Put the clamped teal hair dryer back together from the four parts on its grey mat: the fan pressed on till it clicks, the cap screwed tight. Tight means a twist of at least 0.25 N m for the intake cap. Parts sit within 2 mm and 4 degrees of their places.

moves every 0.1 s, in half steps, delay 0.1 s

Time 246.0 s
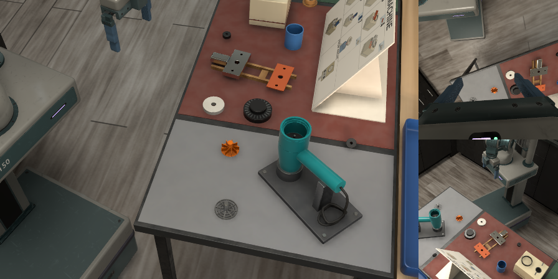C551 R452690481500600500549500587110e369606466

hold
B505500502
B518500506
B534500510
B545501514
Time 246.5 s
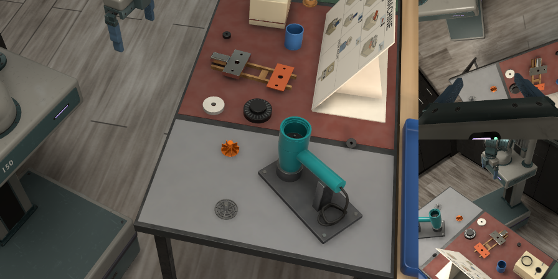C551 R458690479500600500548500588110e376606463

B547501515
B541501513
B528500507
B512500503
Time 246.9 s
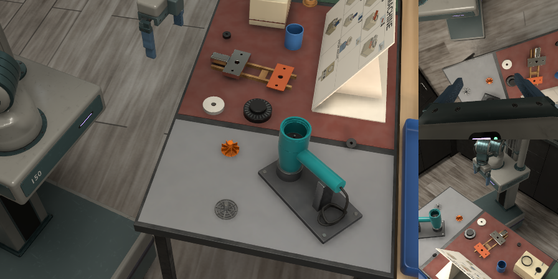C551 R474690475500600500545500589110e391606456

hold
hold
hold
hold
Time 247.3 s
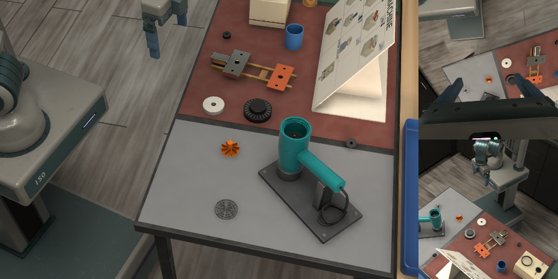C551 R474690475500600500545500590110e391606456

hold
R500502500500500500484
R509512496
R519526489500500500485
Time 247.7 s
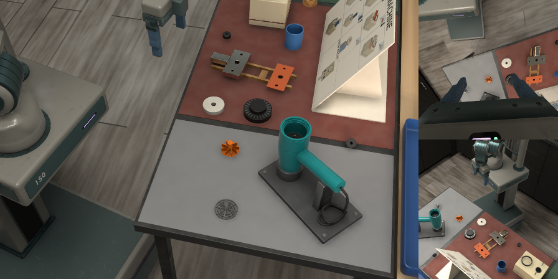C551 R474691475500600500545500590094e392606456

R537546479500504500500
R551568471500508500484
R565586465500510500500
R571594462500512500484
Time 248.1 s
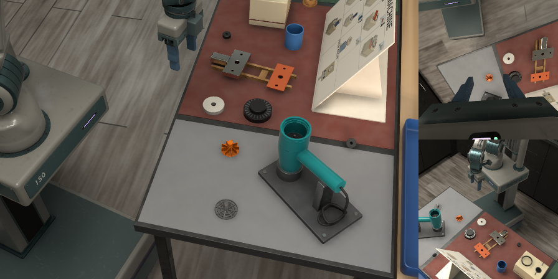C551 R483702470500600500548500588063e401608456

R570600460499514498500
R566602460499514498485
R560606463501514497500
R556608464501514497500
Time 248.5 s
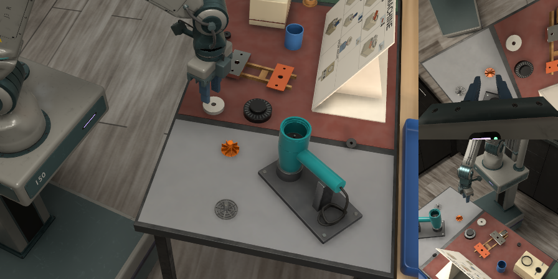C551 R499727460500600500558500582032e427618454

R544604472500512500500
R532594479500510500500
R519570487
R508544494
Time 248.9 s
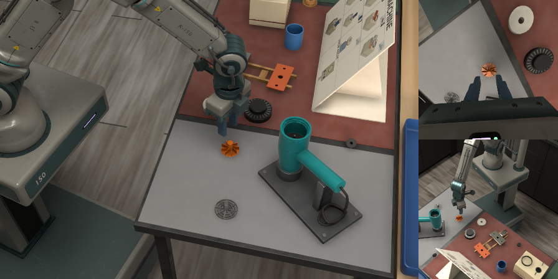C551 R506747456499600500563500577032e442629453

R502518499
R500506500499500498500
hold
hold
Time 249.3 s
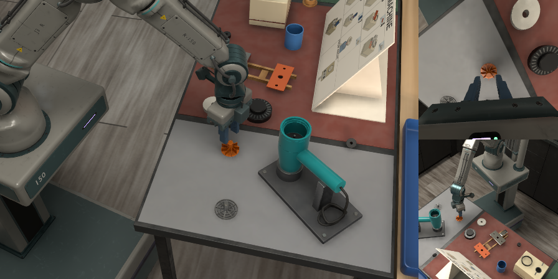C551 R507750455500600500563500577032e443630453

R503514501
R504528500
R504536500
R502536499
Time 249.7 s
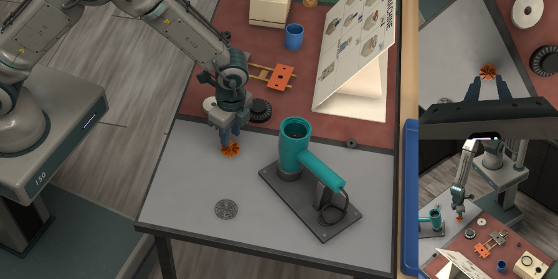C551 R507754456500600500563500577032e445632453

R502526499
R500516500
R500506500
hold
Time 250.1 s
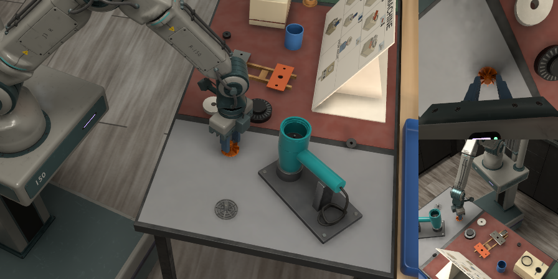C551 R507759456500600500563500577032e448635453

hold
R500500500500500500488
R497500499500500500468
hold
hold
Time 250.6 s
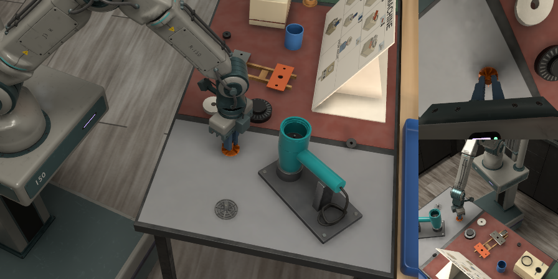C551 R507759455500600500563500577013e448635453

hold
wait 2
R500486500
R501470502
R503446501500502500500
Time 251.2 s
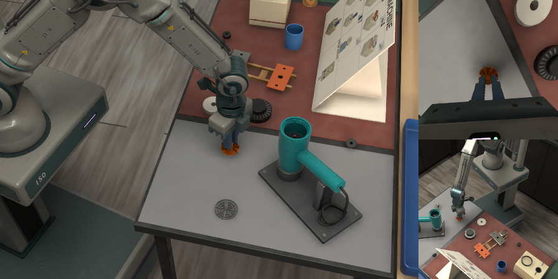C551 R507756456500600500563500577013e446633453

R505428498500504500500
R508418494500506500500
R510422493500506500500
R508442494501506502500
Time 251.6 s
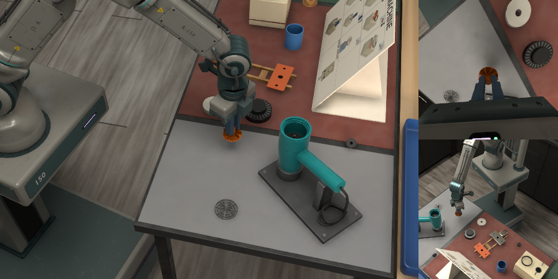C551 R509740455501600500566500575013e439627453

R509462496
R505482498
hold
hold
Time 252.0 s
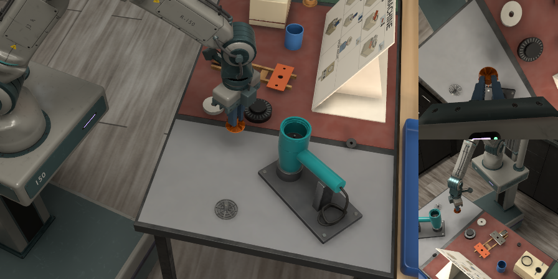C551 R510734454500600500567500574013e438626453

hold
R503488497500502500500
R508470494
R515446489500504500500
R522426486500506500500
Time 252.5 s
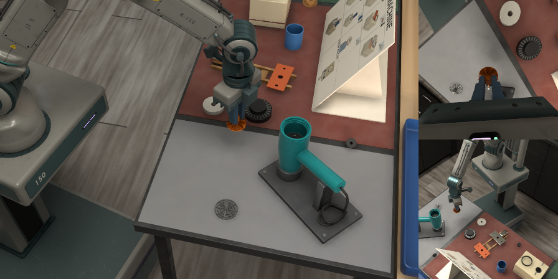C551 R511730453500600500568500573013e436624452

R536410478500510500500
R550406469500510500500
R570414460500510500500
R585430454500510500500
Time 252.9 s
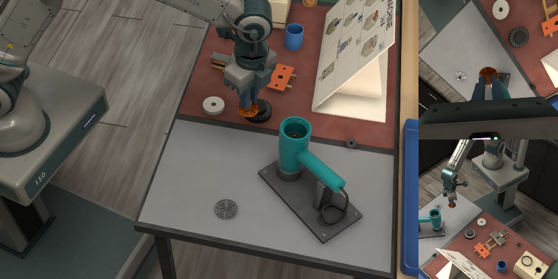C551 R520711448500600500573500569013e438626451

R586464453500510500500
R579498456500508500500
R561522464500506500500
R542532477499504498500
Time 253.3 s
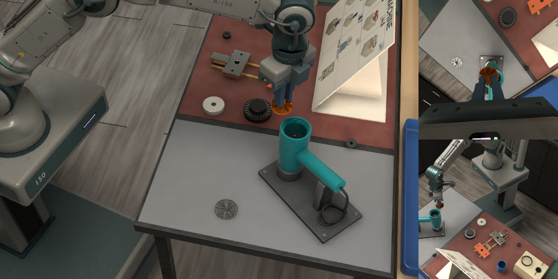C551 R537705438499600500577500564013e452640447

R523530488
R511522495
R505516496
R501510497
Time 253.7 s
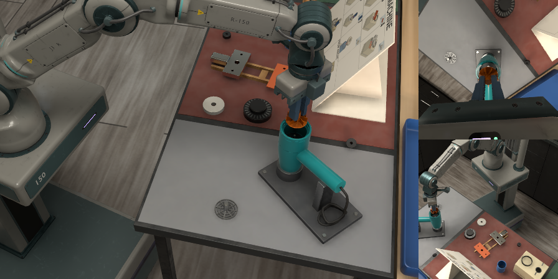C551 R542710436500600500578500563013e455644446

R500506500
R500504500
hold
R500500500
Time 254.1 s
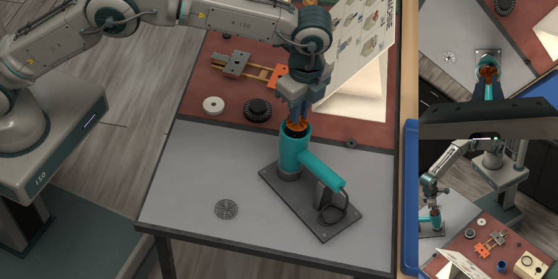C551 R542712436500600500578500563013e455644446

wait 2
R500508500
R500516500
R500518500
R498516501
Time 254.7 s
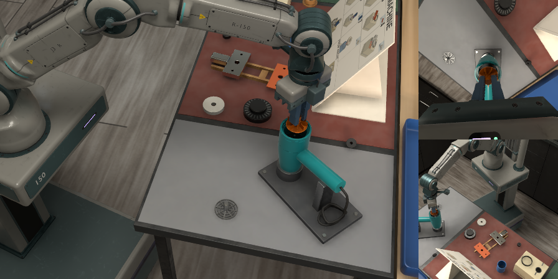C551 R542714436500600500578500563013e455645446

R498514501
R500512500
R499508498
R499506498
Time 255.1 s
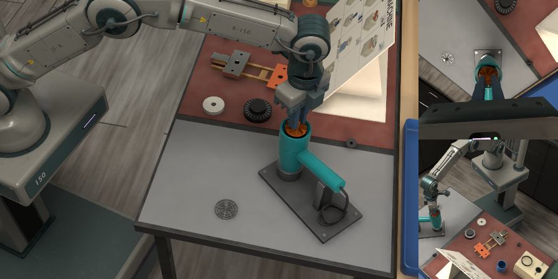C551 R542717436500600500578500563013e456645446

R498506501
R498506501
R500502500
hold
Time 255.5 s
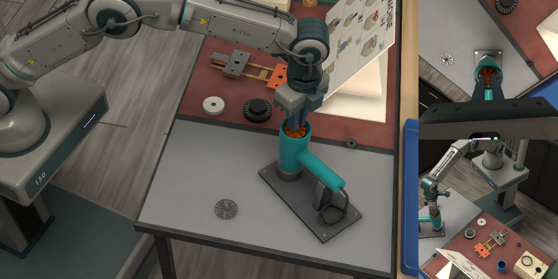C551 R542718436500600500578500563013e456645446

hold
R499506498
R499512498
R501514497
R500512500
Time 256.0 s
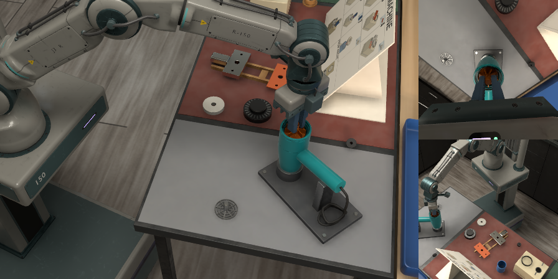C551 R542720436500600500578500563013e456645446

R500510500
R499506503
R499504503
hold
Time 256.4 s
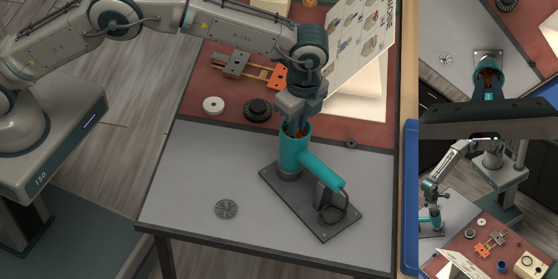C551 R542722436500600500578500563013e456646446

hold
R502502499
R501502497
R498502496
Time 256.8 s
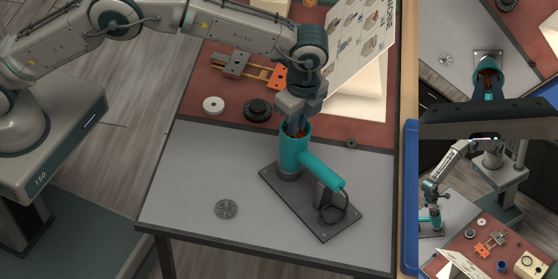C551 R542722436500600500578500563013e456646446

R499502498
R500502500
hold
hold
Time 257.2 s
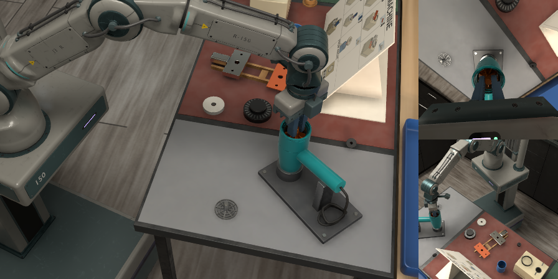C551 R542722436500600500578500563013e456646446

hold
R500506500
R500512500
R500514500
R500512500
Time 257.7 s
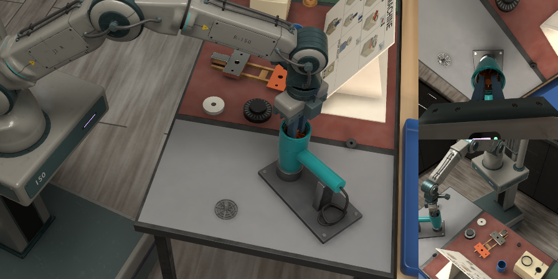C551 R542724436500600500578500563013e457647446

R500510500
R500508500
R500506500
hold
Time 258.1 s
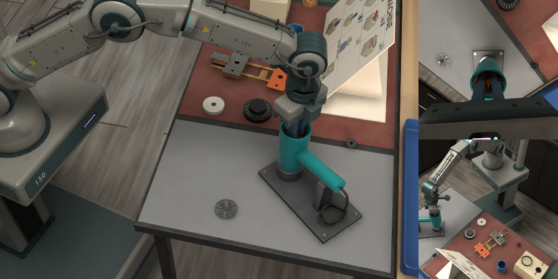C551 R542726436500600500578500563013e457647446

R500500500
R500494500
hold
hold
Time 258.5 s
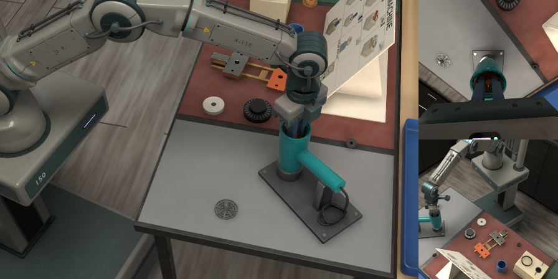C551 R542726436500600500578500563013e457647446

R500494500500500500514
R500494500500500500507
R500494500
hold
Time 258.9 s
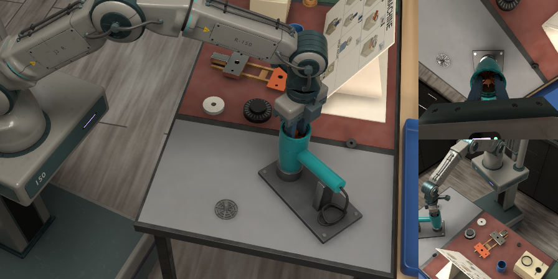C551 R542725436500600499578500563020e457647446

hold
hold
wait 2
R500486500
R498470501
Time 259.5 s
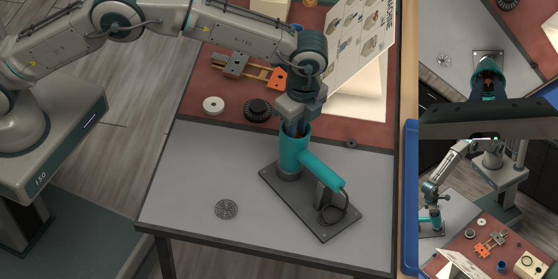C551 R542724436500600500578500563020e457647446

R497452499
R492442497500502500510
R476436486500506500500
R456440474500508500500
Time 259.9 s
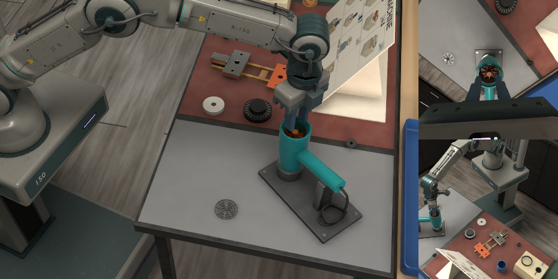C551 R540712435500600499579500561030e453642446

R433464457500508500500
R419496444500508500500
R415532441501510502500
R418562442501512502500
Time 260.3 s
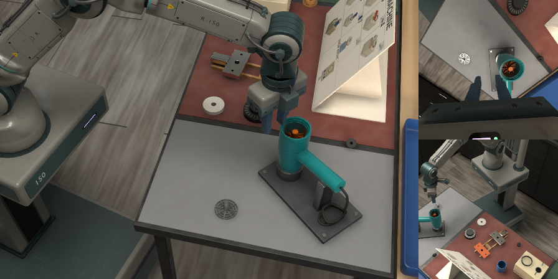C551 R526709425501600499582500557030e443631443

R428586451500510500500
R436598458500510500500
R445606465500512500500
R454610470500510500500
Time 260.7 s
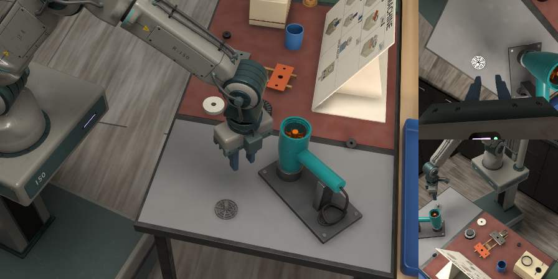C551 R510731415500600500587500548030e438627438

R467600480500508500500
R478586490500506500500
R487562495
R494540496
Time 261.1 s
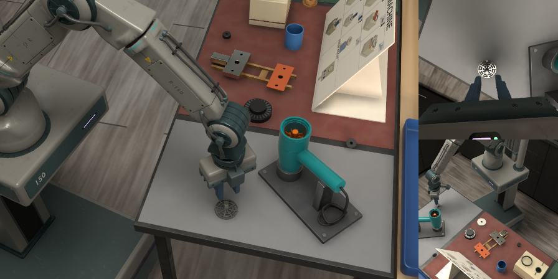C551 R504750411500600500590500545030e443632435

R497518499
hold
hold
hold
R502514499
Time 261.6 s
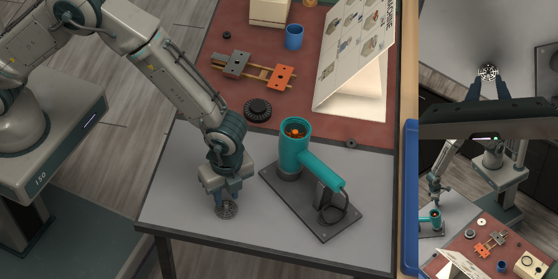C551 R504752411500600500589500545030e444633435

R502526499
R502534499
R500532500
R498522501
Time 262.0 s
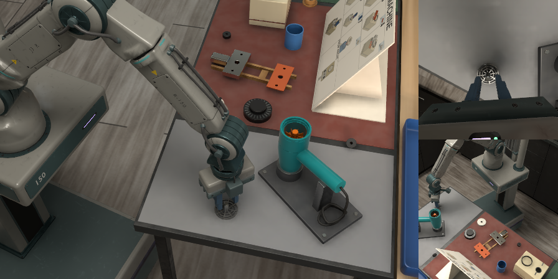C551 R504757411500600500589500545030e446636434

R498512501
hold
R500502500
hold
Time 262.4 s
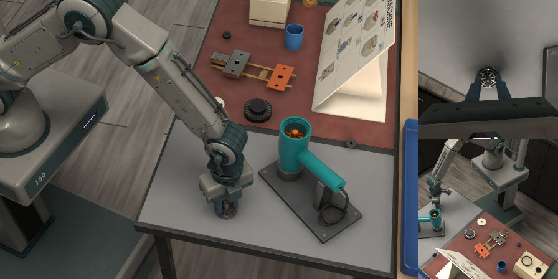C551 R504760411500600500589500545030e447638433

hold
R500500500500500500488
hold
hold
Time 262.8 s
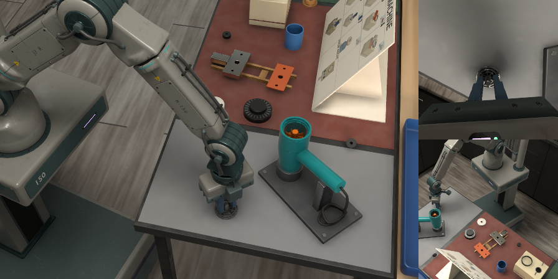C551 R504761411500600500589500545018e448638433

hold
R499500498500500500482
hold
R500500500
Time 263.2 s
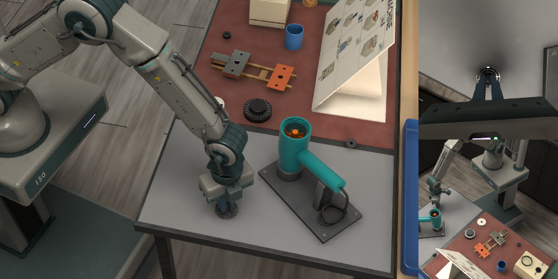C551 R504761411500600500589500545010e448638433

hold
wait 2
R500486500
R500470500
R501444502500498500500
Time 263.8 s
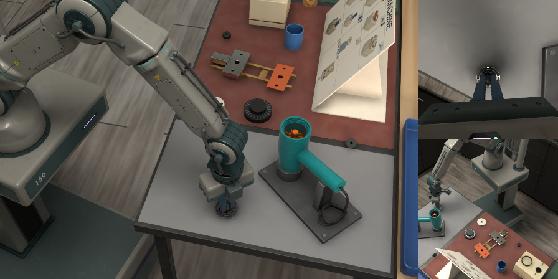C551 R504757411500600500589500545010e446636434

R506426504500496500500
R512418508500494500500
R517422508501494502500
R516440506501496502500
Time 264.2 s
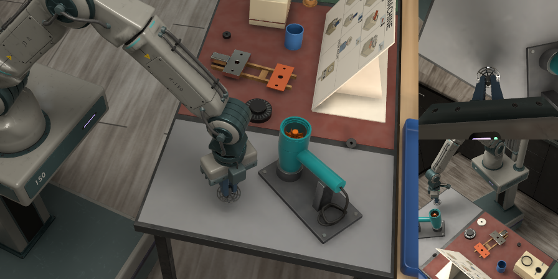C551 R506741413500600500588500548010e440629437

R511462506500498500500
R506484504500498500500
hold
R500500500
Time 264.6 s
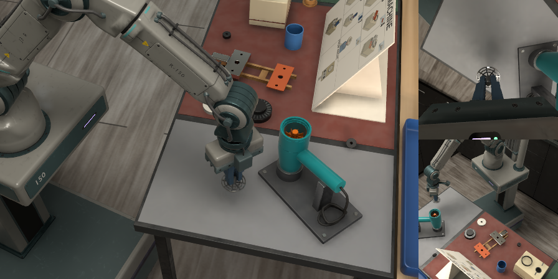C551 R508736414500600500587500549010e439628437

hold
hold
hold
R505488502
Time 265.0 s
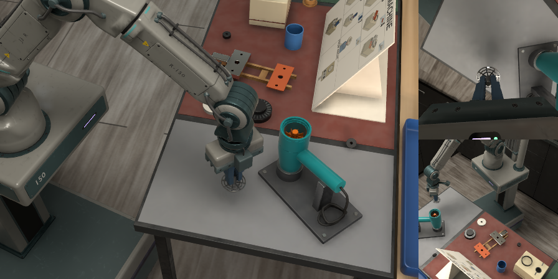C551 R508736414500600500587500549010e439628438

R511470506500498500500
R523448512500494500500
R533428520500492500500
R545412528500492500500
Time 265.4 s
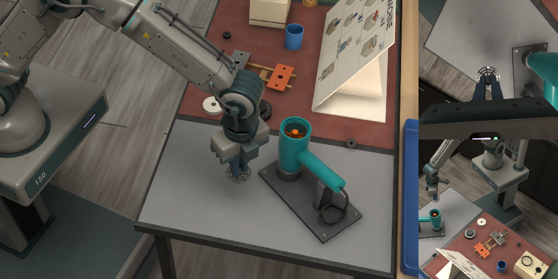C551 R511728415500600500586500552010e438627438

R557404536500490500500
R573414547500488500500
R584434557500488500500
R585466559500490500500
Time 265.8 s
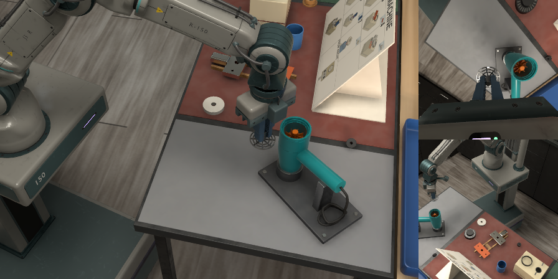C551 R527707426500600500581500559010e443631443

R578496553500492500500
R560522541
R539534529500496500500
R520532515
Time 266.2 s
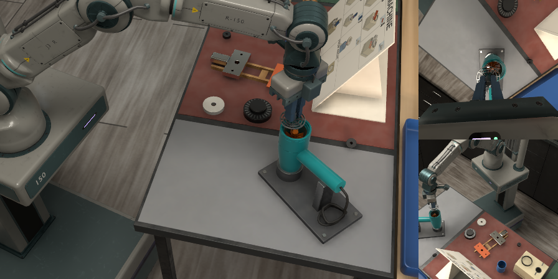C551 R541710435499600500578501563010e454643446

R509524505
R504518500
R503512501
R500508500
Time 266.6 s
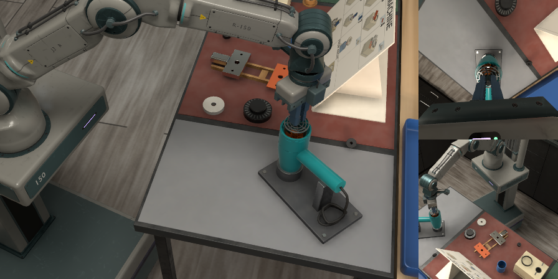C551 R542714436500600500578501563010e455645446

R500504500
R500502500
hold
hold
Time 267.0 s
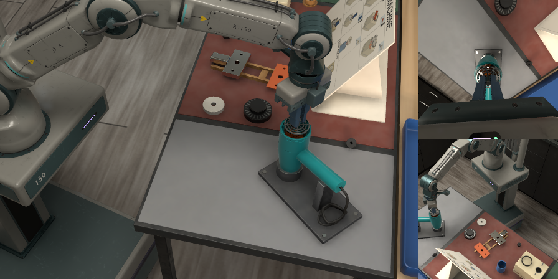C551 R542715436500600500578500563010e456645446

hold
R499504498
R497510499
R498512501
R501512502
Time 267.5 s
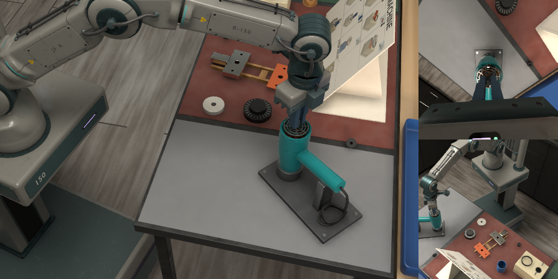C551 R542716436499600500578501563010e456645446

R501510502
R500510500
R499508498
R499506498
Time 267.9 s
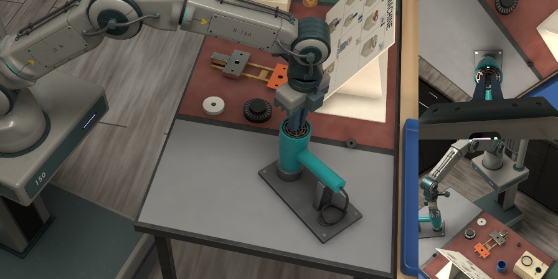C551 R542718436500600500578501563010e456645446

R500504500
hold
hold
hold
R499500498499500498514
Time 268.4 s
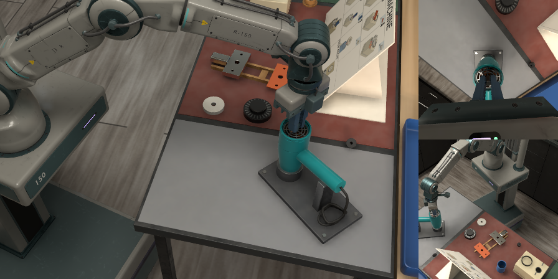C551 R542719436500600500578501563010e456646446

hold
hold
hold
hold
hold
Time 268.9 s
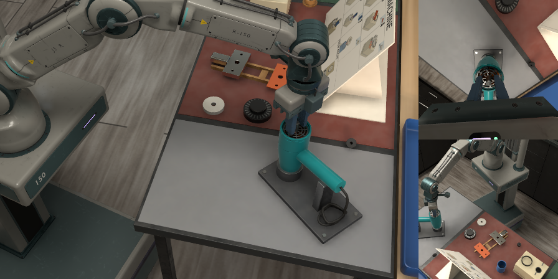C551 R542719436500600499578500563024e456645446

R500486500
R499468503500500500517
R493448510500498500500
R483436521501496502529
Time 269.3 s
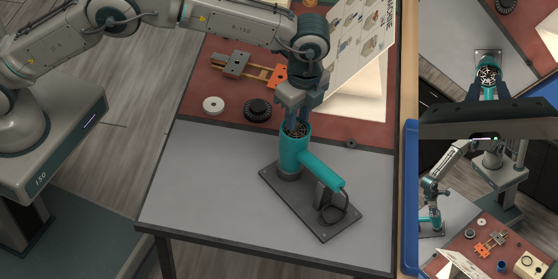C551 R542715436500600499578500563041e455644446

R463438545500492500500
R445450568500486500517
R429478586500484500500
R423508593500484500500
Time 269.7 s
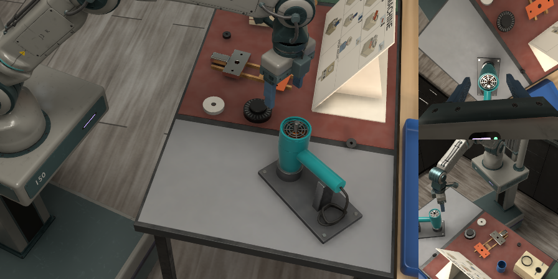C551 R533703447500600499573500569076e447634450

R424532590501484502500
R428548589501482502500
R432562583500482500500
R434570579500484500500
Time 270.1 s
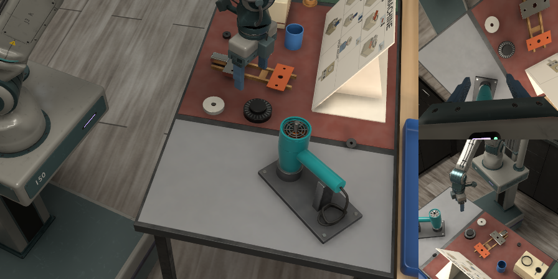C551 R515713469500600499562500579076e433622459

R437578576501484502500
R445586573501482502500
R450592566500482500500
R454596560500484500500
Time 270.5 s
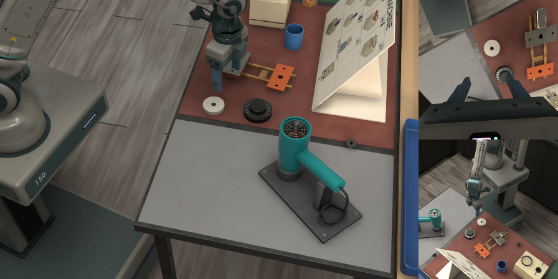C551 R504729483500600500553500585076e432622463

R463596545500488500500
R475586528502492499500
R489564514
R495540504
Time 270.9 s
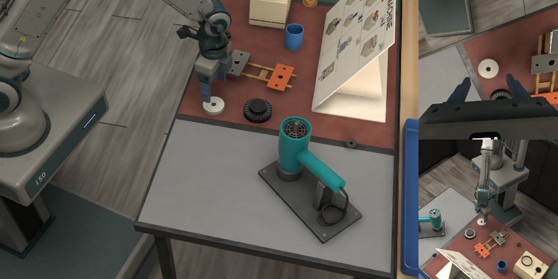C551 R497750492500600500546500589076e439628470

R498520501500500500500
hold
hold
hold
R501514497
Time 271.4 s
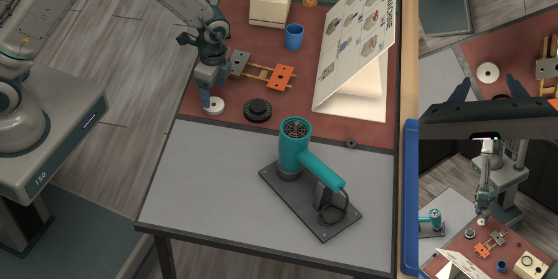C551 R497752492500600500545500589076e440629470

R501530497
R501538497
R498534501
R498524501
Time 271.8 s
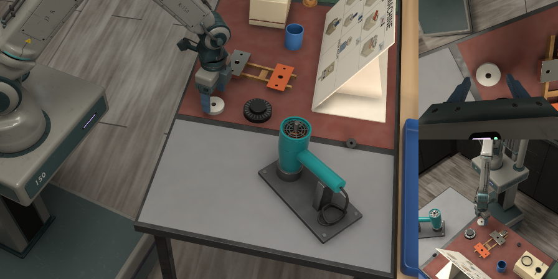C551 R497758492500600500546500589076e444633471

R498512501
hold
R498502501
hold
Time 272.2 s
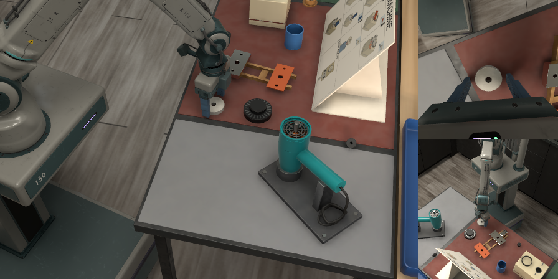C551 R497761492500600500546500589076e444634472

hold
R502500499500500500488
R502502499500500500460
R502502499500500500460
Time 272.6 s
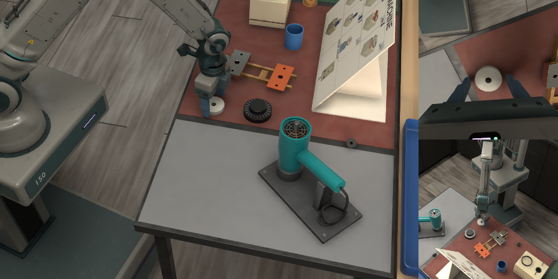C551 R497761492500600500546500589058e445634472

R500502500500500500490
R500502500500500500490
R500502500500500500490
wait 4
R500488500
R502472499
R504446494500502500500
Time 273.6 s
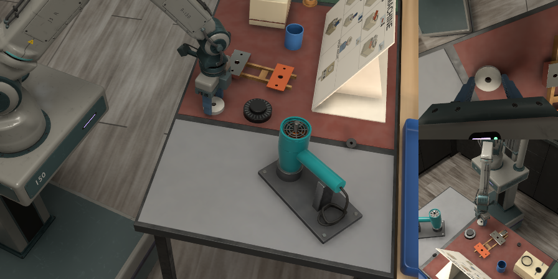C551 R497760492500600500546500589057e444634472

R510428489500504500500
R518420481500506500500
R523424477500510500500
R519444479
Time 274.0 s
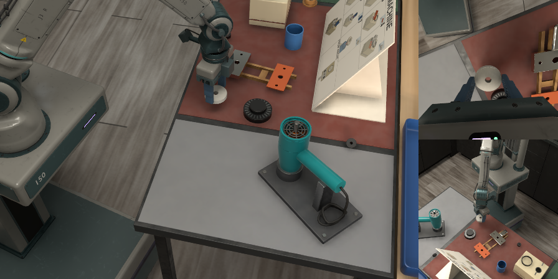C551 R499746490501600500548500588057e438627468

R511466484500504500500
R505486491
R503494497500502500500
hold
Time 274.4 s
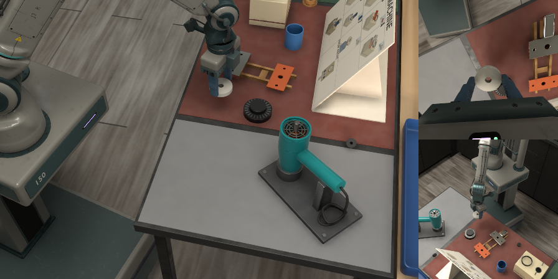C551 R502738486500600500551500586057e435625466

hold
R505490496500502500500
R510478489500504500500
R517458475500506500500
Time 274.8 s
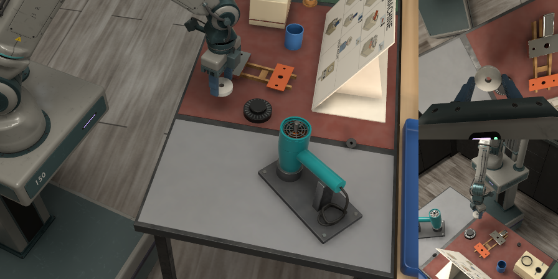C551 R503736486501600500553500585057e435624465

R526442460500510500500
R538426448500514500500
R548418440501516502500
R555416432501516502500
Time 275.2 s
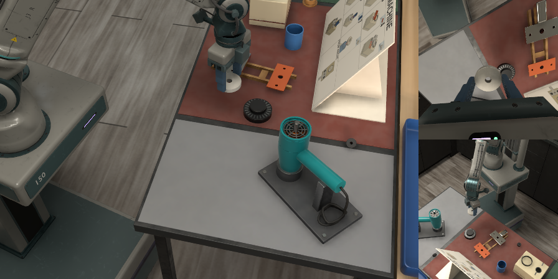C551 R509723477501600500560500580057e433622461

R560420428500516500500
R563428424498516501500
R566436423498516501500
R570454417500516500500
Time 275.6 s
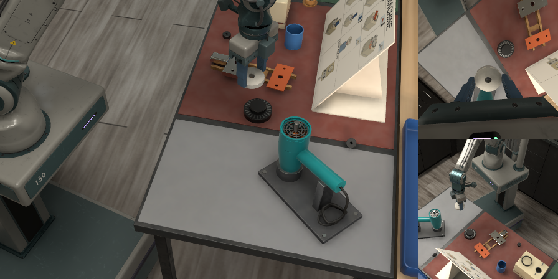C551 R522706461499600500569500572057e439626456

R574472410499516498500
R570498415499514498500
R558522428500512500500
R538536448
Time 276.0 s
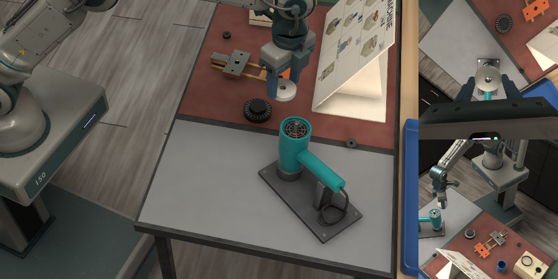C551 R537701443500600500577500564057e451639449

R523536468
R512530484
R506522493
R500516496
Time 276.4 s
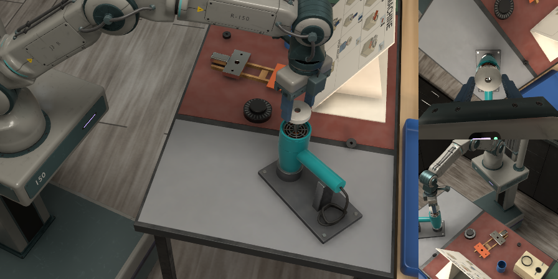C551 R542708436500600500578500563057e455644446

R499510498
R502508499
hold
R500502500
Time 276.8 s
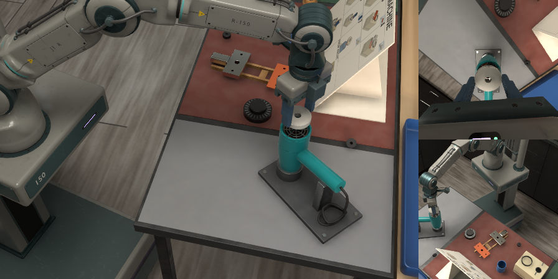C551 R542711436500600500578500563057e455644446

hold
hold
hold
R500502500
R500506500
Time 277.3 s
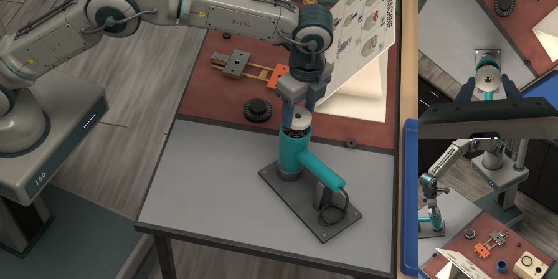C551 R542711436500600500578500563057e455644446

R499510498
R499510498
R500510500
R500512500
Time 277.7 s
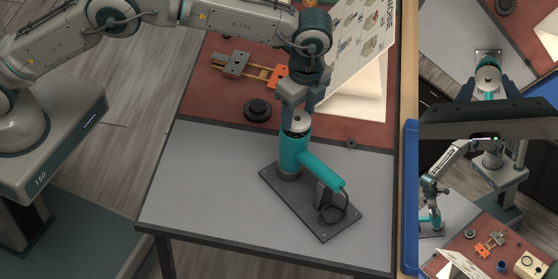C551 R542713436500600500578500563057e455645446

R500514500
R497514499
R498512501
R501508502
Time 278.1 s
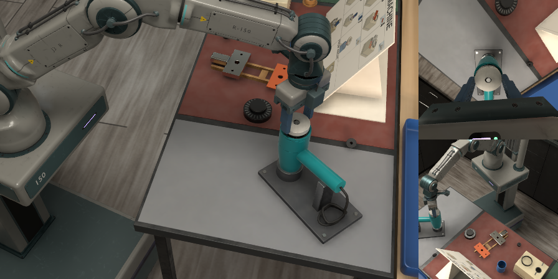C551 R542716436500600500578500563057e456645446

hold
hold
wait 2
R499502498
R499504498
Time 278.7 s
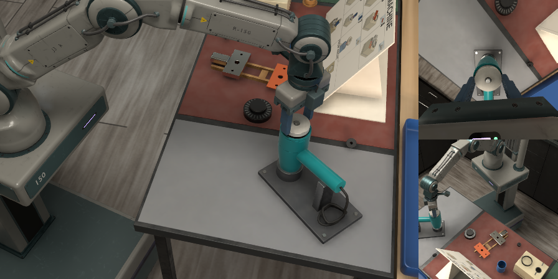C551 R542717436500600500578500563057e456645446

R499506498
hold
hold
R498502501
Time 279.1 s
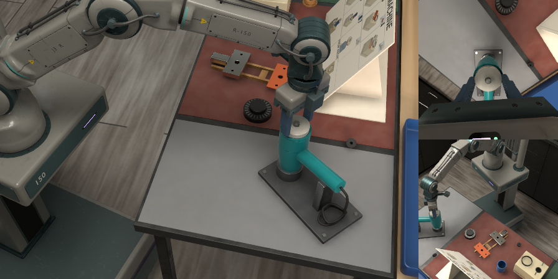C551 R542718436500600500578500563057e456645446

R500502500
R504500498
R501500497
R497502497
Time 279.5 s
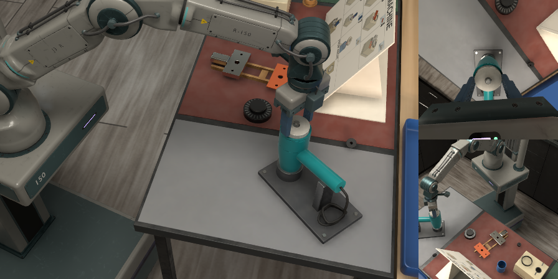C551 R542718436500600500578500563057e456646446

R497502499
R500502500
hold
R500502500
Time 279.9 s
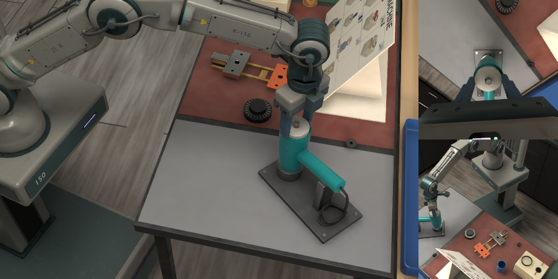C551 R542718435500600500578500563057e456645446

hold
R500500500
R500500500500500500514
R500500500500500500513
hold
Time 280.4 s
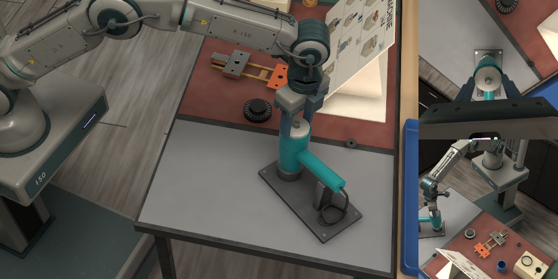C551 R542719435500600500578500563071e456645446

hold
hold
hold
R500486500
R501470502500500500490
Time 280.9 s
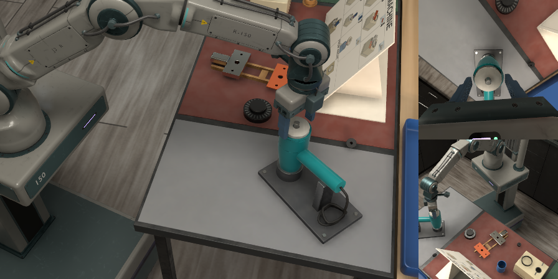C551 R542718435500600500578500563070e456645446

R497452512500492500500
R490442526500484500500
R480446553500472500500
R473464577500460500500
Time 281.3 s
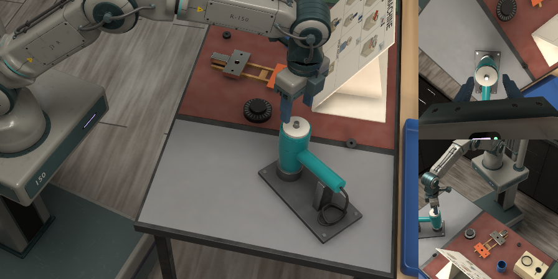C551 R541708439500600500572500569060e454643447

R468494595500452500500
R467524604500450500500
R468550601500448500500
R470566596500448500500
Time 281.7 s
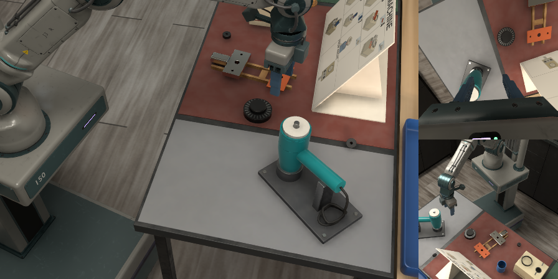C551 R533711463500600500538500592060e447634456

R474580586500448500500
R475590577500448500500e513514514
R477598567500448500500
R479598557500450500500
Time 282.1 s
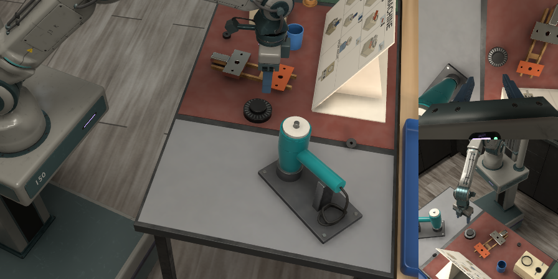C551 R528730480500600499500501600060e449637460

R485592541500460500500
R492580526502474499500
R496556511502488499500
R499534503
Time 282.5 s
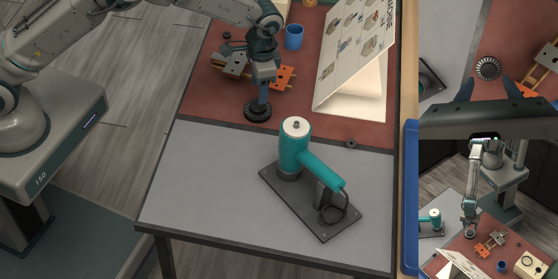C551 R526747487500600500478500598060e454643462

R500516500500500500500
hold
hold
hold
hold
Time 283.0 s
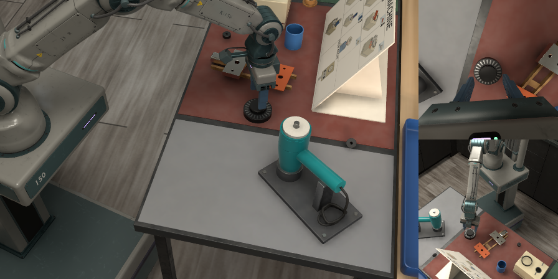C551 R526749487500600500478500598060e455644462

R504514498
R504530498
R504538498
R502536499
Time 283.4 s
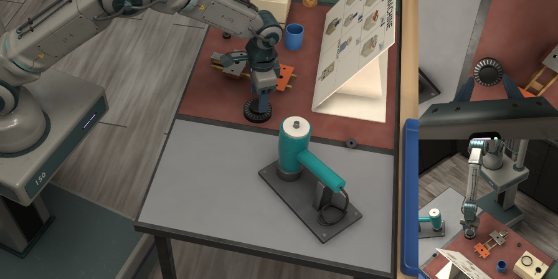C551 R526754486500600500478500598060e457647462

R502526499
R500516500
hold
hold
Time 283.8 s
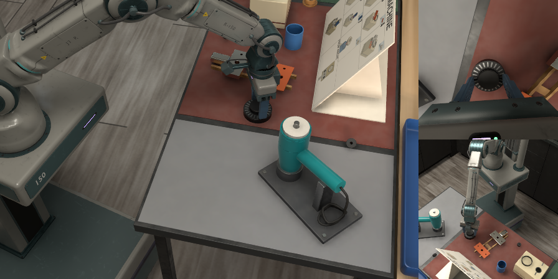C551 R527758486500600500478500598060e458649463

hold
R497500499500500500490
R497500499500500500460
R497500499500500500460
R500498500500500500490
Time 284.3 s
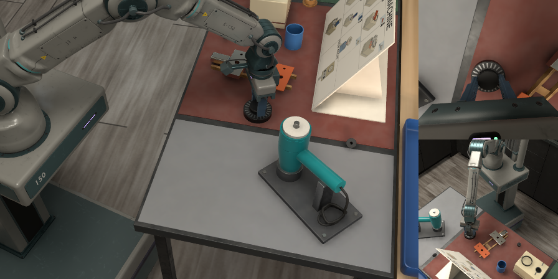C551 R526758486500600500478500598042e458649463

R500498500500500500490
R500500500500500500490
hold
hold
hold
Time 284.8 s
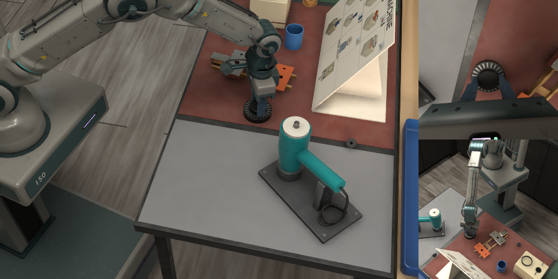C551 R526758486500600500478500598042e458649463

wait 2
R500486500
R499468498500498500500
R498444496500484500500
R499426494500466500500
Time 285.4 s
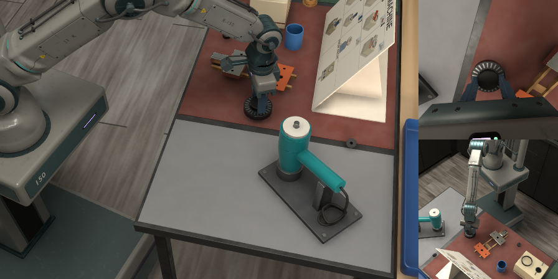C551 R526752486500600500474500596042e456645462

R503416488500450500500
R504420483500442500500
R504440485501450502500
R505462487501466502500
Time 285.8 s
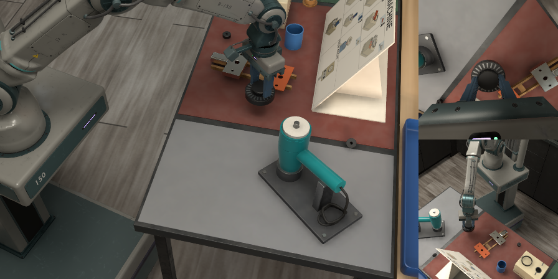C551 R527735483500600500440500580042e452639456

R504484494500484500500
hold
hold
hold
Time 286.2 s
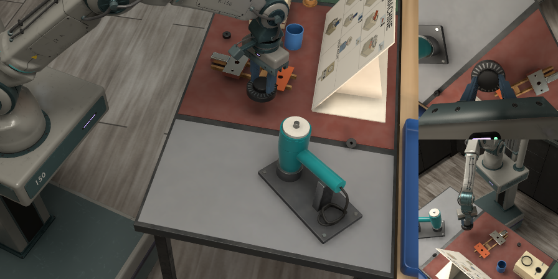C551 R527733482500600500434500575042e451639455

R502486495500488500500
R501472488500476500500
R506452478500458500500
R510438467500444500500
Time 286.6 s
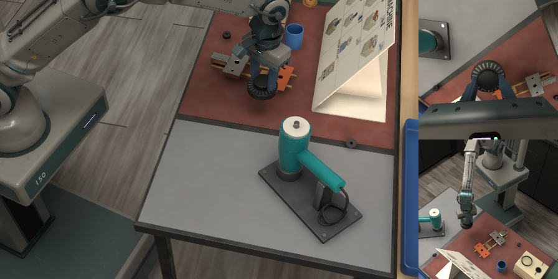C551 R528728480500600500422500562042e450638452

R511428460500434500500
R510426454500430500500
R512428449500428500500
R513434444500428500500
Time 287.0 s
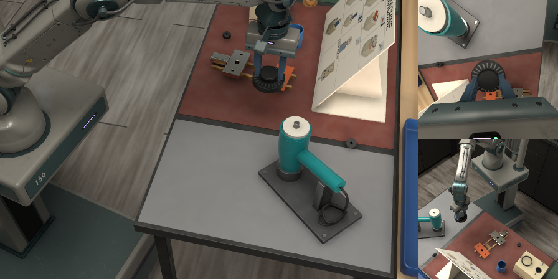C551 R530712470500600500401500515042e448635445

R513440440500428500500
R516446436500428500500
R520458430498428501500
R522472425498430501500
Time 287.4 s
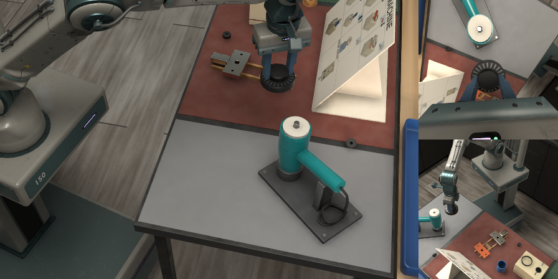C551 R534700457500600500407500462042e448637438

R523494422500430500500
R520514426500434500500
R515528445500456500500
R511530465500478500500
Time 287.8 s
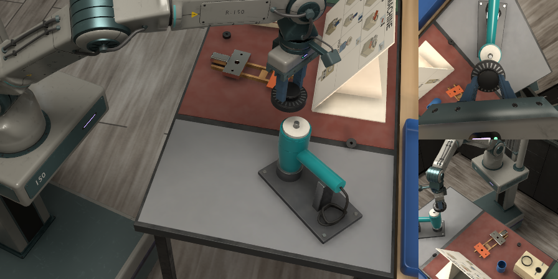C551 R538701442499600500431500427042e450642432

R505526481
R502520490
R500514496499500498500
R501510497
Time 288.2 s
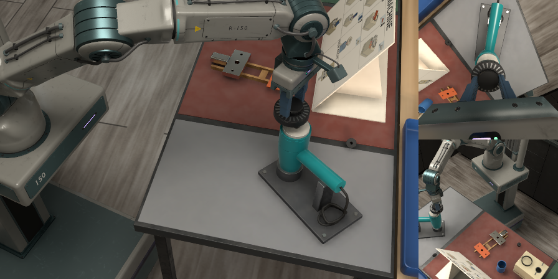C551 R539707439499600500435500424042e451644429

R501506497
hold
hold
R500500500
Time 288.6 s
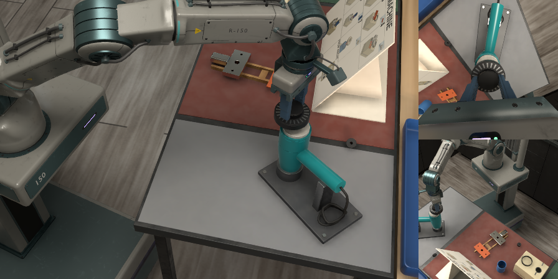C551 R539708438500600500435500424042e451645428

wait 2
R508502494
R516504486
R515508489
R507510495
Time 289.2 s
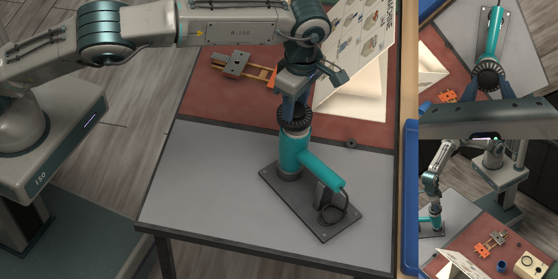C551 R541709437500600500435500424042e454648428

R501514497
R501520497
R501520497
R500516500
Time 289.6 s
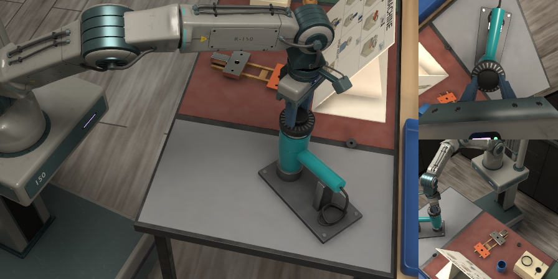C551 R542712436500600500435500424042e454648428

R500510500
R500506500
R500504500
R500504500
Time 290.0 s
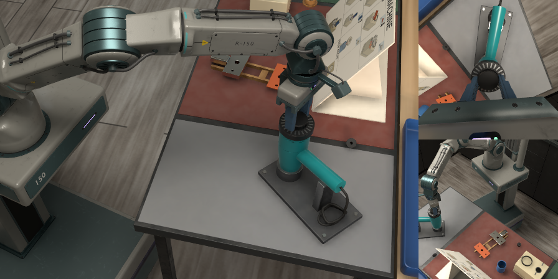C551 R542714436500600500435500424042e454649428

hold
hold
R502502499500516500500
R501502497500538500500
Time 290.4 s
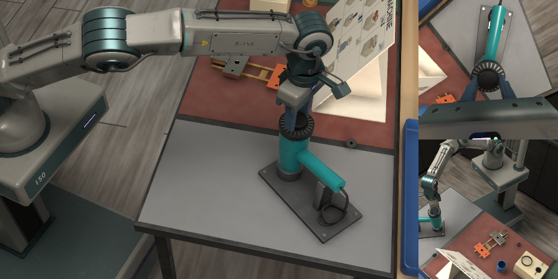C551 R542714436500600500432500426042e454649428

R501502497500570500500
R501502497500596500500
R501502497500610500500
R499502498500612500500
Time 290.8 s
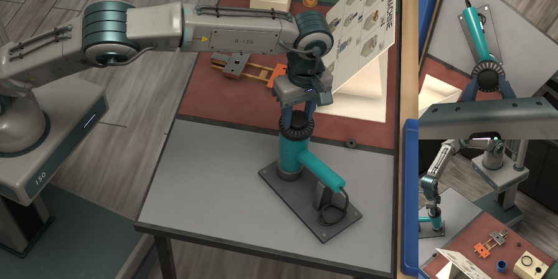C551 R542715436500600500402500482042e454648431

R499502498500614500500
R499502498500614500500
R499502498500612500500
R497502499500612500500
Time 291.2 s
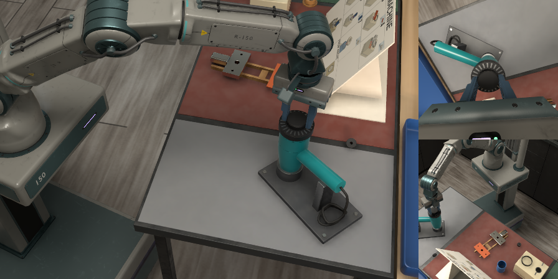C551 R542715436500600500421500561042e455646435

R497502499500612500500e499496512
R497502499500612500500e501496513
R497502499500612500500
R497502499500612500500
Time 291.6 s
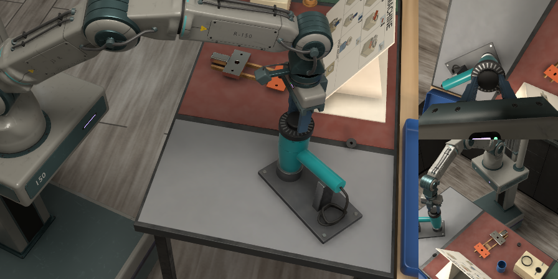C551 R542715436501600500492500600042e455645439

R497502499500614500500
R496502500500614500500
R496502502500612500500
R496502502501612502500
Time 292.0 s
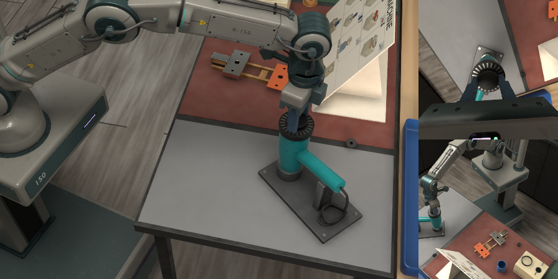C551 R542715436501600500569500572042e455644443

R498502501501612502500
R498502501500612500500
R498502501500612500500
R499502503500610500500
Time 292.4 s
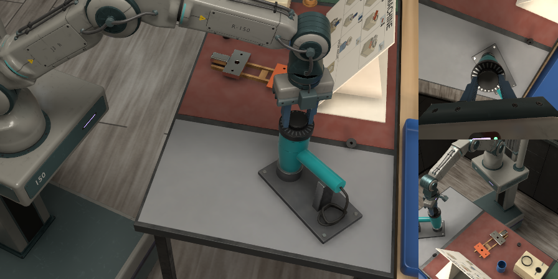C551 R542715435500600500600500507042e455645446

R501502502500596500500
R501502502500578500500
R501500502500556500500
R501500502500536500500
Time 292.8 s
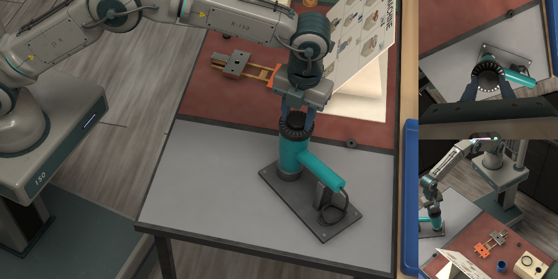C551 R542715436500600500583500444042e456645450

R501500502500518500500
hold
hold
R503500501500500500516
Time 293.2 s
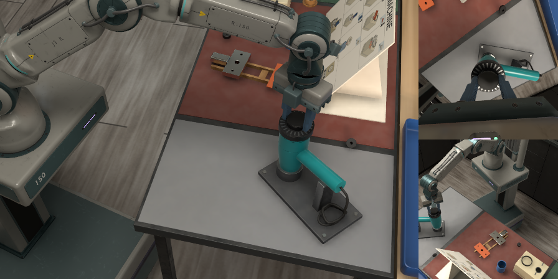C551 R542715436500600500576500435042e456645451

hold
hold
R497500499500498500500
R497500499500496500500
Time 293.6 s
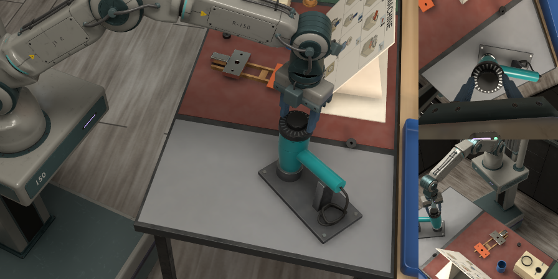C551 R542715436500600500576500435058e456645451

R500500500500484500500
R500500500500464500500
R500498500500432500500
R500498500500404500500
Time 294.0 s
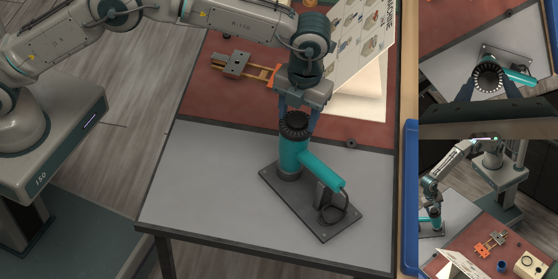C551 R542715436500600499591500459058e456645450

R500500500500390500500
R499500498500388500500
R500498500500388500500
R500498500501388502500
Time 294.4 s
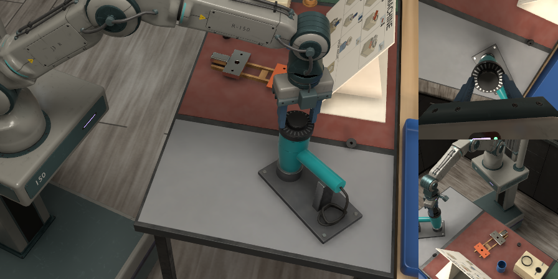C551 R542715436500600499592500540058e455644446

R500500500501388502500
R500500500500390500500
R498500501500390500500
R500500500500388500500
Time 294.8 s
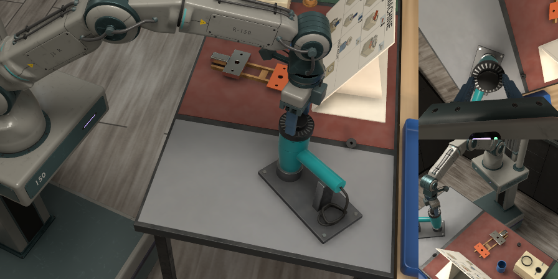C551 R542715436500600500532500595058e455645441

R501500497500388500500
R500500500500388500500
R498500501500388500500
R500500500500390500500
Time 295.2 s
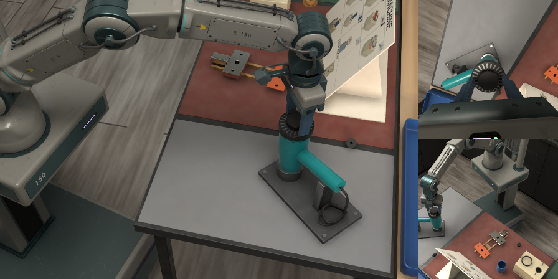C551 R542715436500600500451500587058e454645437

R499500498500390500500
R499500498500388500500e501510473
R500500500500388500500e502510475
R502500499500388500500e502510479
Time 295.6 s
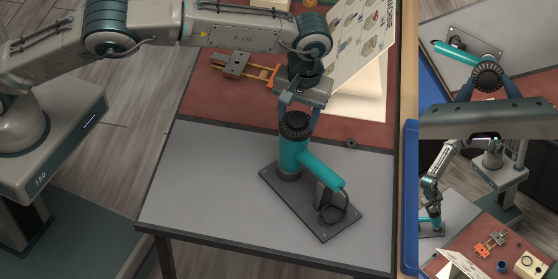C551 R542715436500600500405500532058e454647433

R500500500500388500500
R498500501500392500500
R500500500500404500500
R501500502500420500500
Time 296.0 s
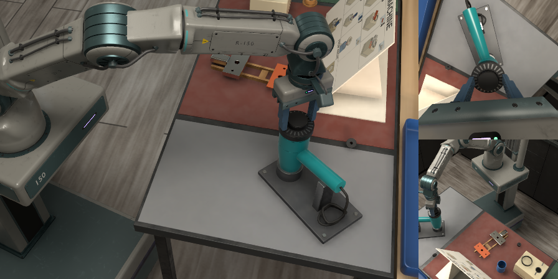C551 R542715436500600500412500453058e455648429

R500500500500444500500
R497500499500466500500
R498500501500484500500
hold
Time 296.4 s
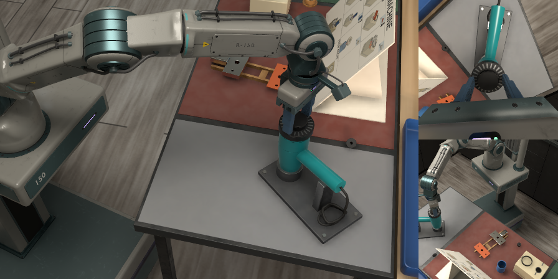C551 R542715436500600500435500424058e455649427

hold
R500498500500500500460
R500498500500500500460
R500500500500500500460
R500500500500500500490
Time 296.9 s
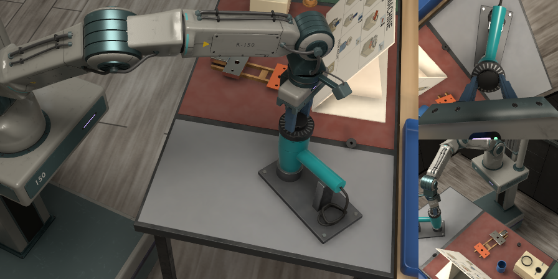C551 R542715436500600500436500424042e455650428

R500502500500502500490
R500502500500516500490
R500502500500536500500
R500502500500568500500
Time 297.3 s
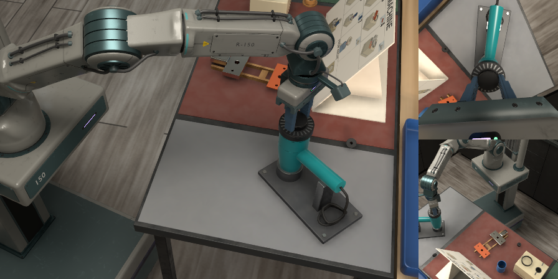C551 R542715436500600500429500429042e455649428

R500502500500598500500
R500502500500610500500
R499502498500612500500
R500502500500612500500
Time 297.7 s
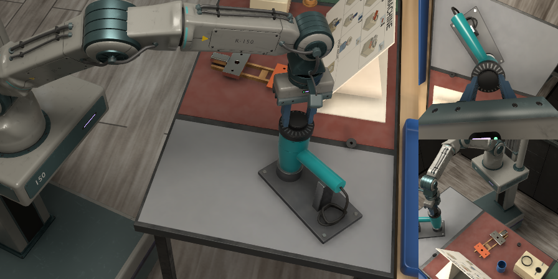C551 R542715436500600500400500503042e455647432

R500502500500612500500
R500502500500612500500
R500502500500612500500
R500502500500612500500
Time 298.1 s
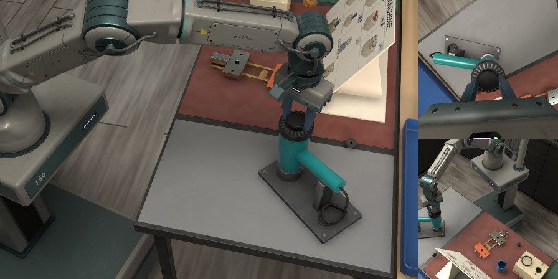C551 R542715436500600500436500577042e455646436

R500502500500610500500
R500502500500610500500
R500502500500612500500
R500502500500612500500
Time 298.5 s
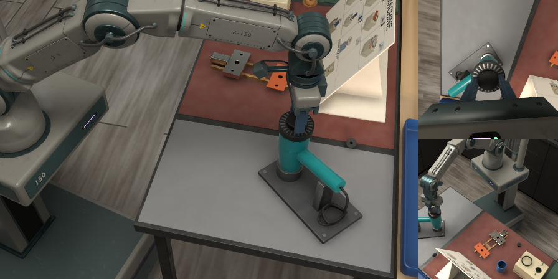C551 R542715436500600500513500599042e455645440

R500502500500612500500e501500513
R500502500500612500500e503500512
R500502500500612500500
R500502500500612500500
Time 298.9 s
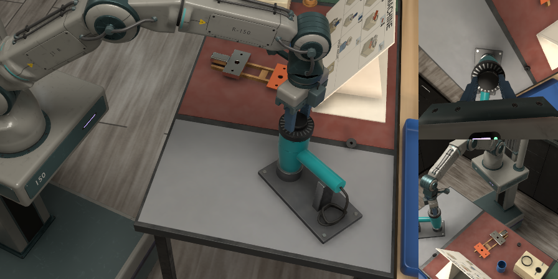C551 R542715436500600500583500556042e455644444

R500500500500612500500
R500500500500612500500
R500500500500608500500
R500500500500596500500
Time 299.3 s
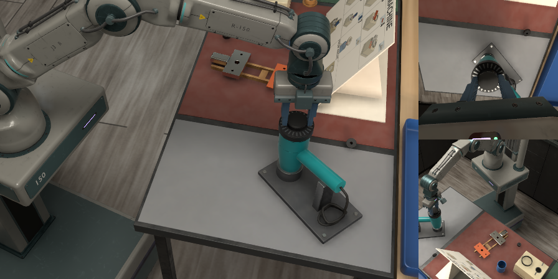C551 R542715436500600500597500477042e455645448

R500500500500580500500
R500500500500556500500
R500500500500534500500
R500500500500518500500
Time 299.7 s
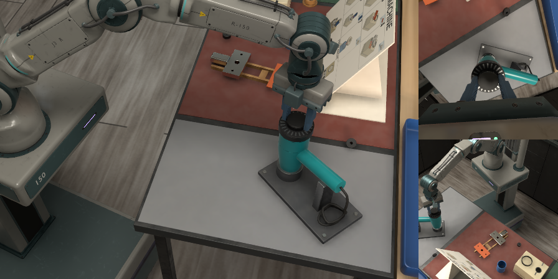C551 R542715436500600500579500439042e456645450

hold
hold
R500500500500500500516
hold
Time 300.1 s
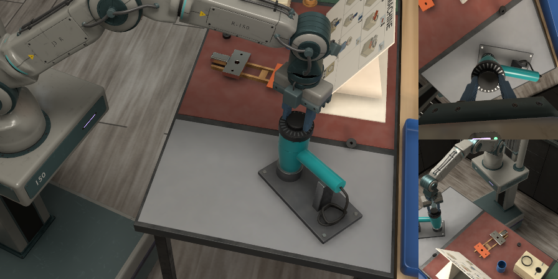C551 R542715436500600500576500435043e456645451

hold
hold
R500500500500496500500
R500502500500484500500
R500502500500464500500
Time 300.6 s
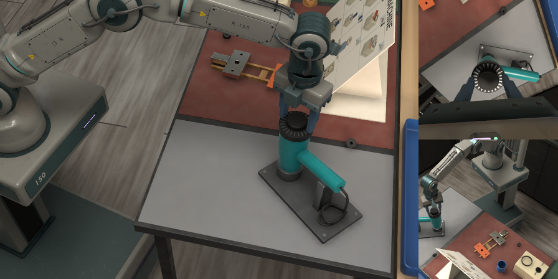C551 R542715436500600500579500439058e456645451

R499500498500432500500
R499498498500404500500
R500498500500392500500
R500500500500388500500
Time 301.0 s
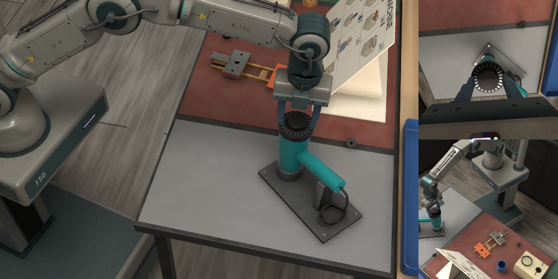C551 R542715436500600500599500488058e456645448

R500500500500388500500
R500500500500388500500
R500500500500388500500
R498500501501388502500
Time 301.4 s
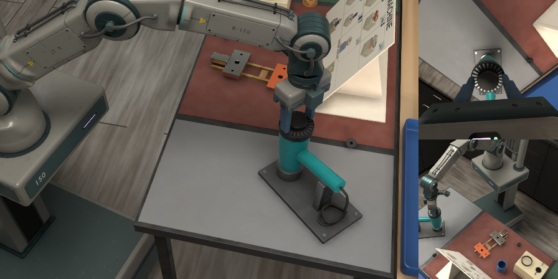C551 R542715436501600500568500574058e455644443

R497498499501390502500
R500498500500390500500
R500500500500388500500
R500500500500388500500
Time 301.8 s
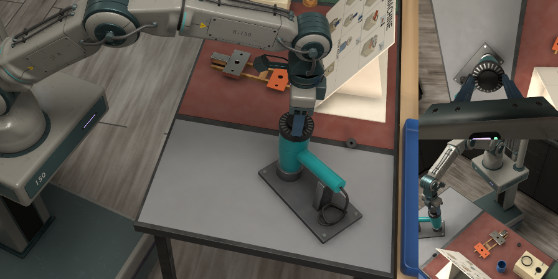C551 R542715436500600500491500600058e455645439

R500500500500388500500
R500502500500388500500
R500502500500388500500
R500500500500390500500
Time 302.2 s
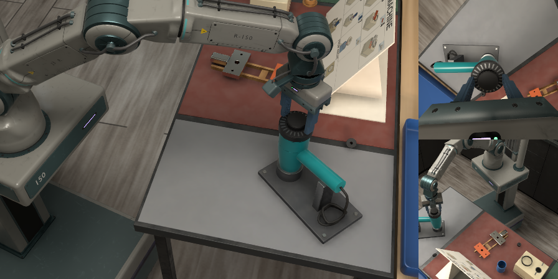C551 R542715436500600500420500560058e455646435

R498498501500390500500
R499500498500388500500
R499500498500388500500
R500500500500392500500
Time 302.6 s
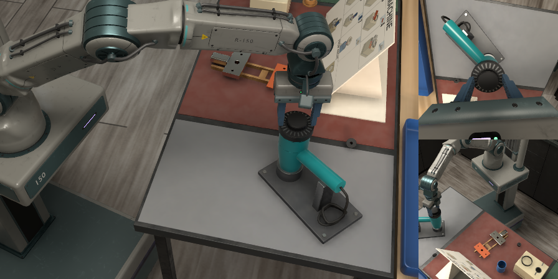C551 R542715436500600500402500481058e455648431

R500500500500404500500e501510478
R500500500500420500500
R500500500500444500500
R501500502500466500500
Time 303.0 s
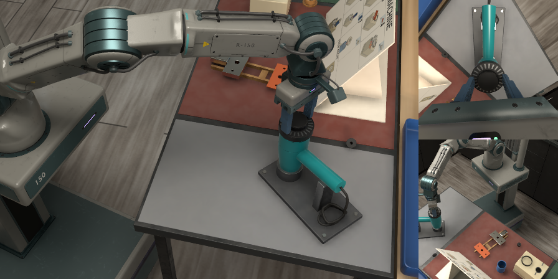C551 R542715436500600500430500429058e455649427

R500500500500484500500
hold
hold
R500498500502500499460
R500500500500500500460
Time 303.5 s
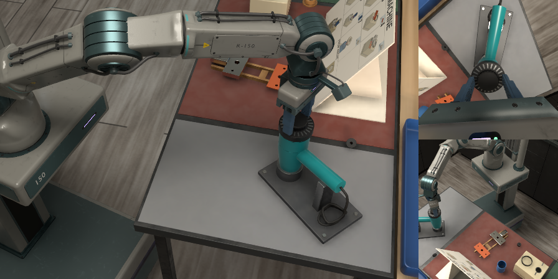C551 R542715436500600500435500424058e455650427

R500500500500500500460
hold
hold
R500500500500500500460
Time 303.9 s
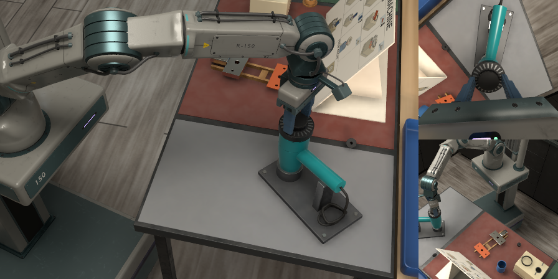C551 R542715436500600500435500424042e455650427

R500500500500502500490
R500500500500516500490
R500502500500536500490
R500502500500568500500
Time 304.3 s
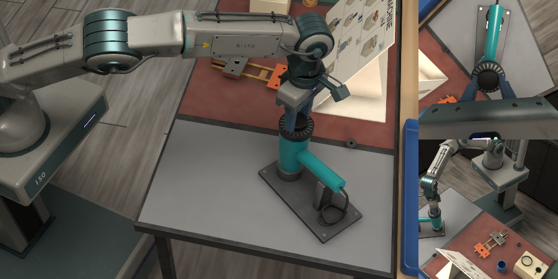C551 R542715436500600500426500433042e455649428

R500500500500596500500
R500500500500610500500
R499500498500612500500
R500500500500612500500
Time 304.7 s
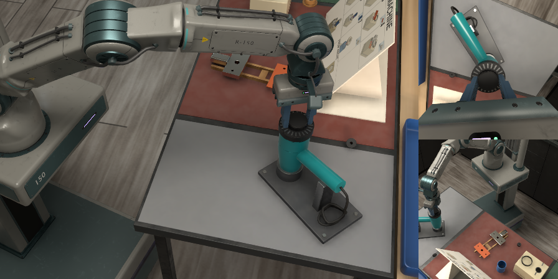C551 R542715436500600500400500493042e455648430

R500500500500612500500
R500500500500612500500
R500500500500612500500
R500500500500612500500
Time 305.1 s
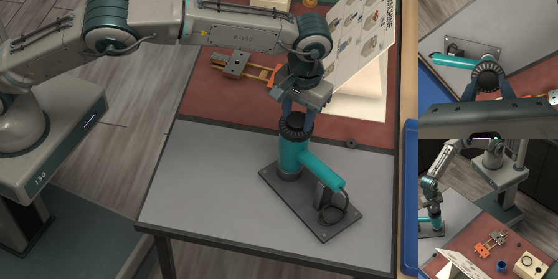C551 R542715436500600500436500577042e455646436

R500500500500610500500
R500500500500610500500
R500500500500612500500
R500500500500612500500
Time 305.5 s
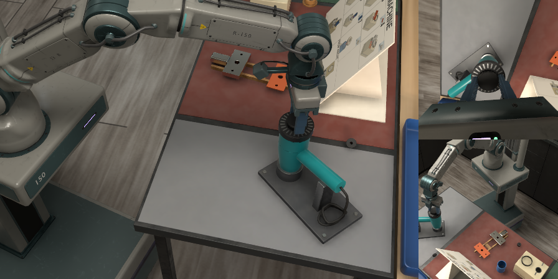C551 R542715436500600500513500599042e455645440

R500500500500612500500
R500500500500612500500
R500498500500612500500
R500498500500612500500
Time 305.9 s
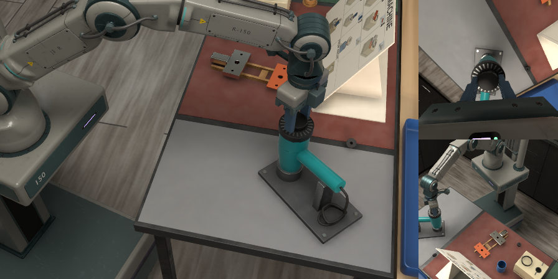C551 R542716436500600500583500556042e455644445

R500498500500612500500
R500498500500612500500
R500498500500608500500
R500498500500596500500e501502508
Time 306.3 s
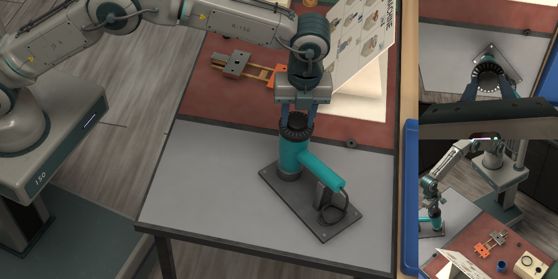C551 R542716436500600500597500477042e456645449

R500498500500580500500
R500498500500556500500
R500498500500536500500
R500498500500518500500
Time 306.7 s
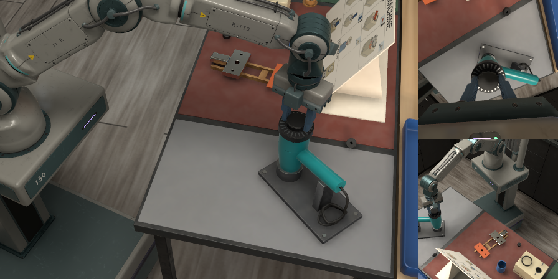C551 R542716436500600500578500437042e456645450

hold
hold
R500498500500500500516
hold
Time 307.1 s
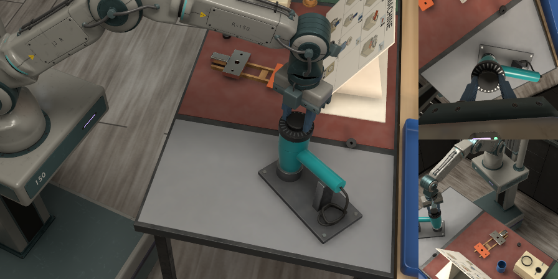C551 R542716436500600500576500435044e456645450

hold
hold
R499502498500496500500
R500502500500484500500
R500500500500464500500
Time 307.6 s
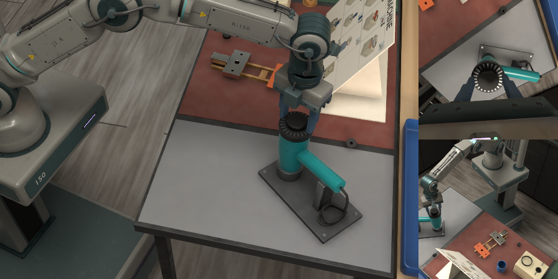C551 R542716436500600500577500436058e456645450

R500500500500432500500
R500500500500404500500
R499500498500392500500
R500498500500388500500
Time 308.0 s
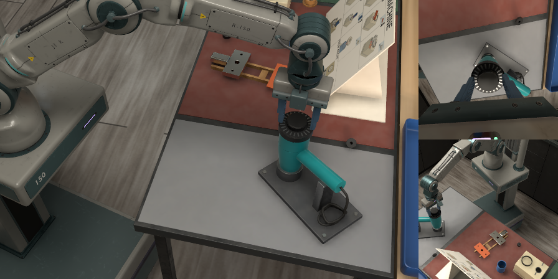C551 R542716436500600500598500478058e456645448

R500498500500388500500
R500500500501388502500
R500500500501388502500
R500500500500388500500
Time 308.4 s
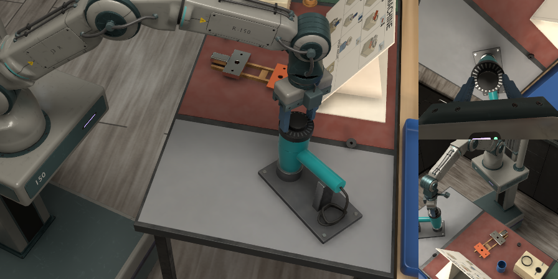C551 R542716436500600500575500566058e455645443

R498500501500390500500
R498500501500390500500
R500500500500388500500
R499500498500388500500
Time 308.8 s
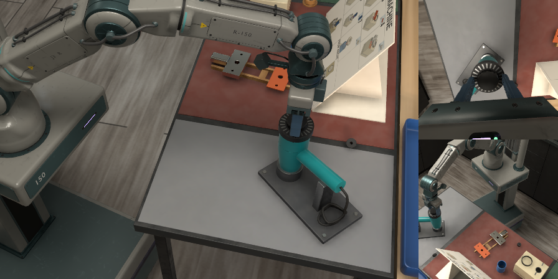C551 R542716436500600500502500600058e455645439

R500500500500388500500
R500500500500388500500
R500500500500390500500
R500500500500390500500
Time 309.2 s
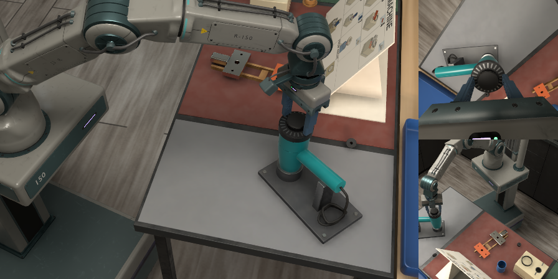C551 R542716436500600500434500575058e455646436

R500500500500388500500
R500500500500388500500
R499500498500388500500
R499500498500392500500
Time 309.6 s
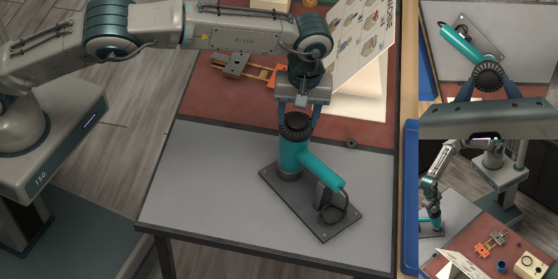C551 R542716436500600500400500491058e455648431

R500500500500404500500
R500500500500420500500
R500500500500444500500
R499500498500466500500
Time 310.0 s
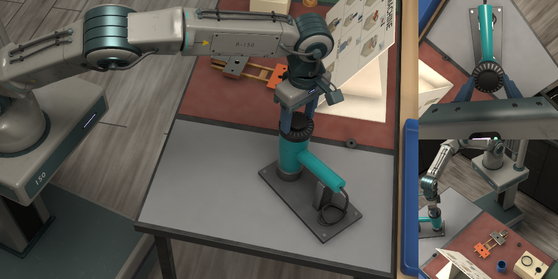C551 R542716436500600500427500431058e455649428

R499500498500484500500
hold
hold
R499498503500500500460
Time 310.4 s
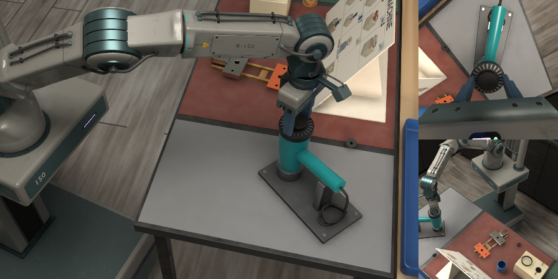C551 R542716436500600500435500424058e455649427

R499498503500500500460
R500500500500500500460
R499500498500500500490
R499500498500502500490
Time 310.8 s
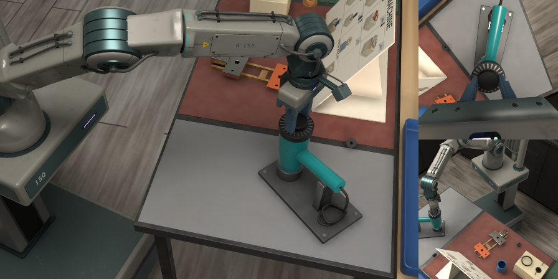C551 R542716436500600500436500424042e455649428

R500502500500516500490
R500502500500536500500
R500502500500568500500e500498504
R500502500500596500500
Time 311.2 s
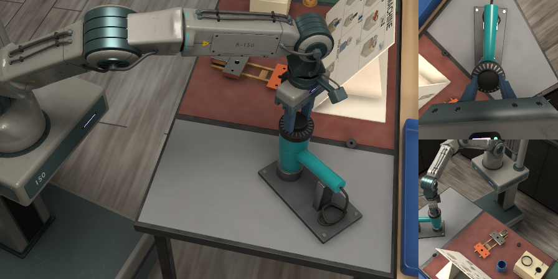C551 R542716436500600500417500444042e455649428

R500502500500610500500
R500502500500612500500
R500502500500612500500
R500500500500612500500
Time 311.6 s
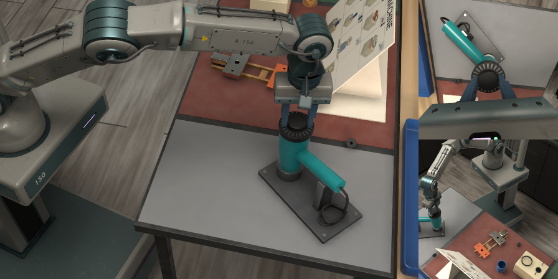C551 R542716436500600500401500513042e455648431

R502502499500612500500
R502502499500610500500
R502500499500610500500
R502500499500612500500
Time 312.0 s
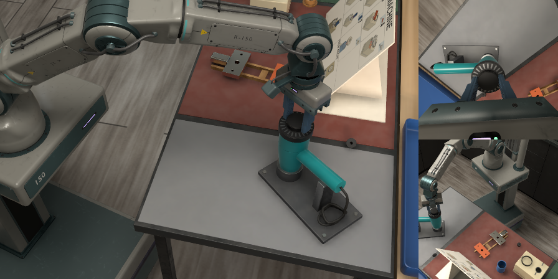C551 R542716436500600500443500582042e455646435

R502500499500612500500
R502500499500612500500
R502500499500612500500
R502500499500612500500
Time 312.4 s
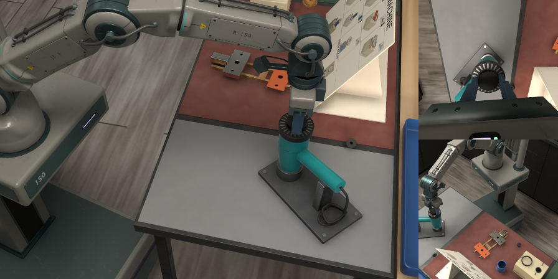C551 R542716436500600500523500597042e455645440

R500500500500612500500
R500500500500612500500
R500500500500610500500
R500500500500610500500
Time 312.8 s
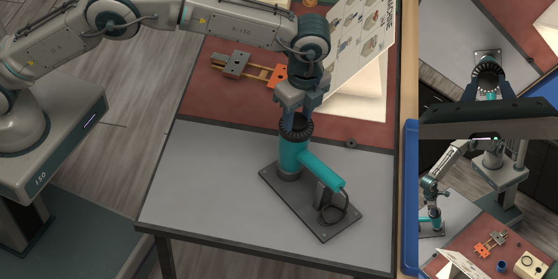C551 R542716436500600500592500539042e455644445

R500500500500612500500
R500500500500612500500
R500500500500612500500
R500500500500608500500
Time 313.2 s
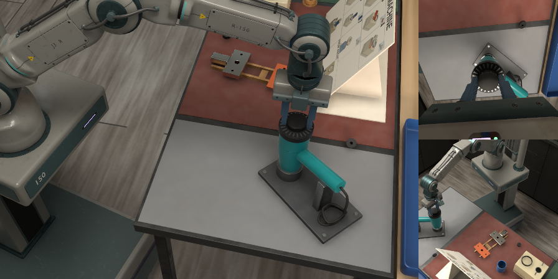C551 R542716436500600500591500458042e456645450

R500500500500592500500
R500500500500574500500
R497500499500556500500
R497500499500542500500
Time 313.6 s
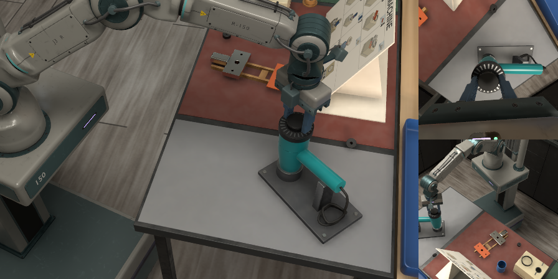C551 R542716436500600500559500419044e456645452

R497500499500528500500
R497500499501516502500
hold
R500500500500504500500
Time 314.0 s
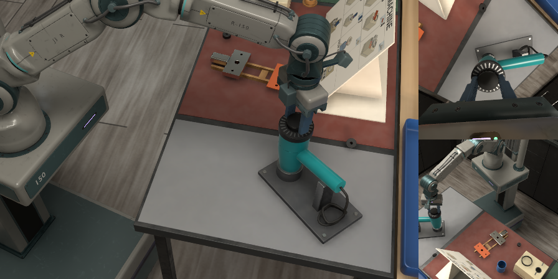C551 R542716436500600500545500411043e456645453

hold
hold
R500500500500504500523
hold
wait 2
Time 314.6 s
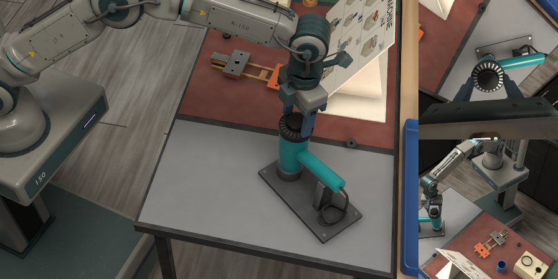C551 R542716436500600500544500410066e456645453

R500494500
R500482500
R499466498
R497446499
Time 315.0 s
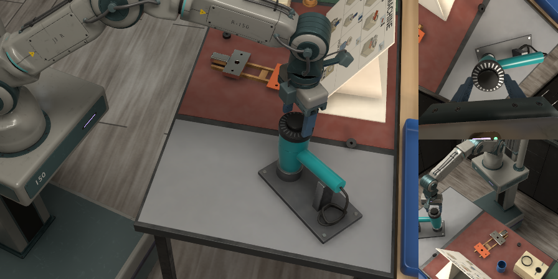C551 R542713436500600500544500410066e456645453

R487436499
R468434501
R451444504
R441458506
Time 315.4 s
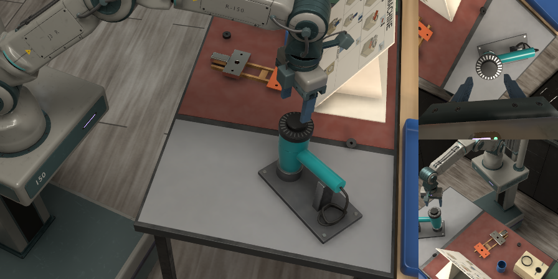C551 R537700436500600500544500410066e449637454

R448472506e449450503
R460482504
R478490501
R492496501
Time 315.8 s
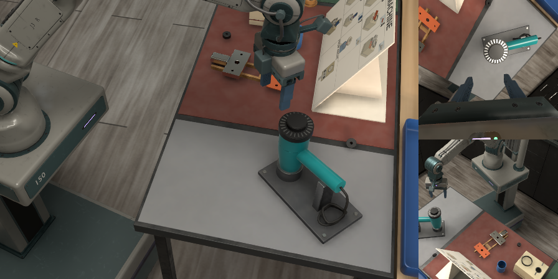C551 R527695437500600500544500410066e441628455

R498500501
hold
hold
hold
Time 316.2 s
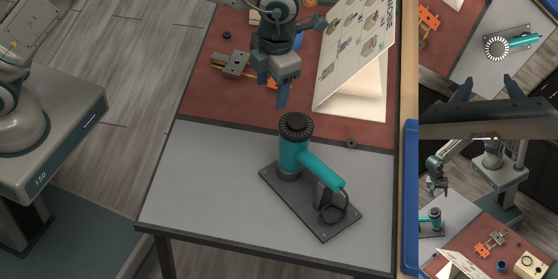C551 R527695437500600500544500410066e441628455

hold
hold
hold
hold
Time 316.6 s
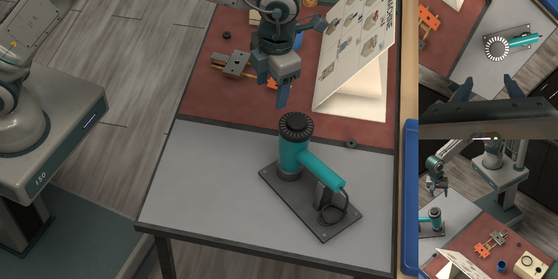C551 R527695437500600500544500410066e441628455

hold
hold
hold
hold
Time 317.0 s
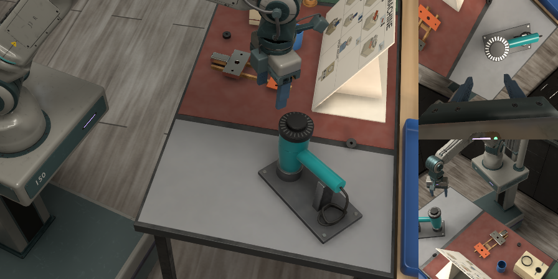C551 R527695437500600500544500410066e441628455

done
